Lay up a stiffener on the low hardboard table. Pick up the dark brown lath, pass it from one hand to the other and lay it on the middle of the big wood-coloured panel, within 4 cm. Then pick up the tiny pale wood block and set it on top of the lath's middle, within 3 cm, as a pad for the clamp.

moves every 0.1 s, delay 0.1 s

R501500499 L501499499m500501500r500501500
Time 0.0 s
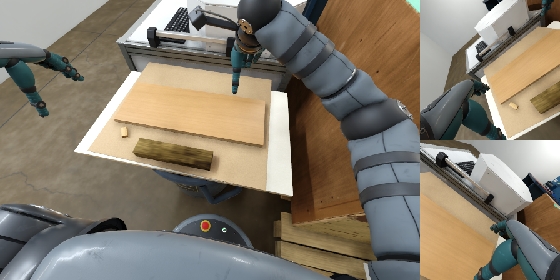C559 R518576348500600500519500598096t515488623i521606624m504606625r487607622l472604602e566553288 L413567319500600500481500402096t515512623i521394624m504394625r487393622l472396602e391566253

R498502496501500501500t500504501i500495501m500495500r500495500l500497502 L503501499500500499500t500496501i500505501m500505500r500505500l500503502
R493506492501500503500e504498499 L506503500501500498500
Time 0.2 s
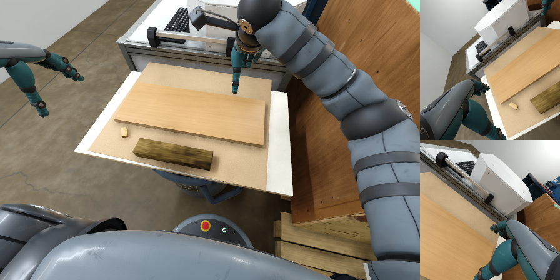C559 R518577348500600500519500598096t515489623i521604625m504605625r487605622l472604603e566554288 L413567319501600500481500402096t515511623i521396625m504395625r487395622l472396603e391566253

R486511485502500505500i500495501m500495500r500495500l500497502e505503498 L509506501501500496500t500496501i500505501m500505500r500505500l500503502
R480516479503500506500t500505501m500499500r500497500l500497501e504513497 L513509503501501494500t500495501m500501500r500503500l500503501
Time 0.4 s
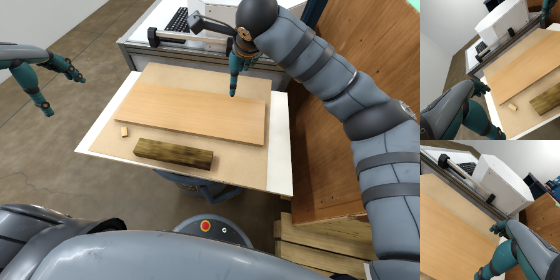C559 R515579345496600502519499598094t515492624i521600625m504601625r488602622l472601604e567554287 L415568319504600500481501402094t515508624i521400625m504399625r488398622l472399604e392567253

R475521475503499508500t500512502i500494501m500498500 L518512504501501492500t500488502i500506501m500502500
R472523473504499509500t500504501i500499500m500499500 L521514505501501490500t500497501i500501500m500501500
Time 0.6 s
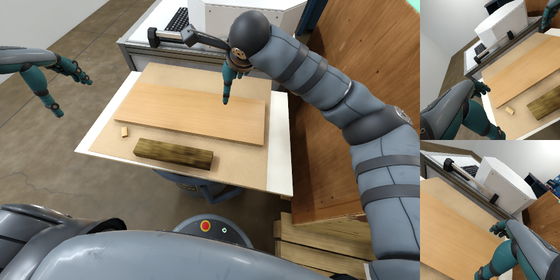C559 R509584340490599504519498598088t515496625i521598626m504601625r488600622l472599605e568558287 L419571321510600501480503402088t515504625i521402626m504399625r488400622l472401605e392570253

R471524471504500509500t500508501i500496500m500497500 L523515505502501489500t500493501i500504500m500503500
R471524470504500510500t500495499i500502499m500499500l501498501 L525517505502501489500t500505499i500498499m500501500
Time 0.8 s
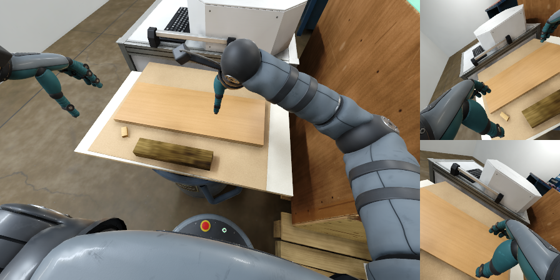C559 R502589334483598507519496598084t515499626i521597626m504600625r488600622l472599605e567564286 L424574322518598502479506402085t515501626i521403626m504401625r488400622l472401605e393573252

R471524471504499510500 L525517506502500489500
R471525471504499509500i500503500 L525517506502500489500i500497500
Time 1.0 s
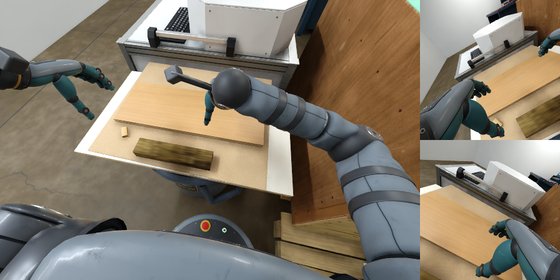C559 R496594327476596511519494598086t515497625i521597625m504599625r488600622l473598605e566570284 L430578324526597503480509402086t515503625i521403625m504401625r488400622l472401605e395577251

R470525471504499509500 L524517506502501489500
R470524471504499510500 L523516505502501489500
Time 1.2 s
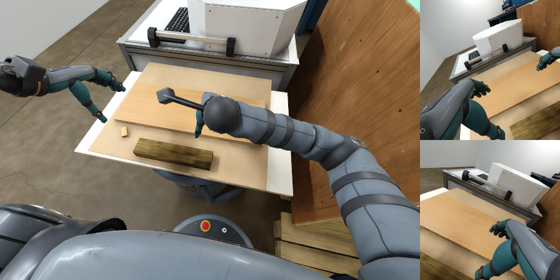C559 R489600321469594513519492598088t515495625i521599626m504599625r488600622l473597606e563576282 L436582326534594504480512403089t515505625i521401626m504401625r488400622l472401605e397580250

R472523473503500509500e488521492 L521514504502500490500
R475522475503500508500 L518512504502500492500
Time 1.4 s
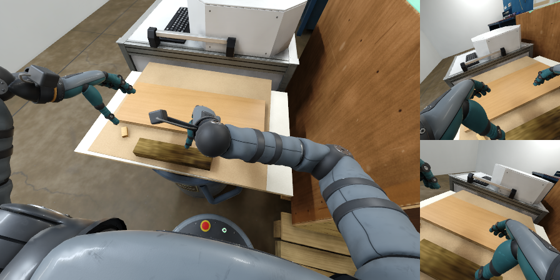C559 R482605315463591516519491598089t515495625i521599626m504599625r488600622l473597606e561581280 L441585327541591505481514403089t515505625i521401626m504401625r488400622l472401605e399584250

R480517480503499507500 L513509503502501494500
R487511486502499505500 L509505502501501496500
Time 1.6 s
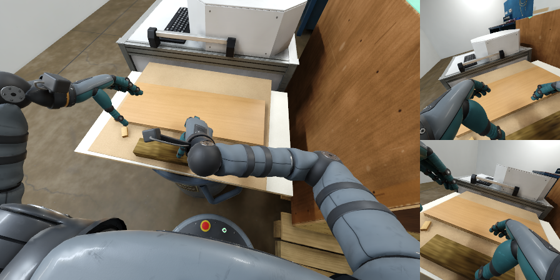C559 R477609311458589518519490598089t515495625i521599626m504599625r488600622l473597606e558585278 L444588328546589506481517403089t515505625i521401626m504401625r488400622l472401605e401587249

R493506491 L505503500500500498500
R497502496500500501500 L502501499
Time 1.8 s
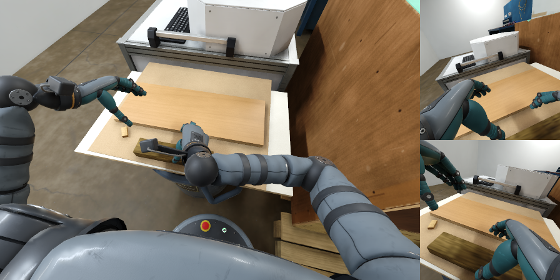C559 R475610309456588518519489598089t515495625i521599626m504599625r488600622l473597606e557587277 L445588328547588506481517403089t515505625i521401626m504401625r488400622l472401605e401587249

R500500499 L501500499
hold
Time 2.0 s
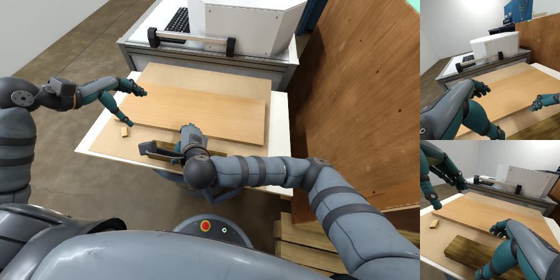C559 R475611309456588518519490598089t515495625i521599626m504599625r488600622l473597606e557587277 L445589328547588506481517403089t515505625i521401626m504401625r488400622l472401605e401588249

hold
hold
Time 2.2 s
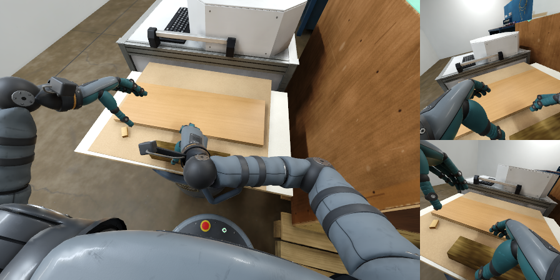C559 R475611309456588518519490598089t515495625i521599626m504599625r488600622l473597606e557587277 L445589328547588506481517403089t515505625i521401626m504401625r488400622l472401605e401588249

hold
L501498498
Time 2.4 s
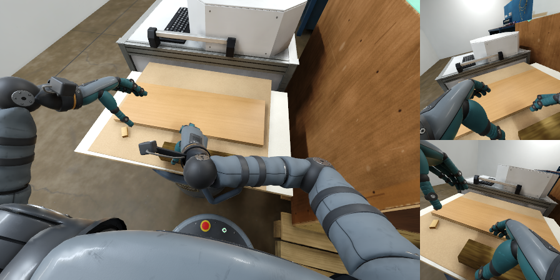C559 R475611309456588518519490598089t515495625i521599626m504599625r488600622l473597606e557587277 L445589328547588506481517403089t515505625i521401626m504401625r488400622l472401605e401588249

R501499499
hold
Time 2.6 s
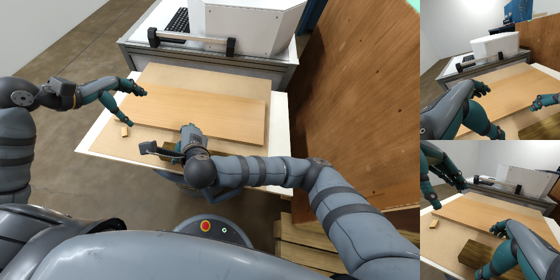C559 R475610309456588518519490598089t515495625i521599626m504599625r488600622l473597606e557587277 L445588328547588506481517403089t515505625i521401626m504401625r488400622l472401605e401587249

R501500499
R501500499
R503500499
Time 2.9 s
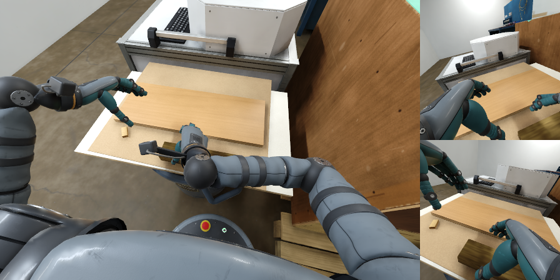C559 R475611309456588518519490598089t515495625i521599626m504599625r488600622l473597606e558587277 L445588328547588506481517403089t515505625i521401626m504401625r488400622l472401605e401587249

R509500498
R518501496
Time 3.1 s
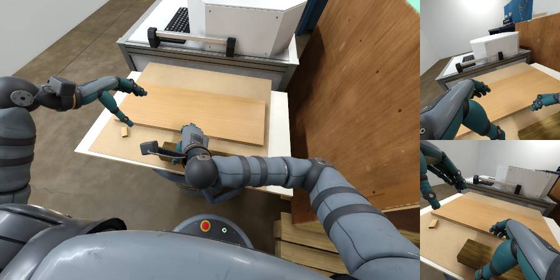C559 R476611309456588518519490598089t515495625i521599626m504599625r488600622l473597606e558587277 L445588328547588506481517403089t515505625i521401626m504401625r488400622l472401605e401587249

R530503494e530498492
R538505493e539496487
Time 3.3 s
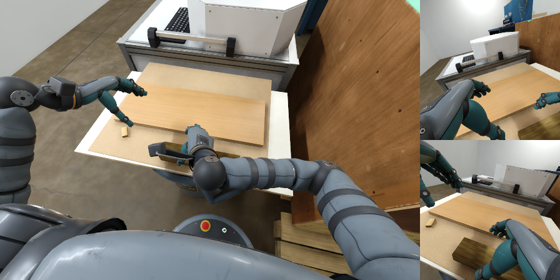C559 R481611308455588518519490598089t515495625i521599626m504599625r488600622l473597606e562587276 L445588328547588506481517403089t515505625i521401626m504401625r488400622l472401605e401587249

R540511493e542497480
R535518493e537499477
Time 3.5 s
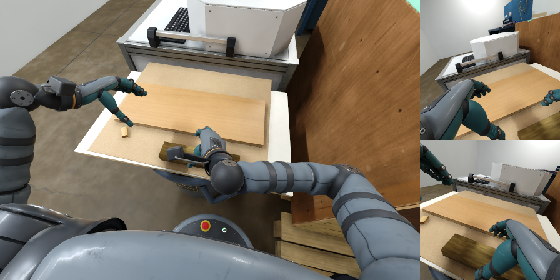C559 R492613306455588518519489598089t515495625i521599626m504599625r488600622l473597606e575586271 L445588328547588506481517403089t515505625i521401626m504401625r488400622l472401605e401587249

R521525496
R507527498t500502500i500498500m500497500r500497500l500497502 L500500499
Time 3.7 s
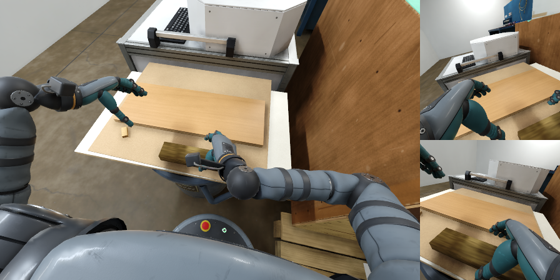C559 R497619306455588518519490598089t515495625i521599626m504599625r488600622l473597606e580587266 L445588328547588506481517403089t515505625i521401626m504401625r488400622l472401605e401588249

R501521499t500504500i500496500m500495500r500495500
R500512499m500495500r500495500
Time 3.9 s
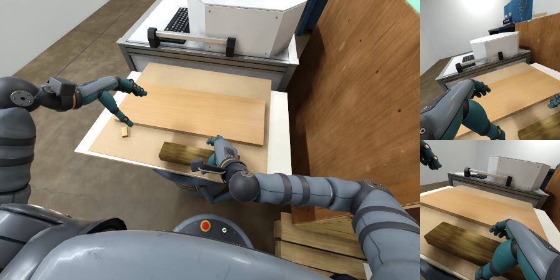C559 R497624306455588518519490598084t515497625i521596626m504596625r488597622l473595607e581589264 L445588328547588506481517403089t515505625i521401626m504401625r488400622l472401605e401588249

R500506499t500503500i500497500m500496500r500495500
Ri500499500m500499500r500497500
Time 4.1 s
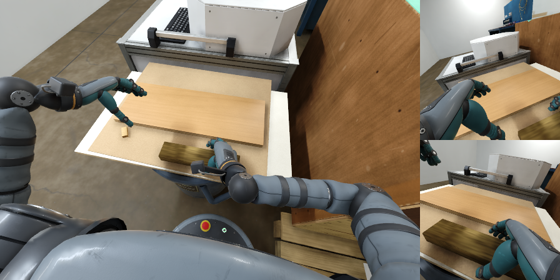C559 R497625305456588518519490598080t515499625i521594626m504594625r488594622l473594607e581590264 L445588328547588506481517403089t515505625i521401626m504401625r488400622l472401605e401588249

Rt500510501i500496501m500497500
Rt500501500i500499500m500499500
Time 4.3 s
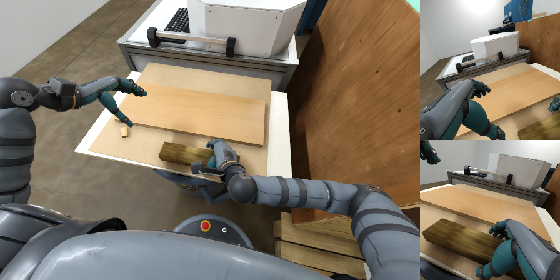C559 R497626305456588518519490598076t515502625i521593626m504593625r488592622l473594607e580590264 L445588328547588506481517403089t515505625i521401626m504401625r488400622l472401605e401588249

Rt500506500i500497500m500498500
Rt500497499i500502499m500497500r500497500l500498501
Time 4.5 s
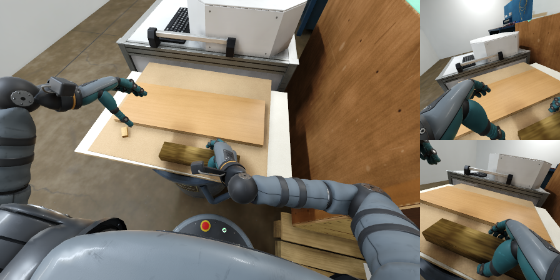C559 R497626305456588518519490598073t515504625i521592626m504592625r488592622l473594607e580590264 L445588328547588506481517403089t515505625i521401626m504401625r488400622l472401605e401588249

Rt500503499i500496499m500492500r500492500l500492502
R500500500t500508499i500491499m500488500r500488500l500489502
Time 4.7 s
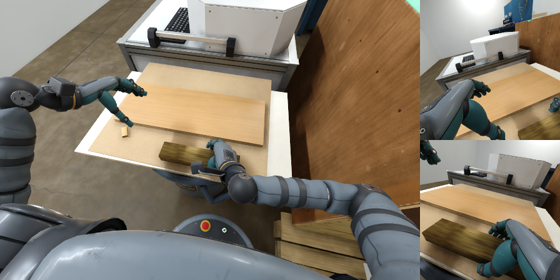C559 R497626305456588518519490598071t515504625i521592626m504590625r488591622l473593608e580590264 L445588328547588506481517403089t515505625i521401626m504401625r488400622l472401605e401588249

Rt500511500i500488500m500488500r500488500l500489501
R501500499t500512500i500487500m500489500r500489500l499503500
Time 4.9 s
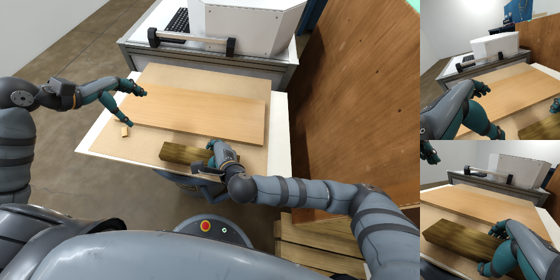C559 R497626306456588518519490598058t515509624i521583625m504581625r488581622l473583610e580590264 L445588328547588506481517403089t515505625i521401626m504401625r488400622l472401605e401588249

Rt500508500i500497500m500498499r500499500l499502500
Rt501525496i500492499m500496498r500498500 L502500499
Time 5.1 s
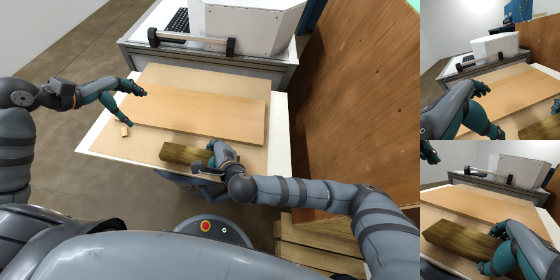C559 R497626306456588518519490598056t515509625i521580625m504579626r488579622l472587610e581590264 L445588328547588506481517403089t515505625i521401626m504401625r488400622l472401605e401588249

Rt503541490i500484497m500492497r500496499l500499500 L506500498
R501499500t503543489i499481497m500489498l500499500 L512501497
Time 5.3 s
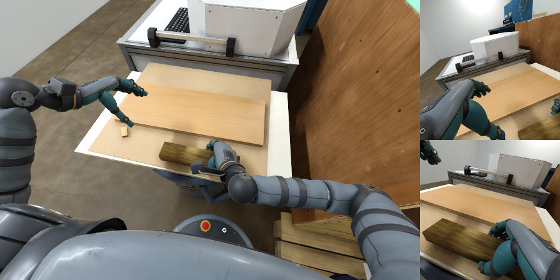C559 R497626305456588518519490598054t516512624i521582625m504581625r487580622l472585610e581590264 L446589328547588506481517403089t515505625i521401626m504401625r488400622l472401605e401588249

R500494501t503543488i499477496m500485497 L520502497
R500488502 L527502496
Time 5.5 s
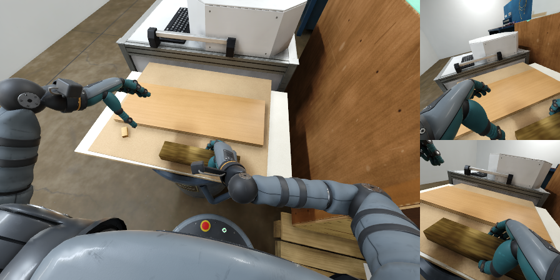C559 R497625306456588518519490598054t516512625i520581625m504581625r487580622l472585610e580589264 L450589328547588506481517403089t515505625i521401626m504401625r488400622l472401605e402588250

R499479503r501494499e499490511 L533503495
R499472507t502543487m501486497 L537504494
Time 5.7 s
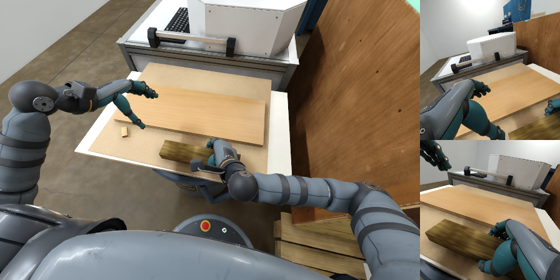C559 R497621306456588518519490598054t516512625i520581625m503580625r487580621l472584610e580588266 L457590327547588506481517403089t515505625i521401626m504401625r488400622l472401605e402588251

R498467516501499501500 L538504494
R497467523501498502500 L537504494501500499500
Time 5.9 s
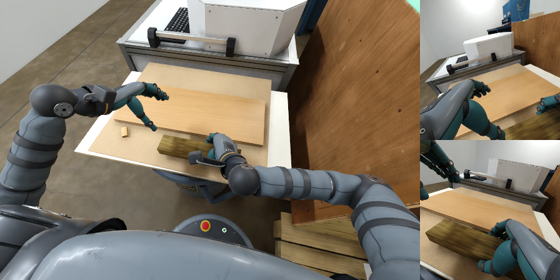C559 R496614310455588518519489598054t516512625i520581625m503580625r488580621l472584610e580584269 L466591326547588506481517403089t515505625i521401626m504401625r488400622l472401605e403588254

R496472526 L532503495
R496479524500499502500e497485513 L526502495
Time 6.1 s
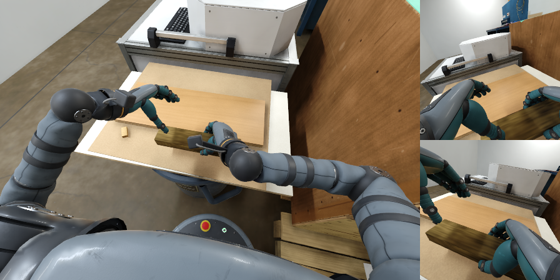C559 R495609314454587518518489598053t516512625i520581625m504580625r488580621l472584610e579583271 L471592325547588507481517403089t515505625i521401626m504401625r488400622l472401605e404589256

R497486519501499502500e498489509 L519502496
R498491513501499502500e499494504 L513501497
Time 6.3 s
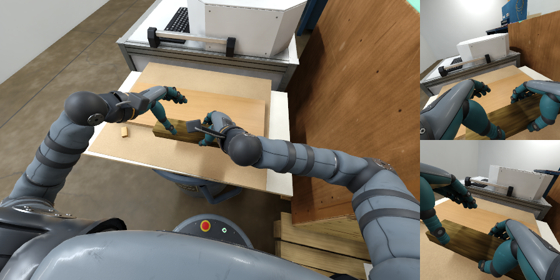C559 R494605320453587517517490598053t516512625i520581625m504580625r488580621l472584610e578578275 L477592324547588507481518403089t515505625i521401626m504401625r488400622l472401605e406591260

R500495505e500497501 L507500498
hold
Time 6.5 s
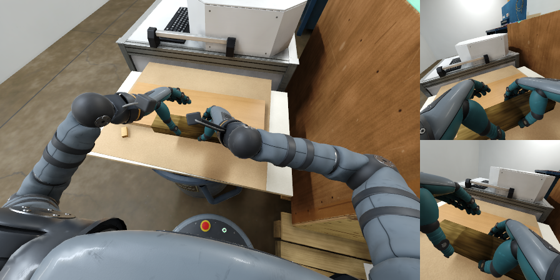C559 R494604322452586517516490598053t516512625i520581625m504580625r488580621l472584610e578578275 L479592324548588507481518403089t515505625i521401626m504401625r488400622l472401605e407591260

R501499499
Rt501542487
hold
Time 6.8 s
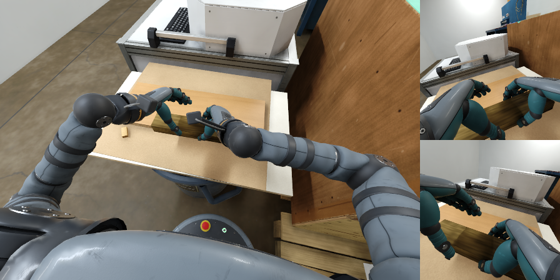C559 R494604322452586517517490598053t516512625i520581625m504580625r488580621l472584610e578578275 L479593324548588507481518403089t515505625i521401626m504401625r488400622l472401605e407591260

hold
L500505499
L501512500499500500500
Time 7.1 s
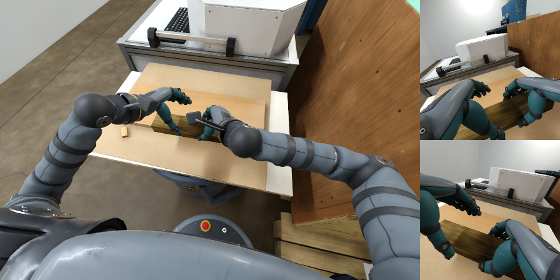C559 R494604322452586517517490598053t515512624i520581625m504580625r488580621l472584610e578578275 L479593324548588507481518403089t515505625i521401626m504401625r488400622l472401605e407591260

L502519500
L502524500t500501500i500499500m500501500l501505503
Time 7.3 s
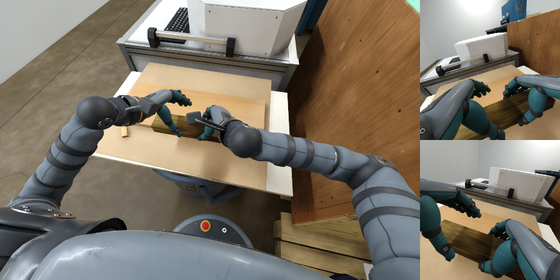C559 R494604322452586517517490598053t515512624i520581625m504580625r488580621l472584610e578578275 L479596324548588506481517403089t515505625i521401626m504401625r488400622l472401605e408593258

L502522500500500500500t500495500i500505500m500506500r500506500l501518505
L502516500t500489500i500511500m500512500r500512500l501523504
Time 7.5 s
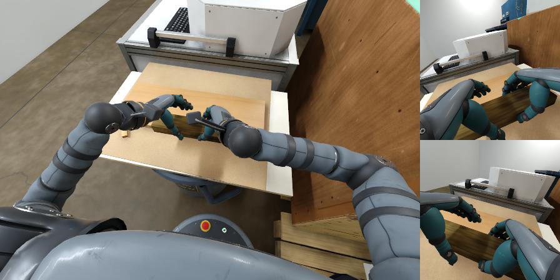C559 R494604322452586517517490598053t515512624i520581625m504580625r488580621l472584610e578578275 L479602324548588506481517403090t515506625i521401626m504402625r488400622l472403606e409595255

L501508500m500512500r500512500l500504501
Lt500491499i500510499m500512500r500512500l500498500
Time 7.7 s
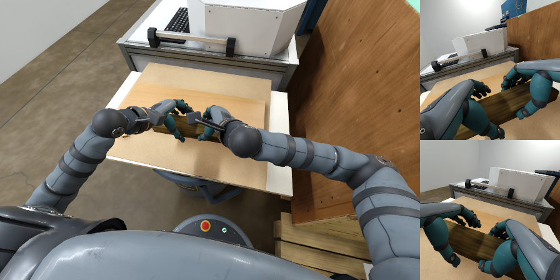C559 R494604322452586517517490598054t515512624i520581625m504580625r488580621l472585610e578578275 L480605325548588505481516403073t515498625i521409626m504410625r488409622l473420609e409595254

Lt500491500i500510500m500512500r500512500
L501500499t500490500i500511500m500512500r500512500l500499500
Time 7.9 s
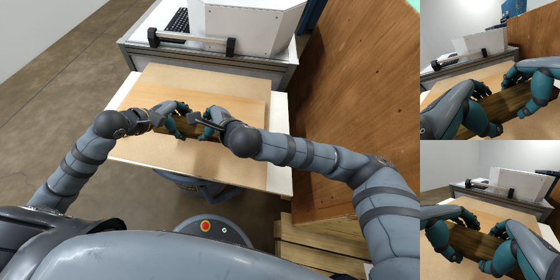C559 R494604322452586517517490598054t515512624i520581625m504580625r488580621l472585610e578578275 L480605325548588505481516403062t515493625i521415625m504417625r488416622l473415609e409595254

Lt500501500m499500500r500505500l500499500
Lt501483499m500502499
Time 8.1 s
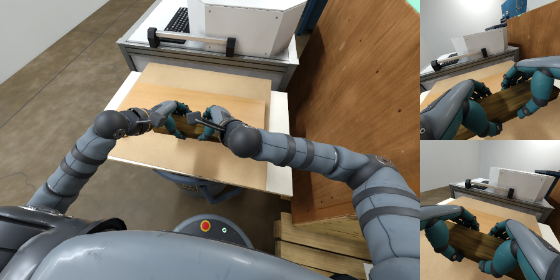C559 R494604322452586517516490598054t514512624i520581625m504580625r488580621l472585610e578578275 L480605325548588506481517403057t515492625i521420626m504421626r487422622l473414609e409595254

Lt502466494i500512498m500506498r500503499l500501500
Lt503456489i499518496m501510497r500505499
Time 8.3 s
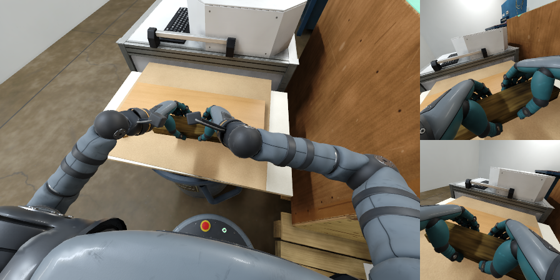C559 R494604322452586517516490598054t514512624i520581625m504580625r488580621l472585610e578578275 L480606325548588505481516403057t515491625i521420626m504420625r487421622l473414609e409595254

Rt501541489i501479497m501487498r500495500 L500499499i499520496m500511497l500502500
Rt500520497i500490499m501494499r500498500 Lt503457488i499523496m500515497
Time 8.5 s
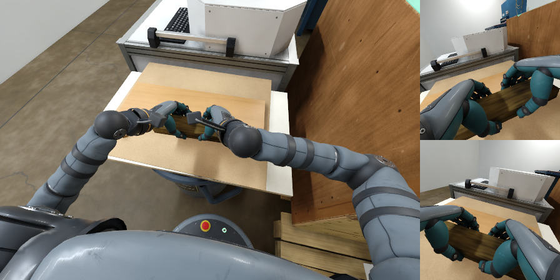C559 R494604322452586517517489598054t514512624i521581625m504581625r488580622l472585610e578578275 L480606324548588505481516403055t516489625i520419625m504420625r487421622l473416609e409595254

Rt500499500i499500500m500499500r500499500 Ll500502500
Ri499501500m500501500r500501500l500501500 Lr501506499
Rt500499500i500502500m500502500r500502500
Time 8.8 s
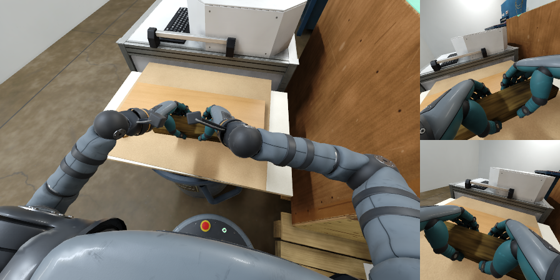C559 R494604322452586517517489598057t514510624i520582625m504581625r487581622l472585610e578578275 L480606324548588505481516403054t516489625i520419625m503421625r487421622l473417609e409595254

R501499499t500499500i500502500m500502500r500503500l500502500
Rt500498500i500503500m500503500r500503500l500502500 Lt502457488l500501500
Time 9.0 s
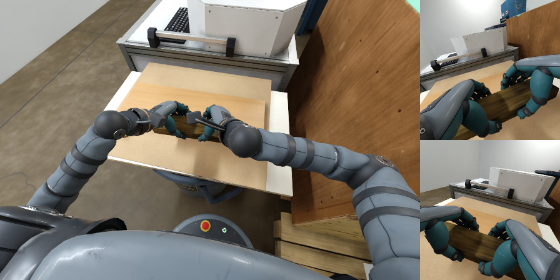C559 R494604322452586517517489598059t514509624i520583625m504583626r487582622l472586609e578578275 L480606324548588505481516403054t516489625i520420625m503421625r487421621l473417609e409595254

R502495499t501492500i500509500m500509500r500508500l500506498
R503487498t501489500i501513500m500513500r500513500l500511496
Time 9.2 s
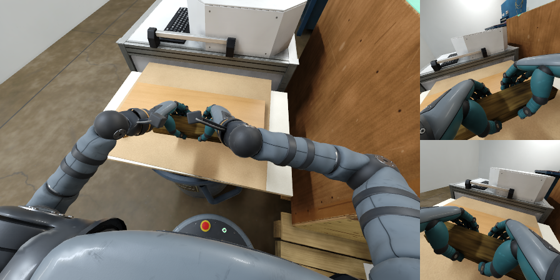C559 R494604322452586517517490598062t514508624i520585625m504585626r487584622l472588609e578577275 L480606325548588505481516403054t516489625i520419625m503421625r488421621l473418609e409595254

R508477498501500500500t501487500i501514500m500515500r500514500l500512495
R515468498502500499500t500492500i501508500m500508500l500509496
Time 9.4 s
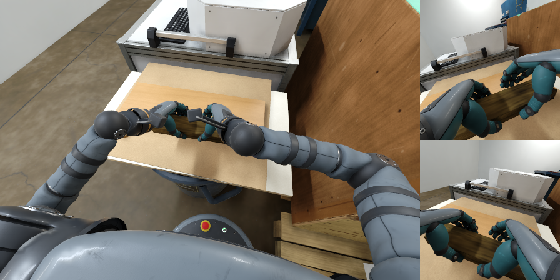C559 R494600322452586517517489598079t515500625i520595626m504594626r487593622l472596607e579575275 L480606325548588505481516403054t516489625i520419625m503421625r488421621l473418609e409595254

R525467499505500499500i500502500 L500499504
R535470501508500499500i500498500l499501500e530481485 L498500513500500499500
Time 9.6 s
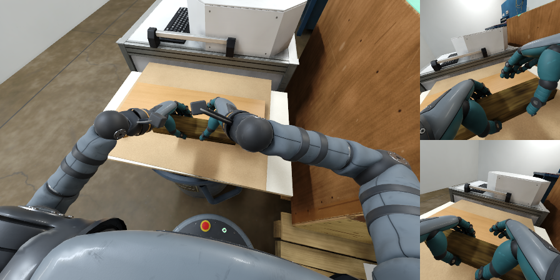C559 R497594322452586519517488598090t515495624i521600626m504599626r487598622l473600605e581573276 L480606325548588506481516403054t516489625i520419625m503421625r488421621l473418609e409595254

R540477503509500498500l500498501 L496502525500501499500
R540483503509500498500t500501500l500498501 L493503536500502499500
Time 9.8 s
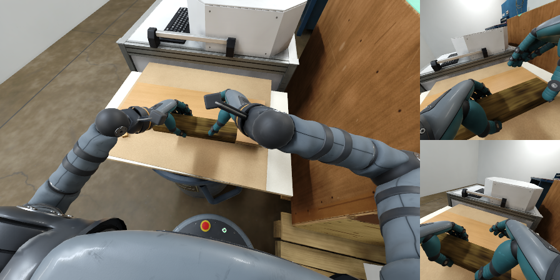C559 R507586323454585526517480597090t515494624i521599626m504599626r487599622l472601604e591568270 L479606329548587505481516403054t516489625i520419625m503421625r488421621l473418609e410595258

R533489502507500498500 L492504544500502499500
R523492502505500499500 L491504548501502498500
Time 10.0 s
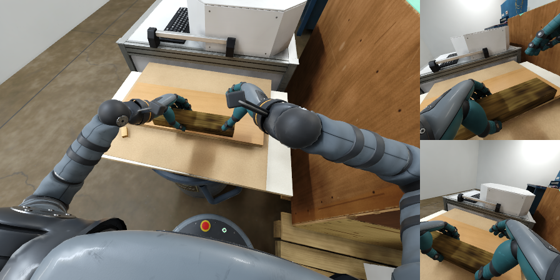C559 R515585325456584532519474595089t515495625i521598626m504599626r487599622l472599605e595568264 L477609340549587503477516404054t516489625i520419625m503421625r488421621l473418609e410596267

R501499499500500500500 L501499495500500500500
hold
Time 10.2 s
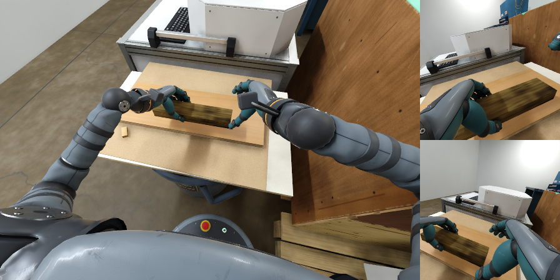C559 R516583324455584531516473595089t515495625i521598626m504599626r487599622l472599605e596566264 L476608346550587503478516404054t516489625i520419625m503421625r488421621l473418609e413593267

hold
L501498499
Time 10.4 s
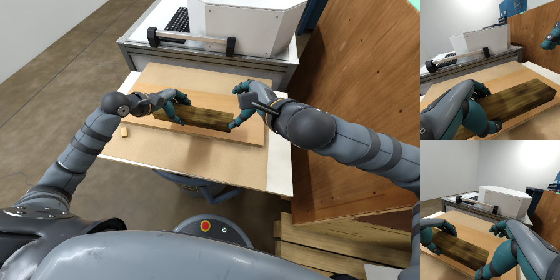C559 R516583323455584531516473595089t515495624i521598626m504599626r487599622l472599605e596566264 L477608339549587503478516404054t515489625i520419626m503421625r488421621l473418609e411593263

hold
Lt501457488l500501500
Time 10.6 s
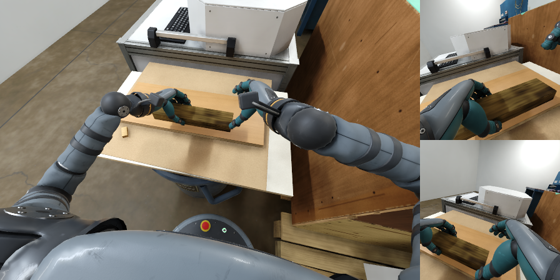C559 R516583323455584531516473595089t515495624i521598626m504599626r487599622l472599605e597566264 L477608339549587503479516404054t515489625i520419626m503421625r488421621l473418609e411593263

R499498500 L499499504
R498496502500500499500 L498501512
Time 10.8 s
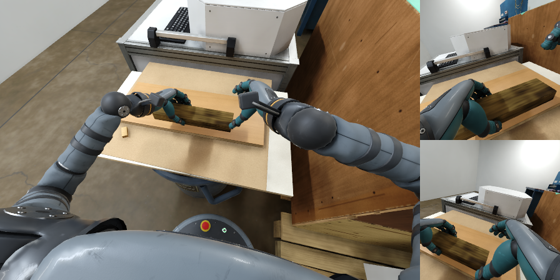C559 R516583323455584531516473595089t515495624i521598626m504599626r487599622l472599605e596566264 L477608339549587503479516404054t515489625i520419626m503421625r488421621l473419609e411593264

R495494504500500498500 L496503523500500500500
R492492505499500497500 L494505533
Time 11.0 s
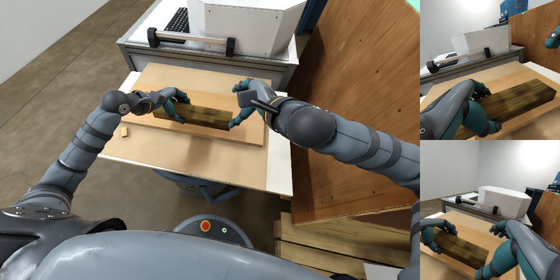C559 R515584325457584532518473595089t515495624i521598626m504599626r487599622l472599605e593567266 L477611345549587502476516404054t515489625i520419626m503421625r488421621l473419609e411595270

R493492504499500497500 L493507536500500500500
R496494502500500498500 L494509534
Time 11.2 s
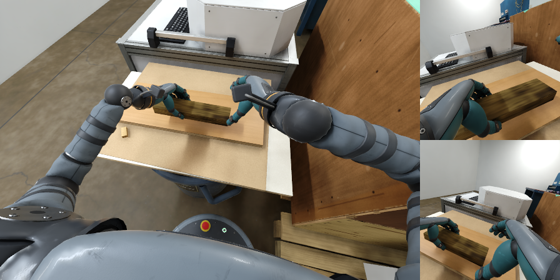C559 R513582327459585531517474595089t515495624i521598626m504599626r487599622l472599605e591566269 L475612353549587502476515404054t515489625i520419626m503421625r488421621l473419609e414595275

R498496500 L495508527500500500500
L497505518
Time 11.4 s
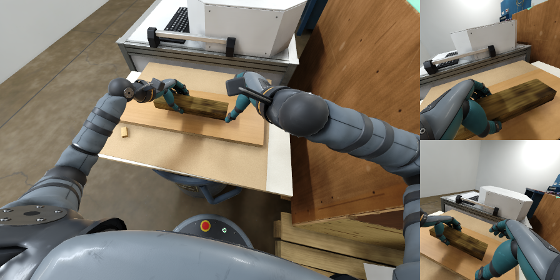C559 R513579326459586530515473595089t515495624i521598626m504599626r487599622l472599605e592563270 L473613359548587502478515404054t515489625i520419626m503421625r488421621l473419609e418592276

L498502508
L500500501
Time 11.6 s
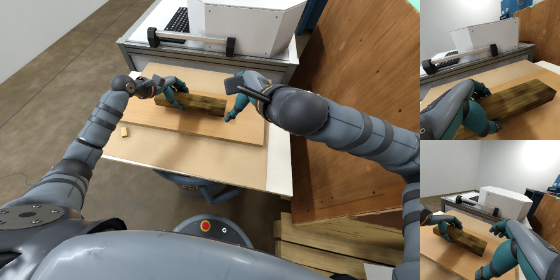C559 R512581327460586531517473595089t515495624i521598626m504599626r487599622l472599605e590565270 L473616364548587501476515404054t515489625i520419626m503421625r488421621l473419609e418594280

L500499499i501523496m502514497r500505500l499501500
hold
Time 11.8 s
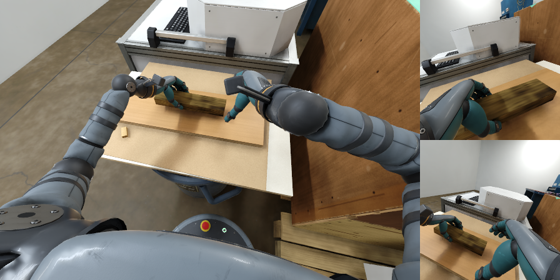C559 R512581327460586531517473595089t515495624i521598626m504599626r487599622l472599605e590565270 L473616364548587501476515404054t515489625i520419626m503421625r488421621l473419609e418594280

hold
hold
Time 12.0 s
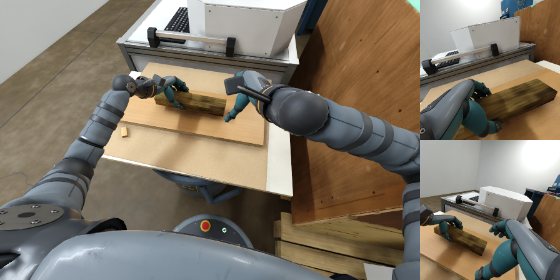C559 R512581327460586531517473595089t515495624i521598626m504599626r487599622l472599605e590565270 L473616364548587502476515404054t515489625i521420626m504421625r488421622l472419609e418594280

Lm500514497r500506499l500502500
L500497499
hold
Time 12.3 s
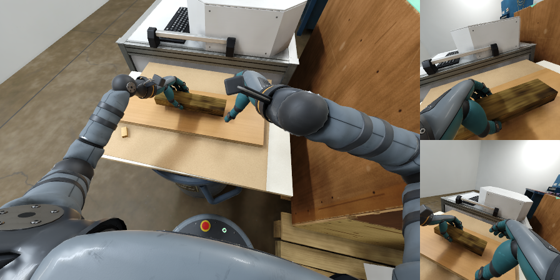C559 R512581327460586531517473595089t515495624i521598626m504599626r487599622l472599605e590565270 L473616364548588502476515404054t515489625i521420626m504421625r488421622l472420609e418594280

R500500499
hold
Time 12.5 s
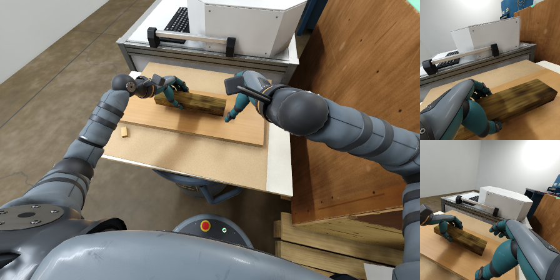C559 R512581327460586531517473595089t515495624i521598626m504599626r487599622l472599605e590565270 L473616364548587502476515404054t515489625i521420626m504421625r488421622l472420609e418594280

hold
L501505499
L501510499
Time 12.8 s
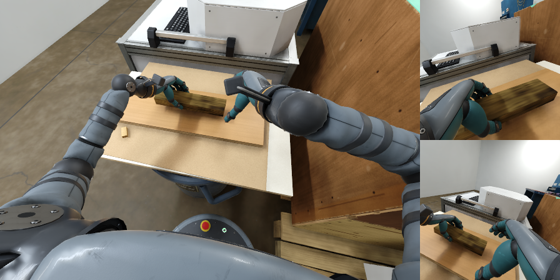C559 R512581327460586531517473595089t515495624i521598626m504599626r487599622l472599605e590565270 L473617364548587502476515404054t515489625i521420626m504421625r488421622l472420609e418594280

L501513499
L500511500500499500500l501502500
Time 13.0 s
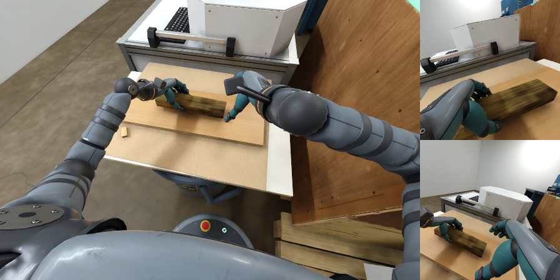C559 R512581327460586531517473595089t515495624i521598626m504599626r487599622l472599605e590565270 L473619364548587501476515404054t515489625i521420626m504421625r488421622l472420609e418595280

L500509499
L500506499
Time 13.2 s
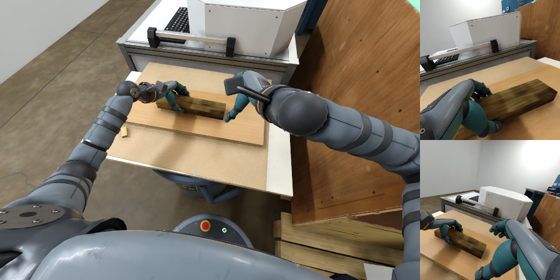C559 R512581327460586531517473595089t515495624i521598626m504599626r487599622l472599605e590565270 L473622364548588502477515404054t515489625i521420626m504421625r488421622l473420609e419595279

hold
hold
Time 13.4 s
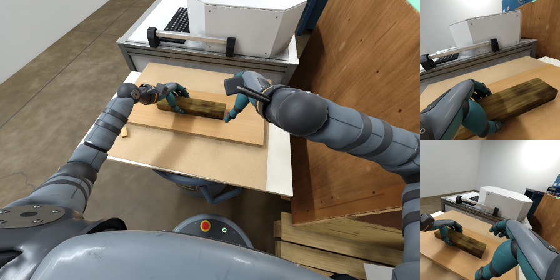C559 R512581327460586531517473595089t515495624i521598626m504599626r487599622l472599605e590565270 L473623364548587502477515404054t515489625i521420626m504421625r487421622l473421609e419596279

L501499499
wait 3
L500498499t500477497i500512499m500507499r500503500l500501500
Lt499500500i500501500m500501500r500501500l500500501
L500497499t500501500i500499500m500499500r500499500l500499500
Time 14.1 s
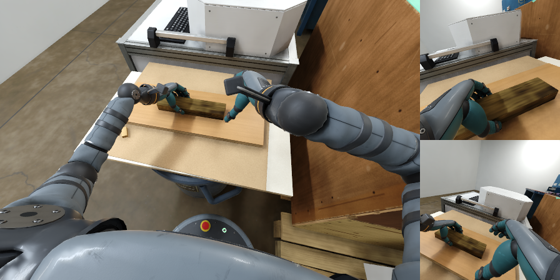C559 R512581327460586531517473595089t515495624i521598626m504599626r487599622l472599605e590565270 L473623364548587501477515404055t515490625i521419626m504420626r487421622l473421609e419596279

Lt500501500i500498500m500498500r500498500l500498500
Lt500500499i500497500m500497500r500497500l500497499
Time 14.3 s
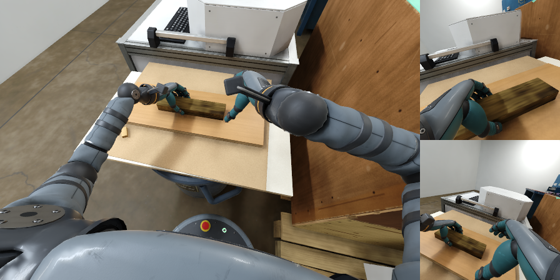C559 R512581327460586531517473595089t515495624i521598626m504599626r487599622l472599605e590565270 L473623364548587502477515404059t515493625i521418626m504420626r487421622l473420609e419596279

Lt500501500i500497500m500497500r500497500l500496500
Lt500506500i500492500m500492500r500492500l500491500
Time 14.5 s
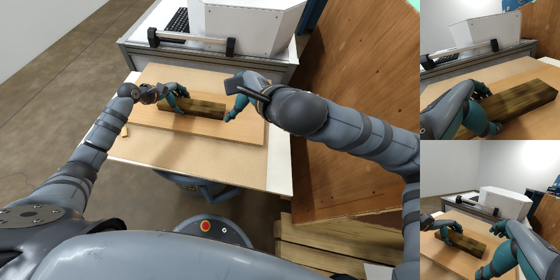C559 R512581327460586531517473595089t515495624i521598626m504599626r487599622l472599605e590565270 L473623364548587502477515404061t515493624i521417626m504418626r487419622l473418609e419596279

L500499500t500511500i500488500m500488500r500487500l500488498
L500493499t500512500i500485500m500484500r500485500l500487496
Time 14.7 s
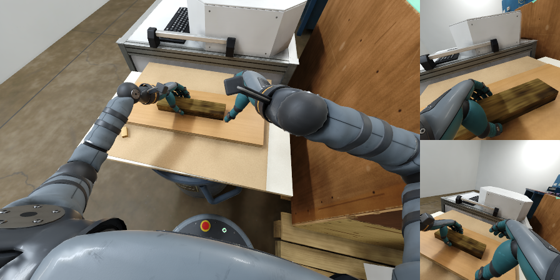C559 R512581327460586531517473595089t515495624i521598626m504599626r487599622l472599605e590565270 L473623364548588502477515404069t515496625i521412626m504413626r487414622l473411609e419596279

L500484499i500490499m500490499r500489500
L498475499t500502499i500497499
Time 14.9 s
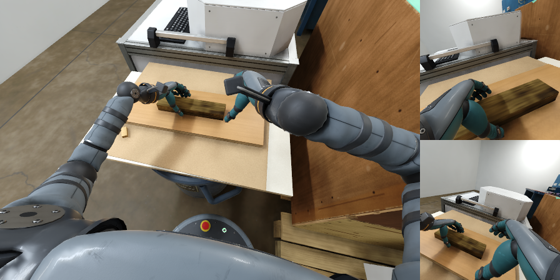C559 R512581327460586531517473595089t515495624i521598626m504599626r487599622l472599605e590565270 L473621364548587502477515404088t515505625i521401626m504403626r487404622l473405607e419595280

L497470499t500499500l499497499
L498473499
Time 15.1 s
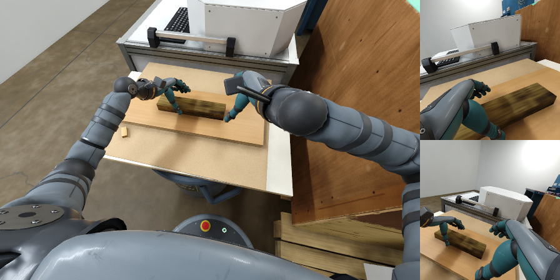C559 R512581327460586531517473595089t515495624i521598626m504599626r487599622l472599605e590565270 L472615364548588502477515404090t515506624i521401625m504401625r487401622l473402606e417593281

L500481499
L500491499
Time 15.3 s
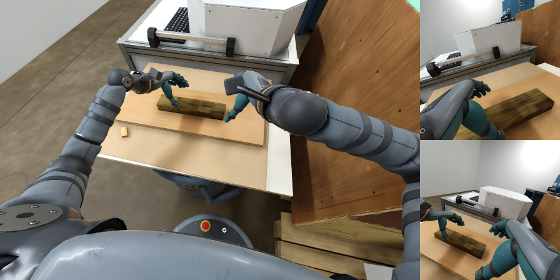C559 R512581327460586531517473595089t515495624i521598626m504599626r487599622l472599605e590565270 L472609365548588502477515404090t515505624i521401625m504401625r487401622l472401605e417591282

L500497499
hold
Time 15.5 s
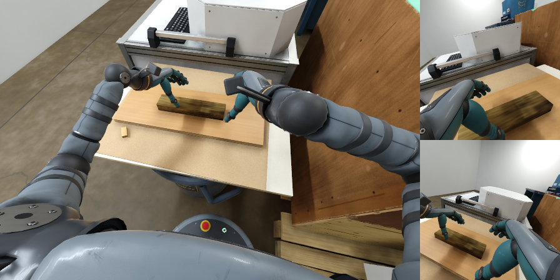C559 R512581327460586531517473595089t515495624i521598626m504599626r487599622l472599605e590565270 L472608364548588502477515404090t515505625i521401625m504401625r487401622l472401605e417591282

hold
hold
hold
L501500499
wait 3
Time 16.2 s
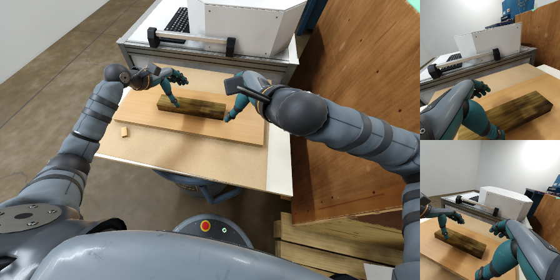C559 R512581327460586531517473595089t515495624i521598626m504599626r487599622l472599605e590565270 L472608364548588502477515404090t515505625i521401625m504401625r487401622l472401605e417591282

Li499500500m500501500
Lt500502500i498498500m500512500r500507500l500502501
Lt500504499i496496499m501541484r500532493l502519505
Lt500506499i495495499m502551461r502553471l506549495
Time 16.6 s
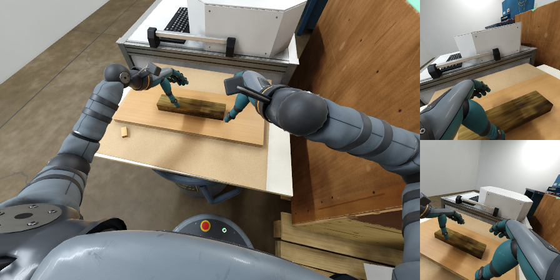C559 R512581327460586531517473595089t515495624i521598626m504599626r487599622l472599605e590565270 L472608364548588502477515404088t515507625i520399625m504409625r487405622l472402606e417591282

Li496496499m502537454r503548449l507558468
Lm502515467l504537452
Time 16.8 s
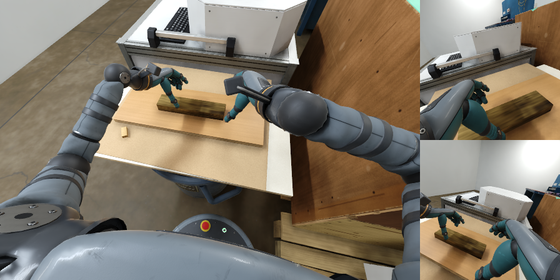C559 R512581327460586531517473595089t515495624i521598626m504599626r487599622l472599605e590565270 L472608364548588502477515404073t515510624i517395624m505449598r487446604l476438607e417591282

Ll502511464
Lm500501495l500498484
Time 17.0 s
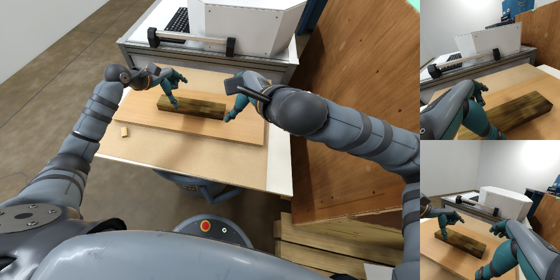C559 R512581327460586531517473595089t515495624i521598626m504599626r487599622l472599605e590565270 L472608364548588502477515404072t515511623i515395624m506455579r490460576l479463577e417591282

Lr500500495l500499494
L498499497500501501500t501490501i500505501r500499495
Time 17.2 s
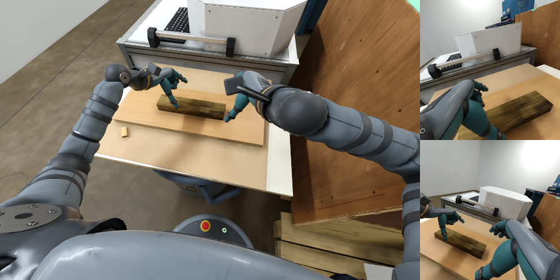C559 R512581327460586531517473595089t515495624i521598626m504599626r487599622l472599605e590565270 L472608364548588502477515404071t515512623i515395624m506456575r490461570l479461562e417591282

L493500495501504502500t501485501i500511501
L485500492502508503500t500485501i500511501
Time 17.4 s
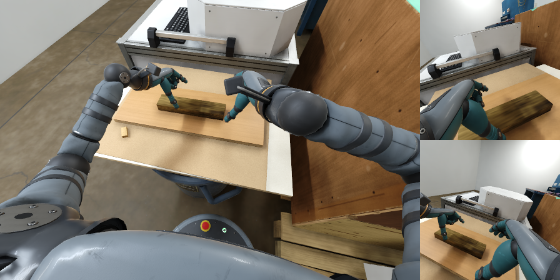C559 R512581327460586531517473595089t515495624i521598626m504599626r487599622l472599605e590565270 L471608364548588501475515404064t515506624i515398625m506456574r490460566l478461560e416591282

L476500488502512505500t500488500i500512500
L471500485502515507500t500487500i500513500
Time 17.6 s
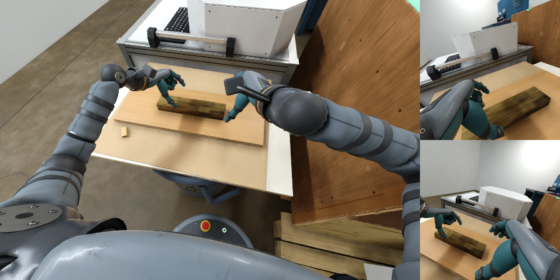C559 R512581327460586531517473595089t515495624i521598626m504599626r487599622l472599605e590565270 L467608362545589499468516407050t515496624i515406625m506456574r490460566l478461559e412589280

L469500483503516507500t500486500i500513500
L469500483503517507500t500494500i500513500
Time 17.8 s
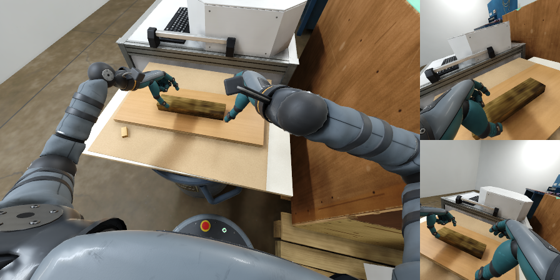C559 R512581327460586531517473595089t515495624i521598626m504599626r487599622l472599605e590565270 L462609359541591497459515410042t515491624i515413625m506456574r490460566l478461559e411588280

L469501483503517508500t500497500i500505500
L468501483503517508500t500498500i500505500
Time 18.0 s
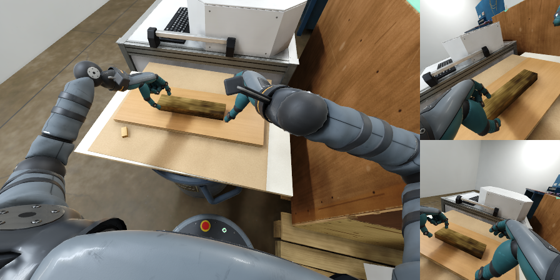C559 R512579326459586530515473595089t515495624i521598626m504599626r487599622l472599605e592563271 L454607354536593495449515415030t515484624i515421625m506456574r490460566l478461559e408583275

L468500482503517507500
L469501482503517507500t500499500
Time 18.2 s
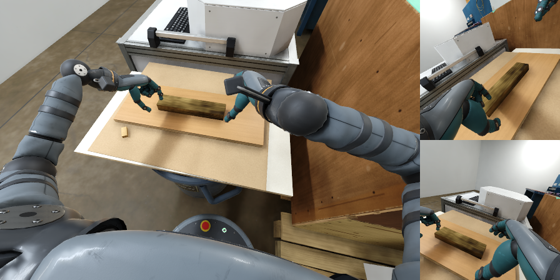C559 R512579326459586530515473595089t515495624i521598626m504599626r487599622l472599605e592563271 L447607350529595493438514423029t515483624i515423625m506456574r490460566l478461559e406581273

L469501483503517508500t501489498i501512498m500500498r500500498l501500499
L469503483503517508500t500497500i500502500m501500500r499500500l501500500
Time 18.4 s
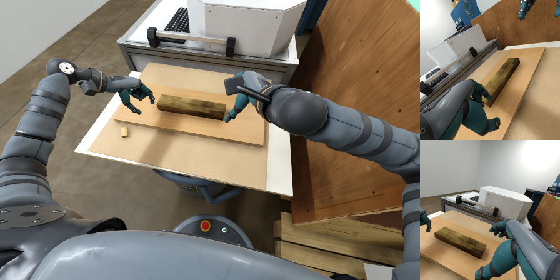C559 R512579326459586530515473595089t515495624i521598626m504599626r487599622l472599605e592563271 L439608346524597492428512432027t515482624i515425625m506456574r490460566l478461559e403579272

L469506482503517508500t499501500i499498500m500500501r500500501
L469511482502516508500t499505501l500500501
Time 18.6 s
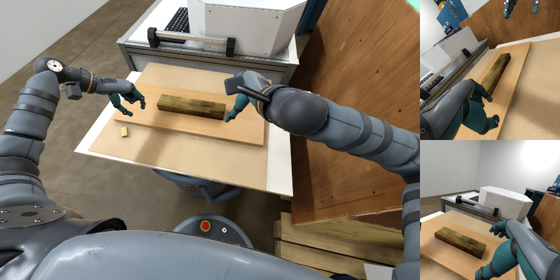C559 R513579326459586530515473595089t515495624i521598626m504599626r487599622l472599605e592563271 L430609341515599492417508445019t516477624i516430625m506457573r490460565l479461559e401575270

L471516483502515507500
L476518486502513506500
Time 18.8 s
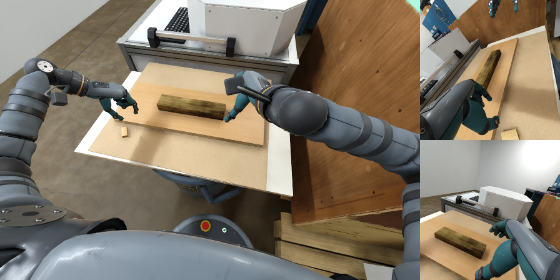C559 R513579326459586530515473595089t515495624i521598626m504599626r487599622l472599605e592563271 L423612338509599492411504455024t515481624i515426625m506457574r490460566l479461560e400574269

L483515490502510504500
L491510494501506503500
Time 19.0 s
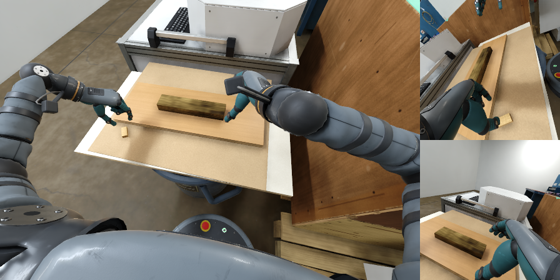C559 R513579326459586530515473595089t515495624i521598626m504599626r487599622l472599605e592563271 L418616335504600493407501463025t515481625i515426625m506457574r490460566l479461560e400574269

L497504497
hold
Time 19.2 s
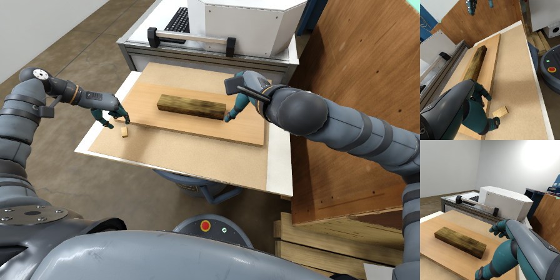C559 R513579326459586530515473595089t515495624i521598626m504599626r487599622l472599605e592563271 L417618334502600493406500467025t515481625i515426625m506457574r490460566l479461560e400574269

hold
L501505499
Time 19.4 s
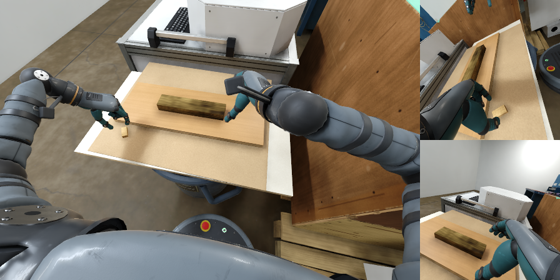C559 R513579326459586530515473595089t515495624i521598626m504599626r487599622l472599605e592563271 L416618334502600493406500467025t515481625i515426625m506457574r490460566l479461560e399574269

L501513499
L501519499
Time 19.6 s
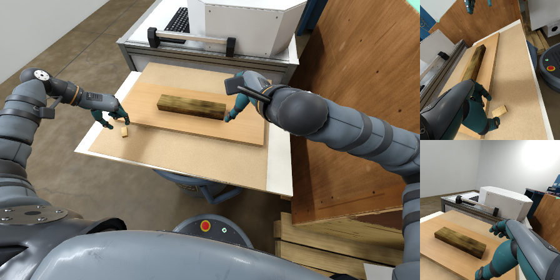C559 R513579326459586530515473595089t515495624i521598626m504599626r487599622l472599605e592563271 L416619334502600494406500467025t515481625i515426625m506457574r490460566l479461560e400575269

L501520499
L501517498
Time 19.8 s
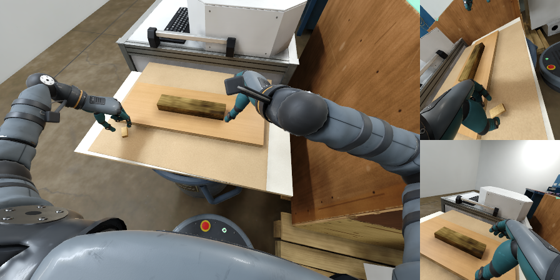C559 R513579326459586530515473595089t515495624i521598626m504599626r487599622l472599605e592563271 L417624334502600493406500467025t515481625i515426625m506457574r490460566l479461560e401577269

L501511498
L501505499
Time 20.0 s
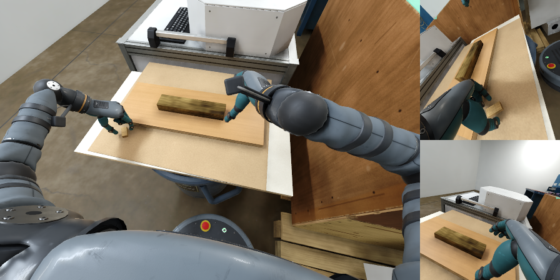C559 R513579326459586530515473595089t515495624i521598626m504599626r487599622l472599605e592563271 L417628334502600493406500467025t515481625i515426625m506457574r490460566l479461560e402578269

hold
hold
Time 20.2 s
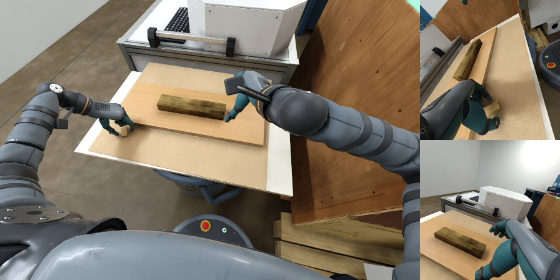C559 R513579326459586530515473595089t515495624i521598626m504599626r487599622l472599605e592563271 L417629334502600493406500467025t515481625i515426625m506457574r490460566l479461560e402579269

hold
L501500499t500493500i500504501
Lt500487500i500510501
Lt500487500i500512500
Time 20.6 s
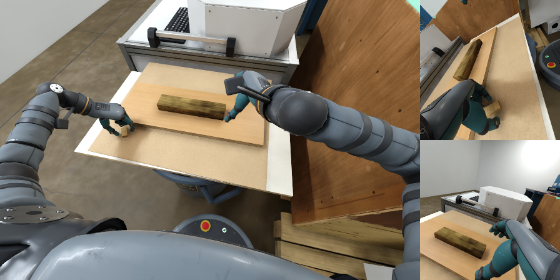C559 R513579326459586530515473595089t515495624i521598626m504599626r487599622l472599605e592563271 L417628334502600494406500467022t515478625i515427626m506457574r490460566l479461560e402579269

L500501499t500497499i500506499
Lt502484495i503517494m500500498r500500498l500500499
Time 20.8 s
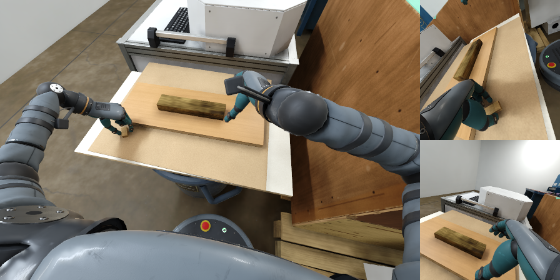C559 R513579326459586530515473595089t515495624i521598626m504599626r487599622l472599605e592563271 L417628334502600494406500467009t515470625i515435626m506457574r490460566l479461560e402579269

L501500499t503470488i505530487m500500497r500500497l501500497
L504493500t505462481i507536481m500500497
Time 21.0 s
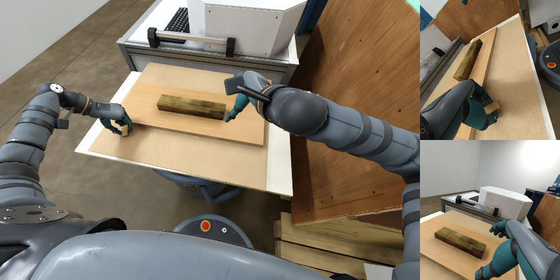C559 R512579326459586530515473595089t515495624i521598626m504599626r487599622l472599605e592563271 L417629334502600493406500467006t515468624i516438624m506456573r490460565l479461559e402579269

L509485502t505463482m500500497r500500497l501499497
R501499499 L518476506500496500500m500500497r500500497l501500497
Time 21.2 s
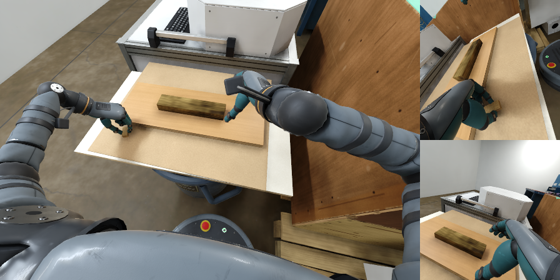C559 R513579326459586530515473595089t515495624i521598626m504599626r487599622l472599605e592563271 L418627335502600493406500467004t514467623i517439624m506456571r490460564l479461557e402578269

L526472509500492500500m500500497r500500497
L531473512501488500500t506464482i506534482m500500497r500500497l500500498
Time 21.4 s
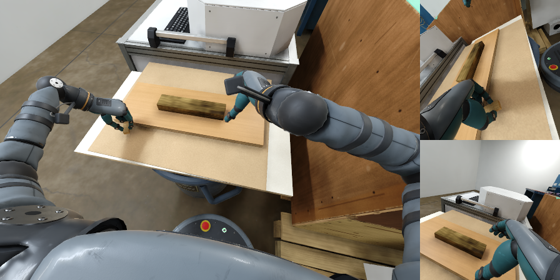C559 R513579326459586530515473595089t515495624i521598626m504599626r487599622l472599605e592563271 L422621337502600493407500463005t514467624i516439624m506456569r490460561l479461555e402577270

L532477512500484500500t506466483i506532484m500500497r500500497l500500498
L532482512500482499500t506467485i506531485m500500497
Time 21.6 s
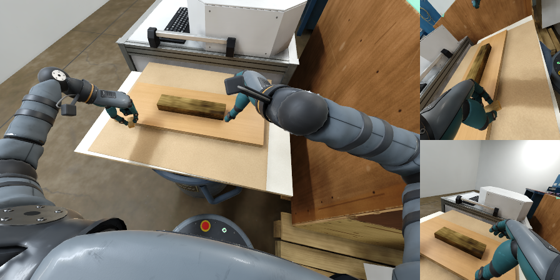C559 R513579326459586530515473595089t515495624i521598626m504599626r487599622l472599605e592563271 L429616340503600494411500454004t514467624i516439624m506456567r491460560l479461554e402577270

L531486511501482499500t506469485m500500497r500499498l500499498
L530489511500482499500t506470486i506530486m500500497
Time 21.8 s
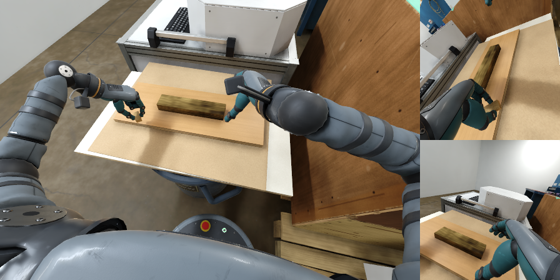C559 R513579326459586530515473595089t515495624i521598626m504599626r487599622l472599605e592563271 L436612343504600494419500442005t515466624i515438625m506456566r491460558l479461553e403578271

L530490511500481500500t505471487i506529487m500499498r499499498
L532490512500481500500t504472488i505528488r499499499l500499499
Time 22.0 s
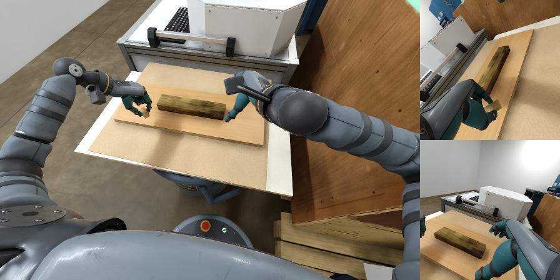C559 R513579326459586530515473595089t515495624i521598626m504599626r487599622l472599605e592563271 L442610345505600495428500431005t516467624i515438625m506456564r491459558l479460552e404579273

L533492512500482499500i505527488m500499499
L535494513500482499500t503473488r500498499l500499499
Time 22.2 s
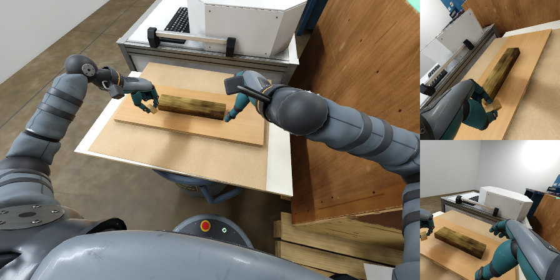C559 R513579326459586530515473595089t515495624i521598626m504599626r487599622l472599605e592563271 L448609347505600495435499424005t516467624i515438625m506455563r490459557l479459551e406580274

L537496514501482500500t503474489i504526488
L540497515501482500500t503475490i504525489
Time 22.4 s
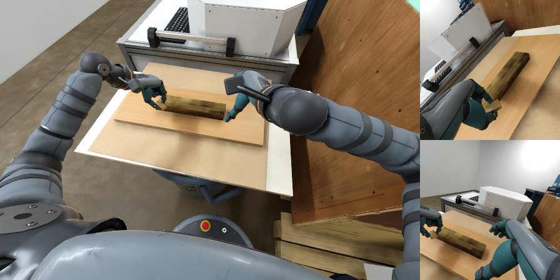C559 R512579326459586530515473595089t515495624i521598626m504599626r487599622l472599605e592563271 L457607352506600496449500414005t516466624i516438625m506455563r490458556l478459551e412582280

L541499516500482500500
L540501515500482500500
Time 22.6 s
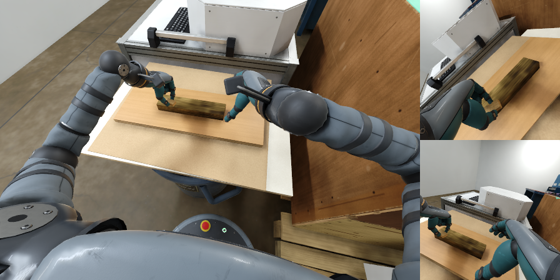C559 R512579326459586530515473595089t515495624i521598626m504599626r487599622l472599605e592563271 L466607355507600497461500408005t516467624i515438625m506455562r490457556l478458551e420584286

L536503513501484500500
L525507509501490500500
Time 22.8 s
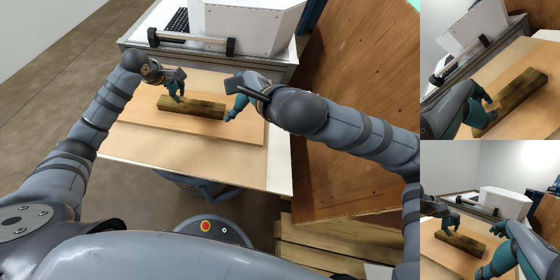C559 R512581327460586531517473595089t515495624i521598626m504599626r487599622l472599605e590565270 L473609360507600497469499405005t516467624i515438625m506455562r490457556l478458551e423587291

L512510504500495500500
L504508501
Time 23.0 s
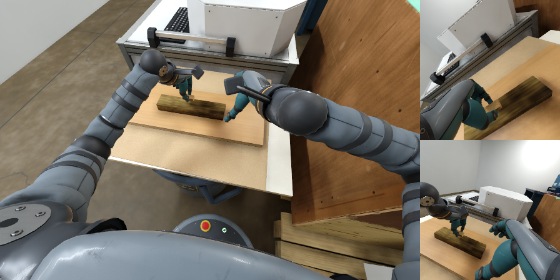C559 R512581327460586531517473595089t515495624i521598626m504599626r487599622l472599605e590565270 L480612363507600498478500402005t516467624i515438625m506455562r490457556l478459551e429589293

hold
L500500499501500500500
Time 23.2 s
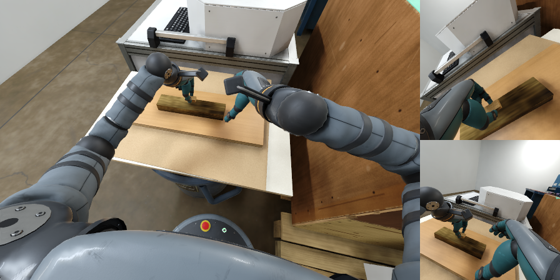C559 R512581327460586531517473595089t515495624i521598626m504599626r487599622l472599605e590565270 L480613363507600498479500402005t516467624i515438625m506455562r490457556l478459551e430589293

Lt502474489i505526488
hold
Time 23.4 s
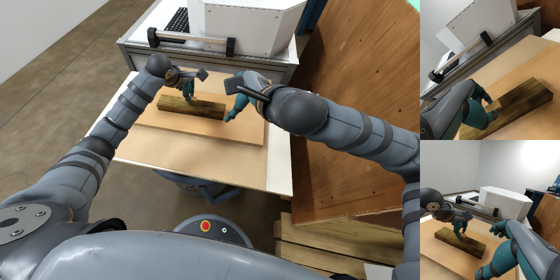C559 R512581327460586531517473595089t515495624i521598626m504599626r487599622l472599605e590565270 L481613363507600499479500402005t516467624i515438625m506455562r490457556l478459551e430589293

hold
Lt503473488i505527488
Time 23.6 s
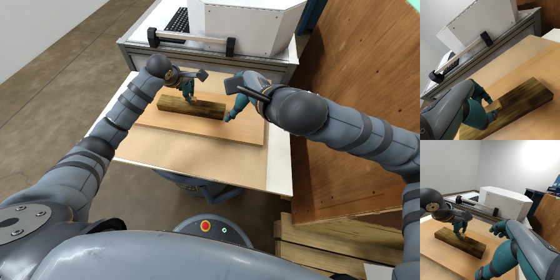C559 R512581327460586531517473595089t515495624i521598626m504599626r487599622l472599605e590565270 L480613363507600499479500402005t516467624i516438625m506455562r490457556l478458551e429589293

L500502498
L500508498
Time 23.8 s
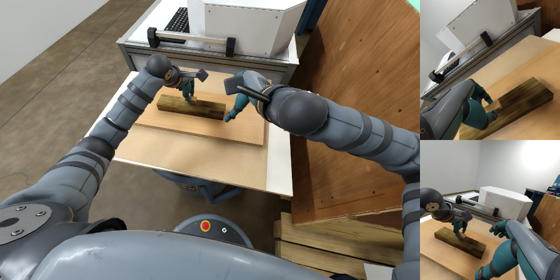C559 R512581327460586531517473595089t515495624i521598626m504599626r487599622l472599605e590565270 L480613363507600499479500402005t516467624i516438625m506455562r490457556l478459551e429589293

L500510498
L500509498
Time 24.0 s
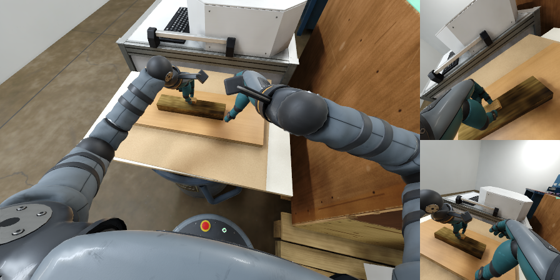C559 R512581327460586531517473595089t515495624i521598626m504599626r487599622l472599605e590565270 L480615363507600499479500402005t516467624i515438625m506455562r490457556l478459551e429590292

L501506498
hold
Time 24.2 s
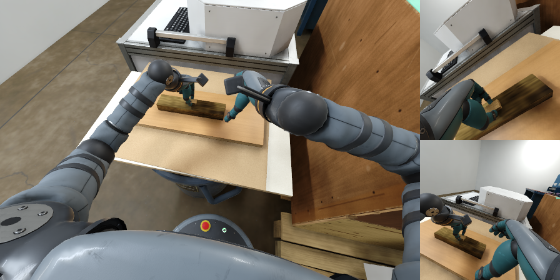C559 R512581327460586531517473595089t515495624i521598626m504599626r487599622l472599605e590565270 L480617362507600499479500402005t516467624i515438625m506455562r490457556l478459551e429591291

hold
hold
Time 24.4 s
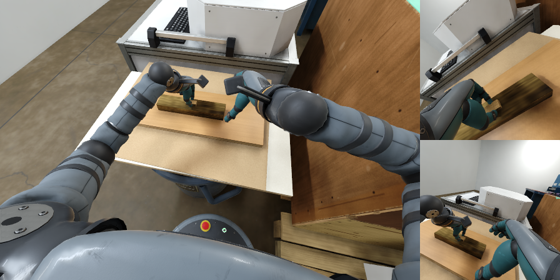C559 R512581327460586531517473595089t515495624i521598626m504599626r487599622l472599605e590565270 L481617362507600499479500402006t516467624i515438625m506455562r490457556l478459551e429591291

L500499499t501485495i502515495
L500498499t499500500i500501500
Lt500501500i500499500
Lt500501500i500499500
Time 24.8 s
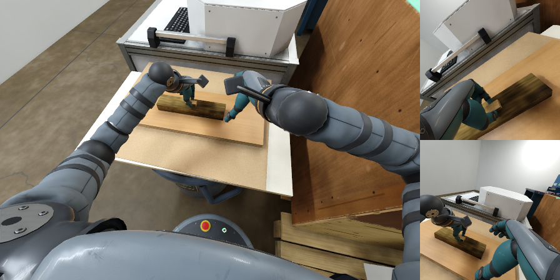C559 R512581327460586531517473595089t515495624i521598626m504599626r487599622l472599605e590565270 L481617362507600499479500402008t515469624i515437625m506455562r490457556l478459551e429591291

Lt500501500i500498500
L500498499t500502500i500498500
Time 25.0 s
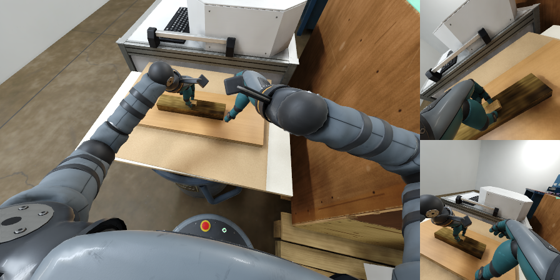C559 R512581327460586531517473595089t515495624i521598626m504599626r487599622l472599605e590565270 L481617362507600499479500402009t515469624i515436625m506455562r490457556l478459551e429591291

L500492499t500510500i500491500m500501504r500501504l500501503
L499485498t500515500i500486500
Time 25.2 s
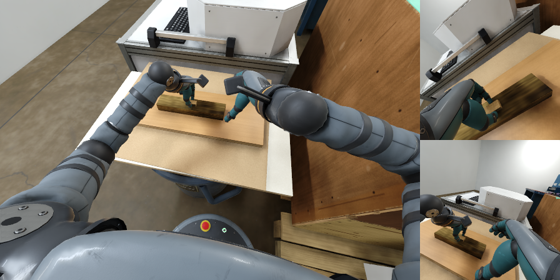C559 R512581327460586531517473595089t515495624i521598626m504599626r487599622l472599605e590565270 L481617362507600499479500402011t515471624i515434625m506455562r490457556l478459551e429591291

L495475494501500500500t500514500i500487500m500502508r500502507l501502506
L491467488503500499500t500501500i500501500m500501507l500501503
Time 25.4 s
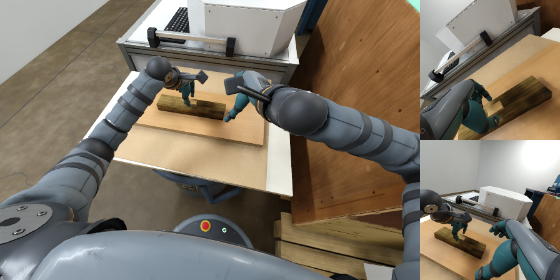C559 R512581327460586531517473595089t515495624i521598626m504599626r487599622l472599605e590565270 L480613362507600499479501402025t515480624i515425625m506456566r490458560l478460553e429590292

L483465478506500498500t500502500i500499500m500500506r500499503
L475469469509499498500t500506500i500494500m500499504r500500502l500500502
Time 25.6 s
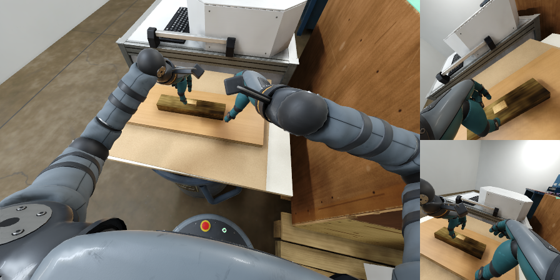C559 R512581327460586531517473595089t515495624i521598626m504599626r487599622l472599605e590565270 L476603357508600504479506402026t515482624i515425625m506457572r490459563l478461556e423588291

L472474466510499498500t500514500i500486500r500500502
L474480467509500498500t500517500i500484500r500501502
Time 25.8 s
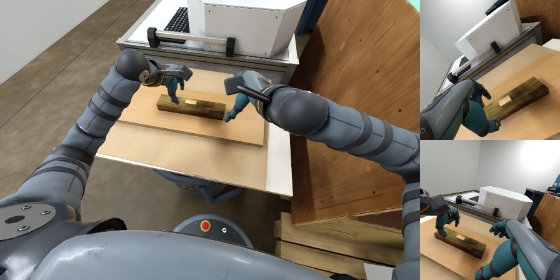C559 R512581327460586531517473595089t515495624i521598626m504599626r487599622l472599605e590565270 L470597350510599513480514403037t515489624i515417626m506456574r490459565l478461557e415587284

L480486474507500499500t500512500l501500502
L487491483504500499500
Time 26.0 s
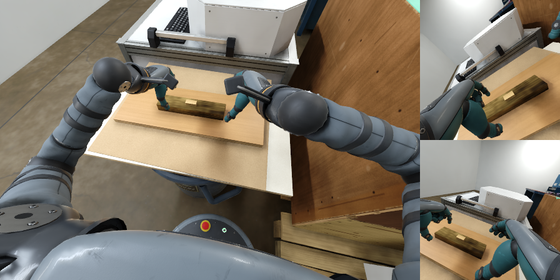C559 R512581327460586531517473595089t515495624i521598626m504599626r487599622l472599605e590565270 L465594345511598519480520404052t515499624i515407626m506456574r490459565l478461558e408586278

L494495491502500500500
hold
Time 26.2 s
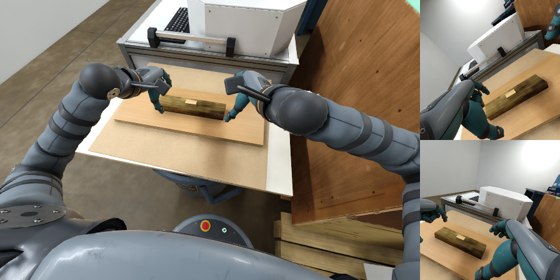C559 R512581327460586531517473595089t515495624i521598626m504599626r487599622l472599605e590565270 L464592343511597520480522405055t515501624i515406625m506456574r490459566l479461559e406586276

hold
hold
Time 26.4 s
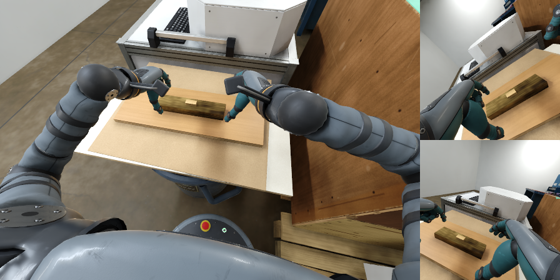C559 R512581327460586531517473595089t515495624i521598626m504599626r487599622l472599605e590565270 L464592343511597520480522404055t515501624i515406625m506456574r490459566l479461559e406586276

hold
hold
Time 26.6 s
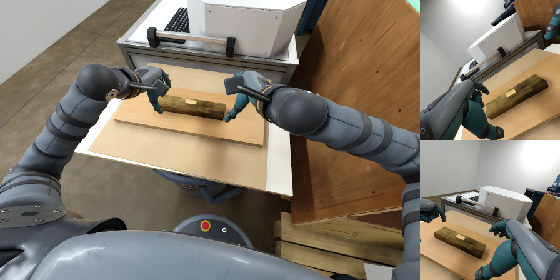C559 R512581327460586531517473595089t515495624i521598626m504599626r487599622l472599605e590565270 L464592343511597520480522404055t515501624i515406625m506456574r490459566l479461559e406586276

hold
hold
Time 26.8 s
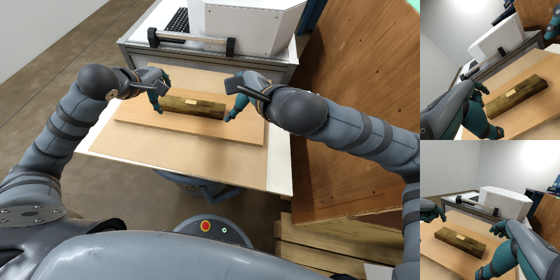C559 R512581327460586531517473595089t515495624i521598626m504599626r487599622l472599605e590565270 L464592343511597520480522404055t515501624i515406625m506456574r490459566l479461559e406586276

hold
hold
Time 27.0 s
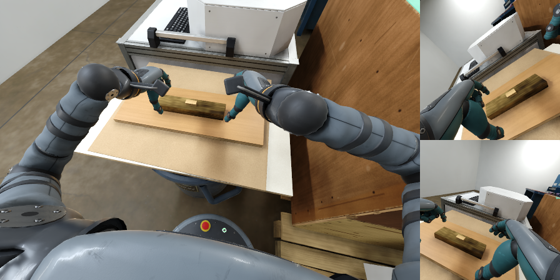C559 R512581327460586531517473595089t515495624i521598626m504599626r487599622l472599605e590565270 L464592343511597520480522404055t515501624i515406625m506456574r490459566l479461559e406586276

done
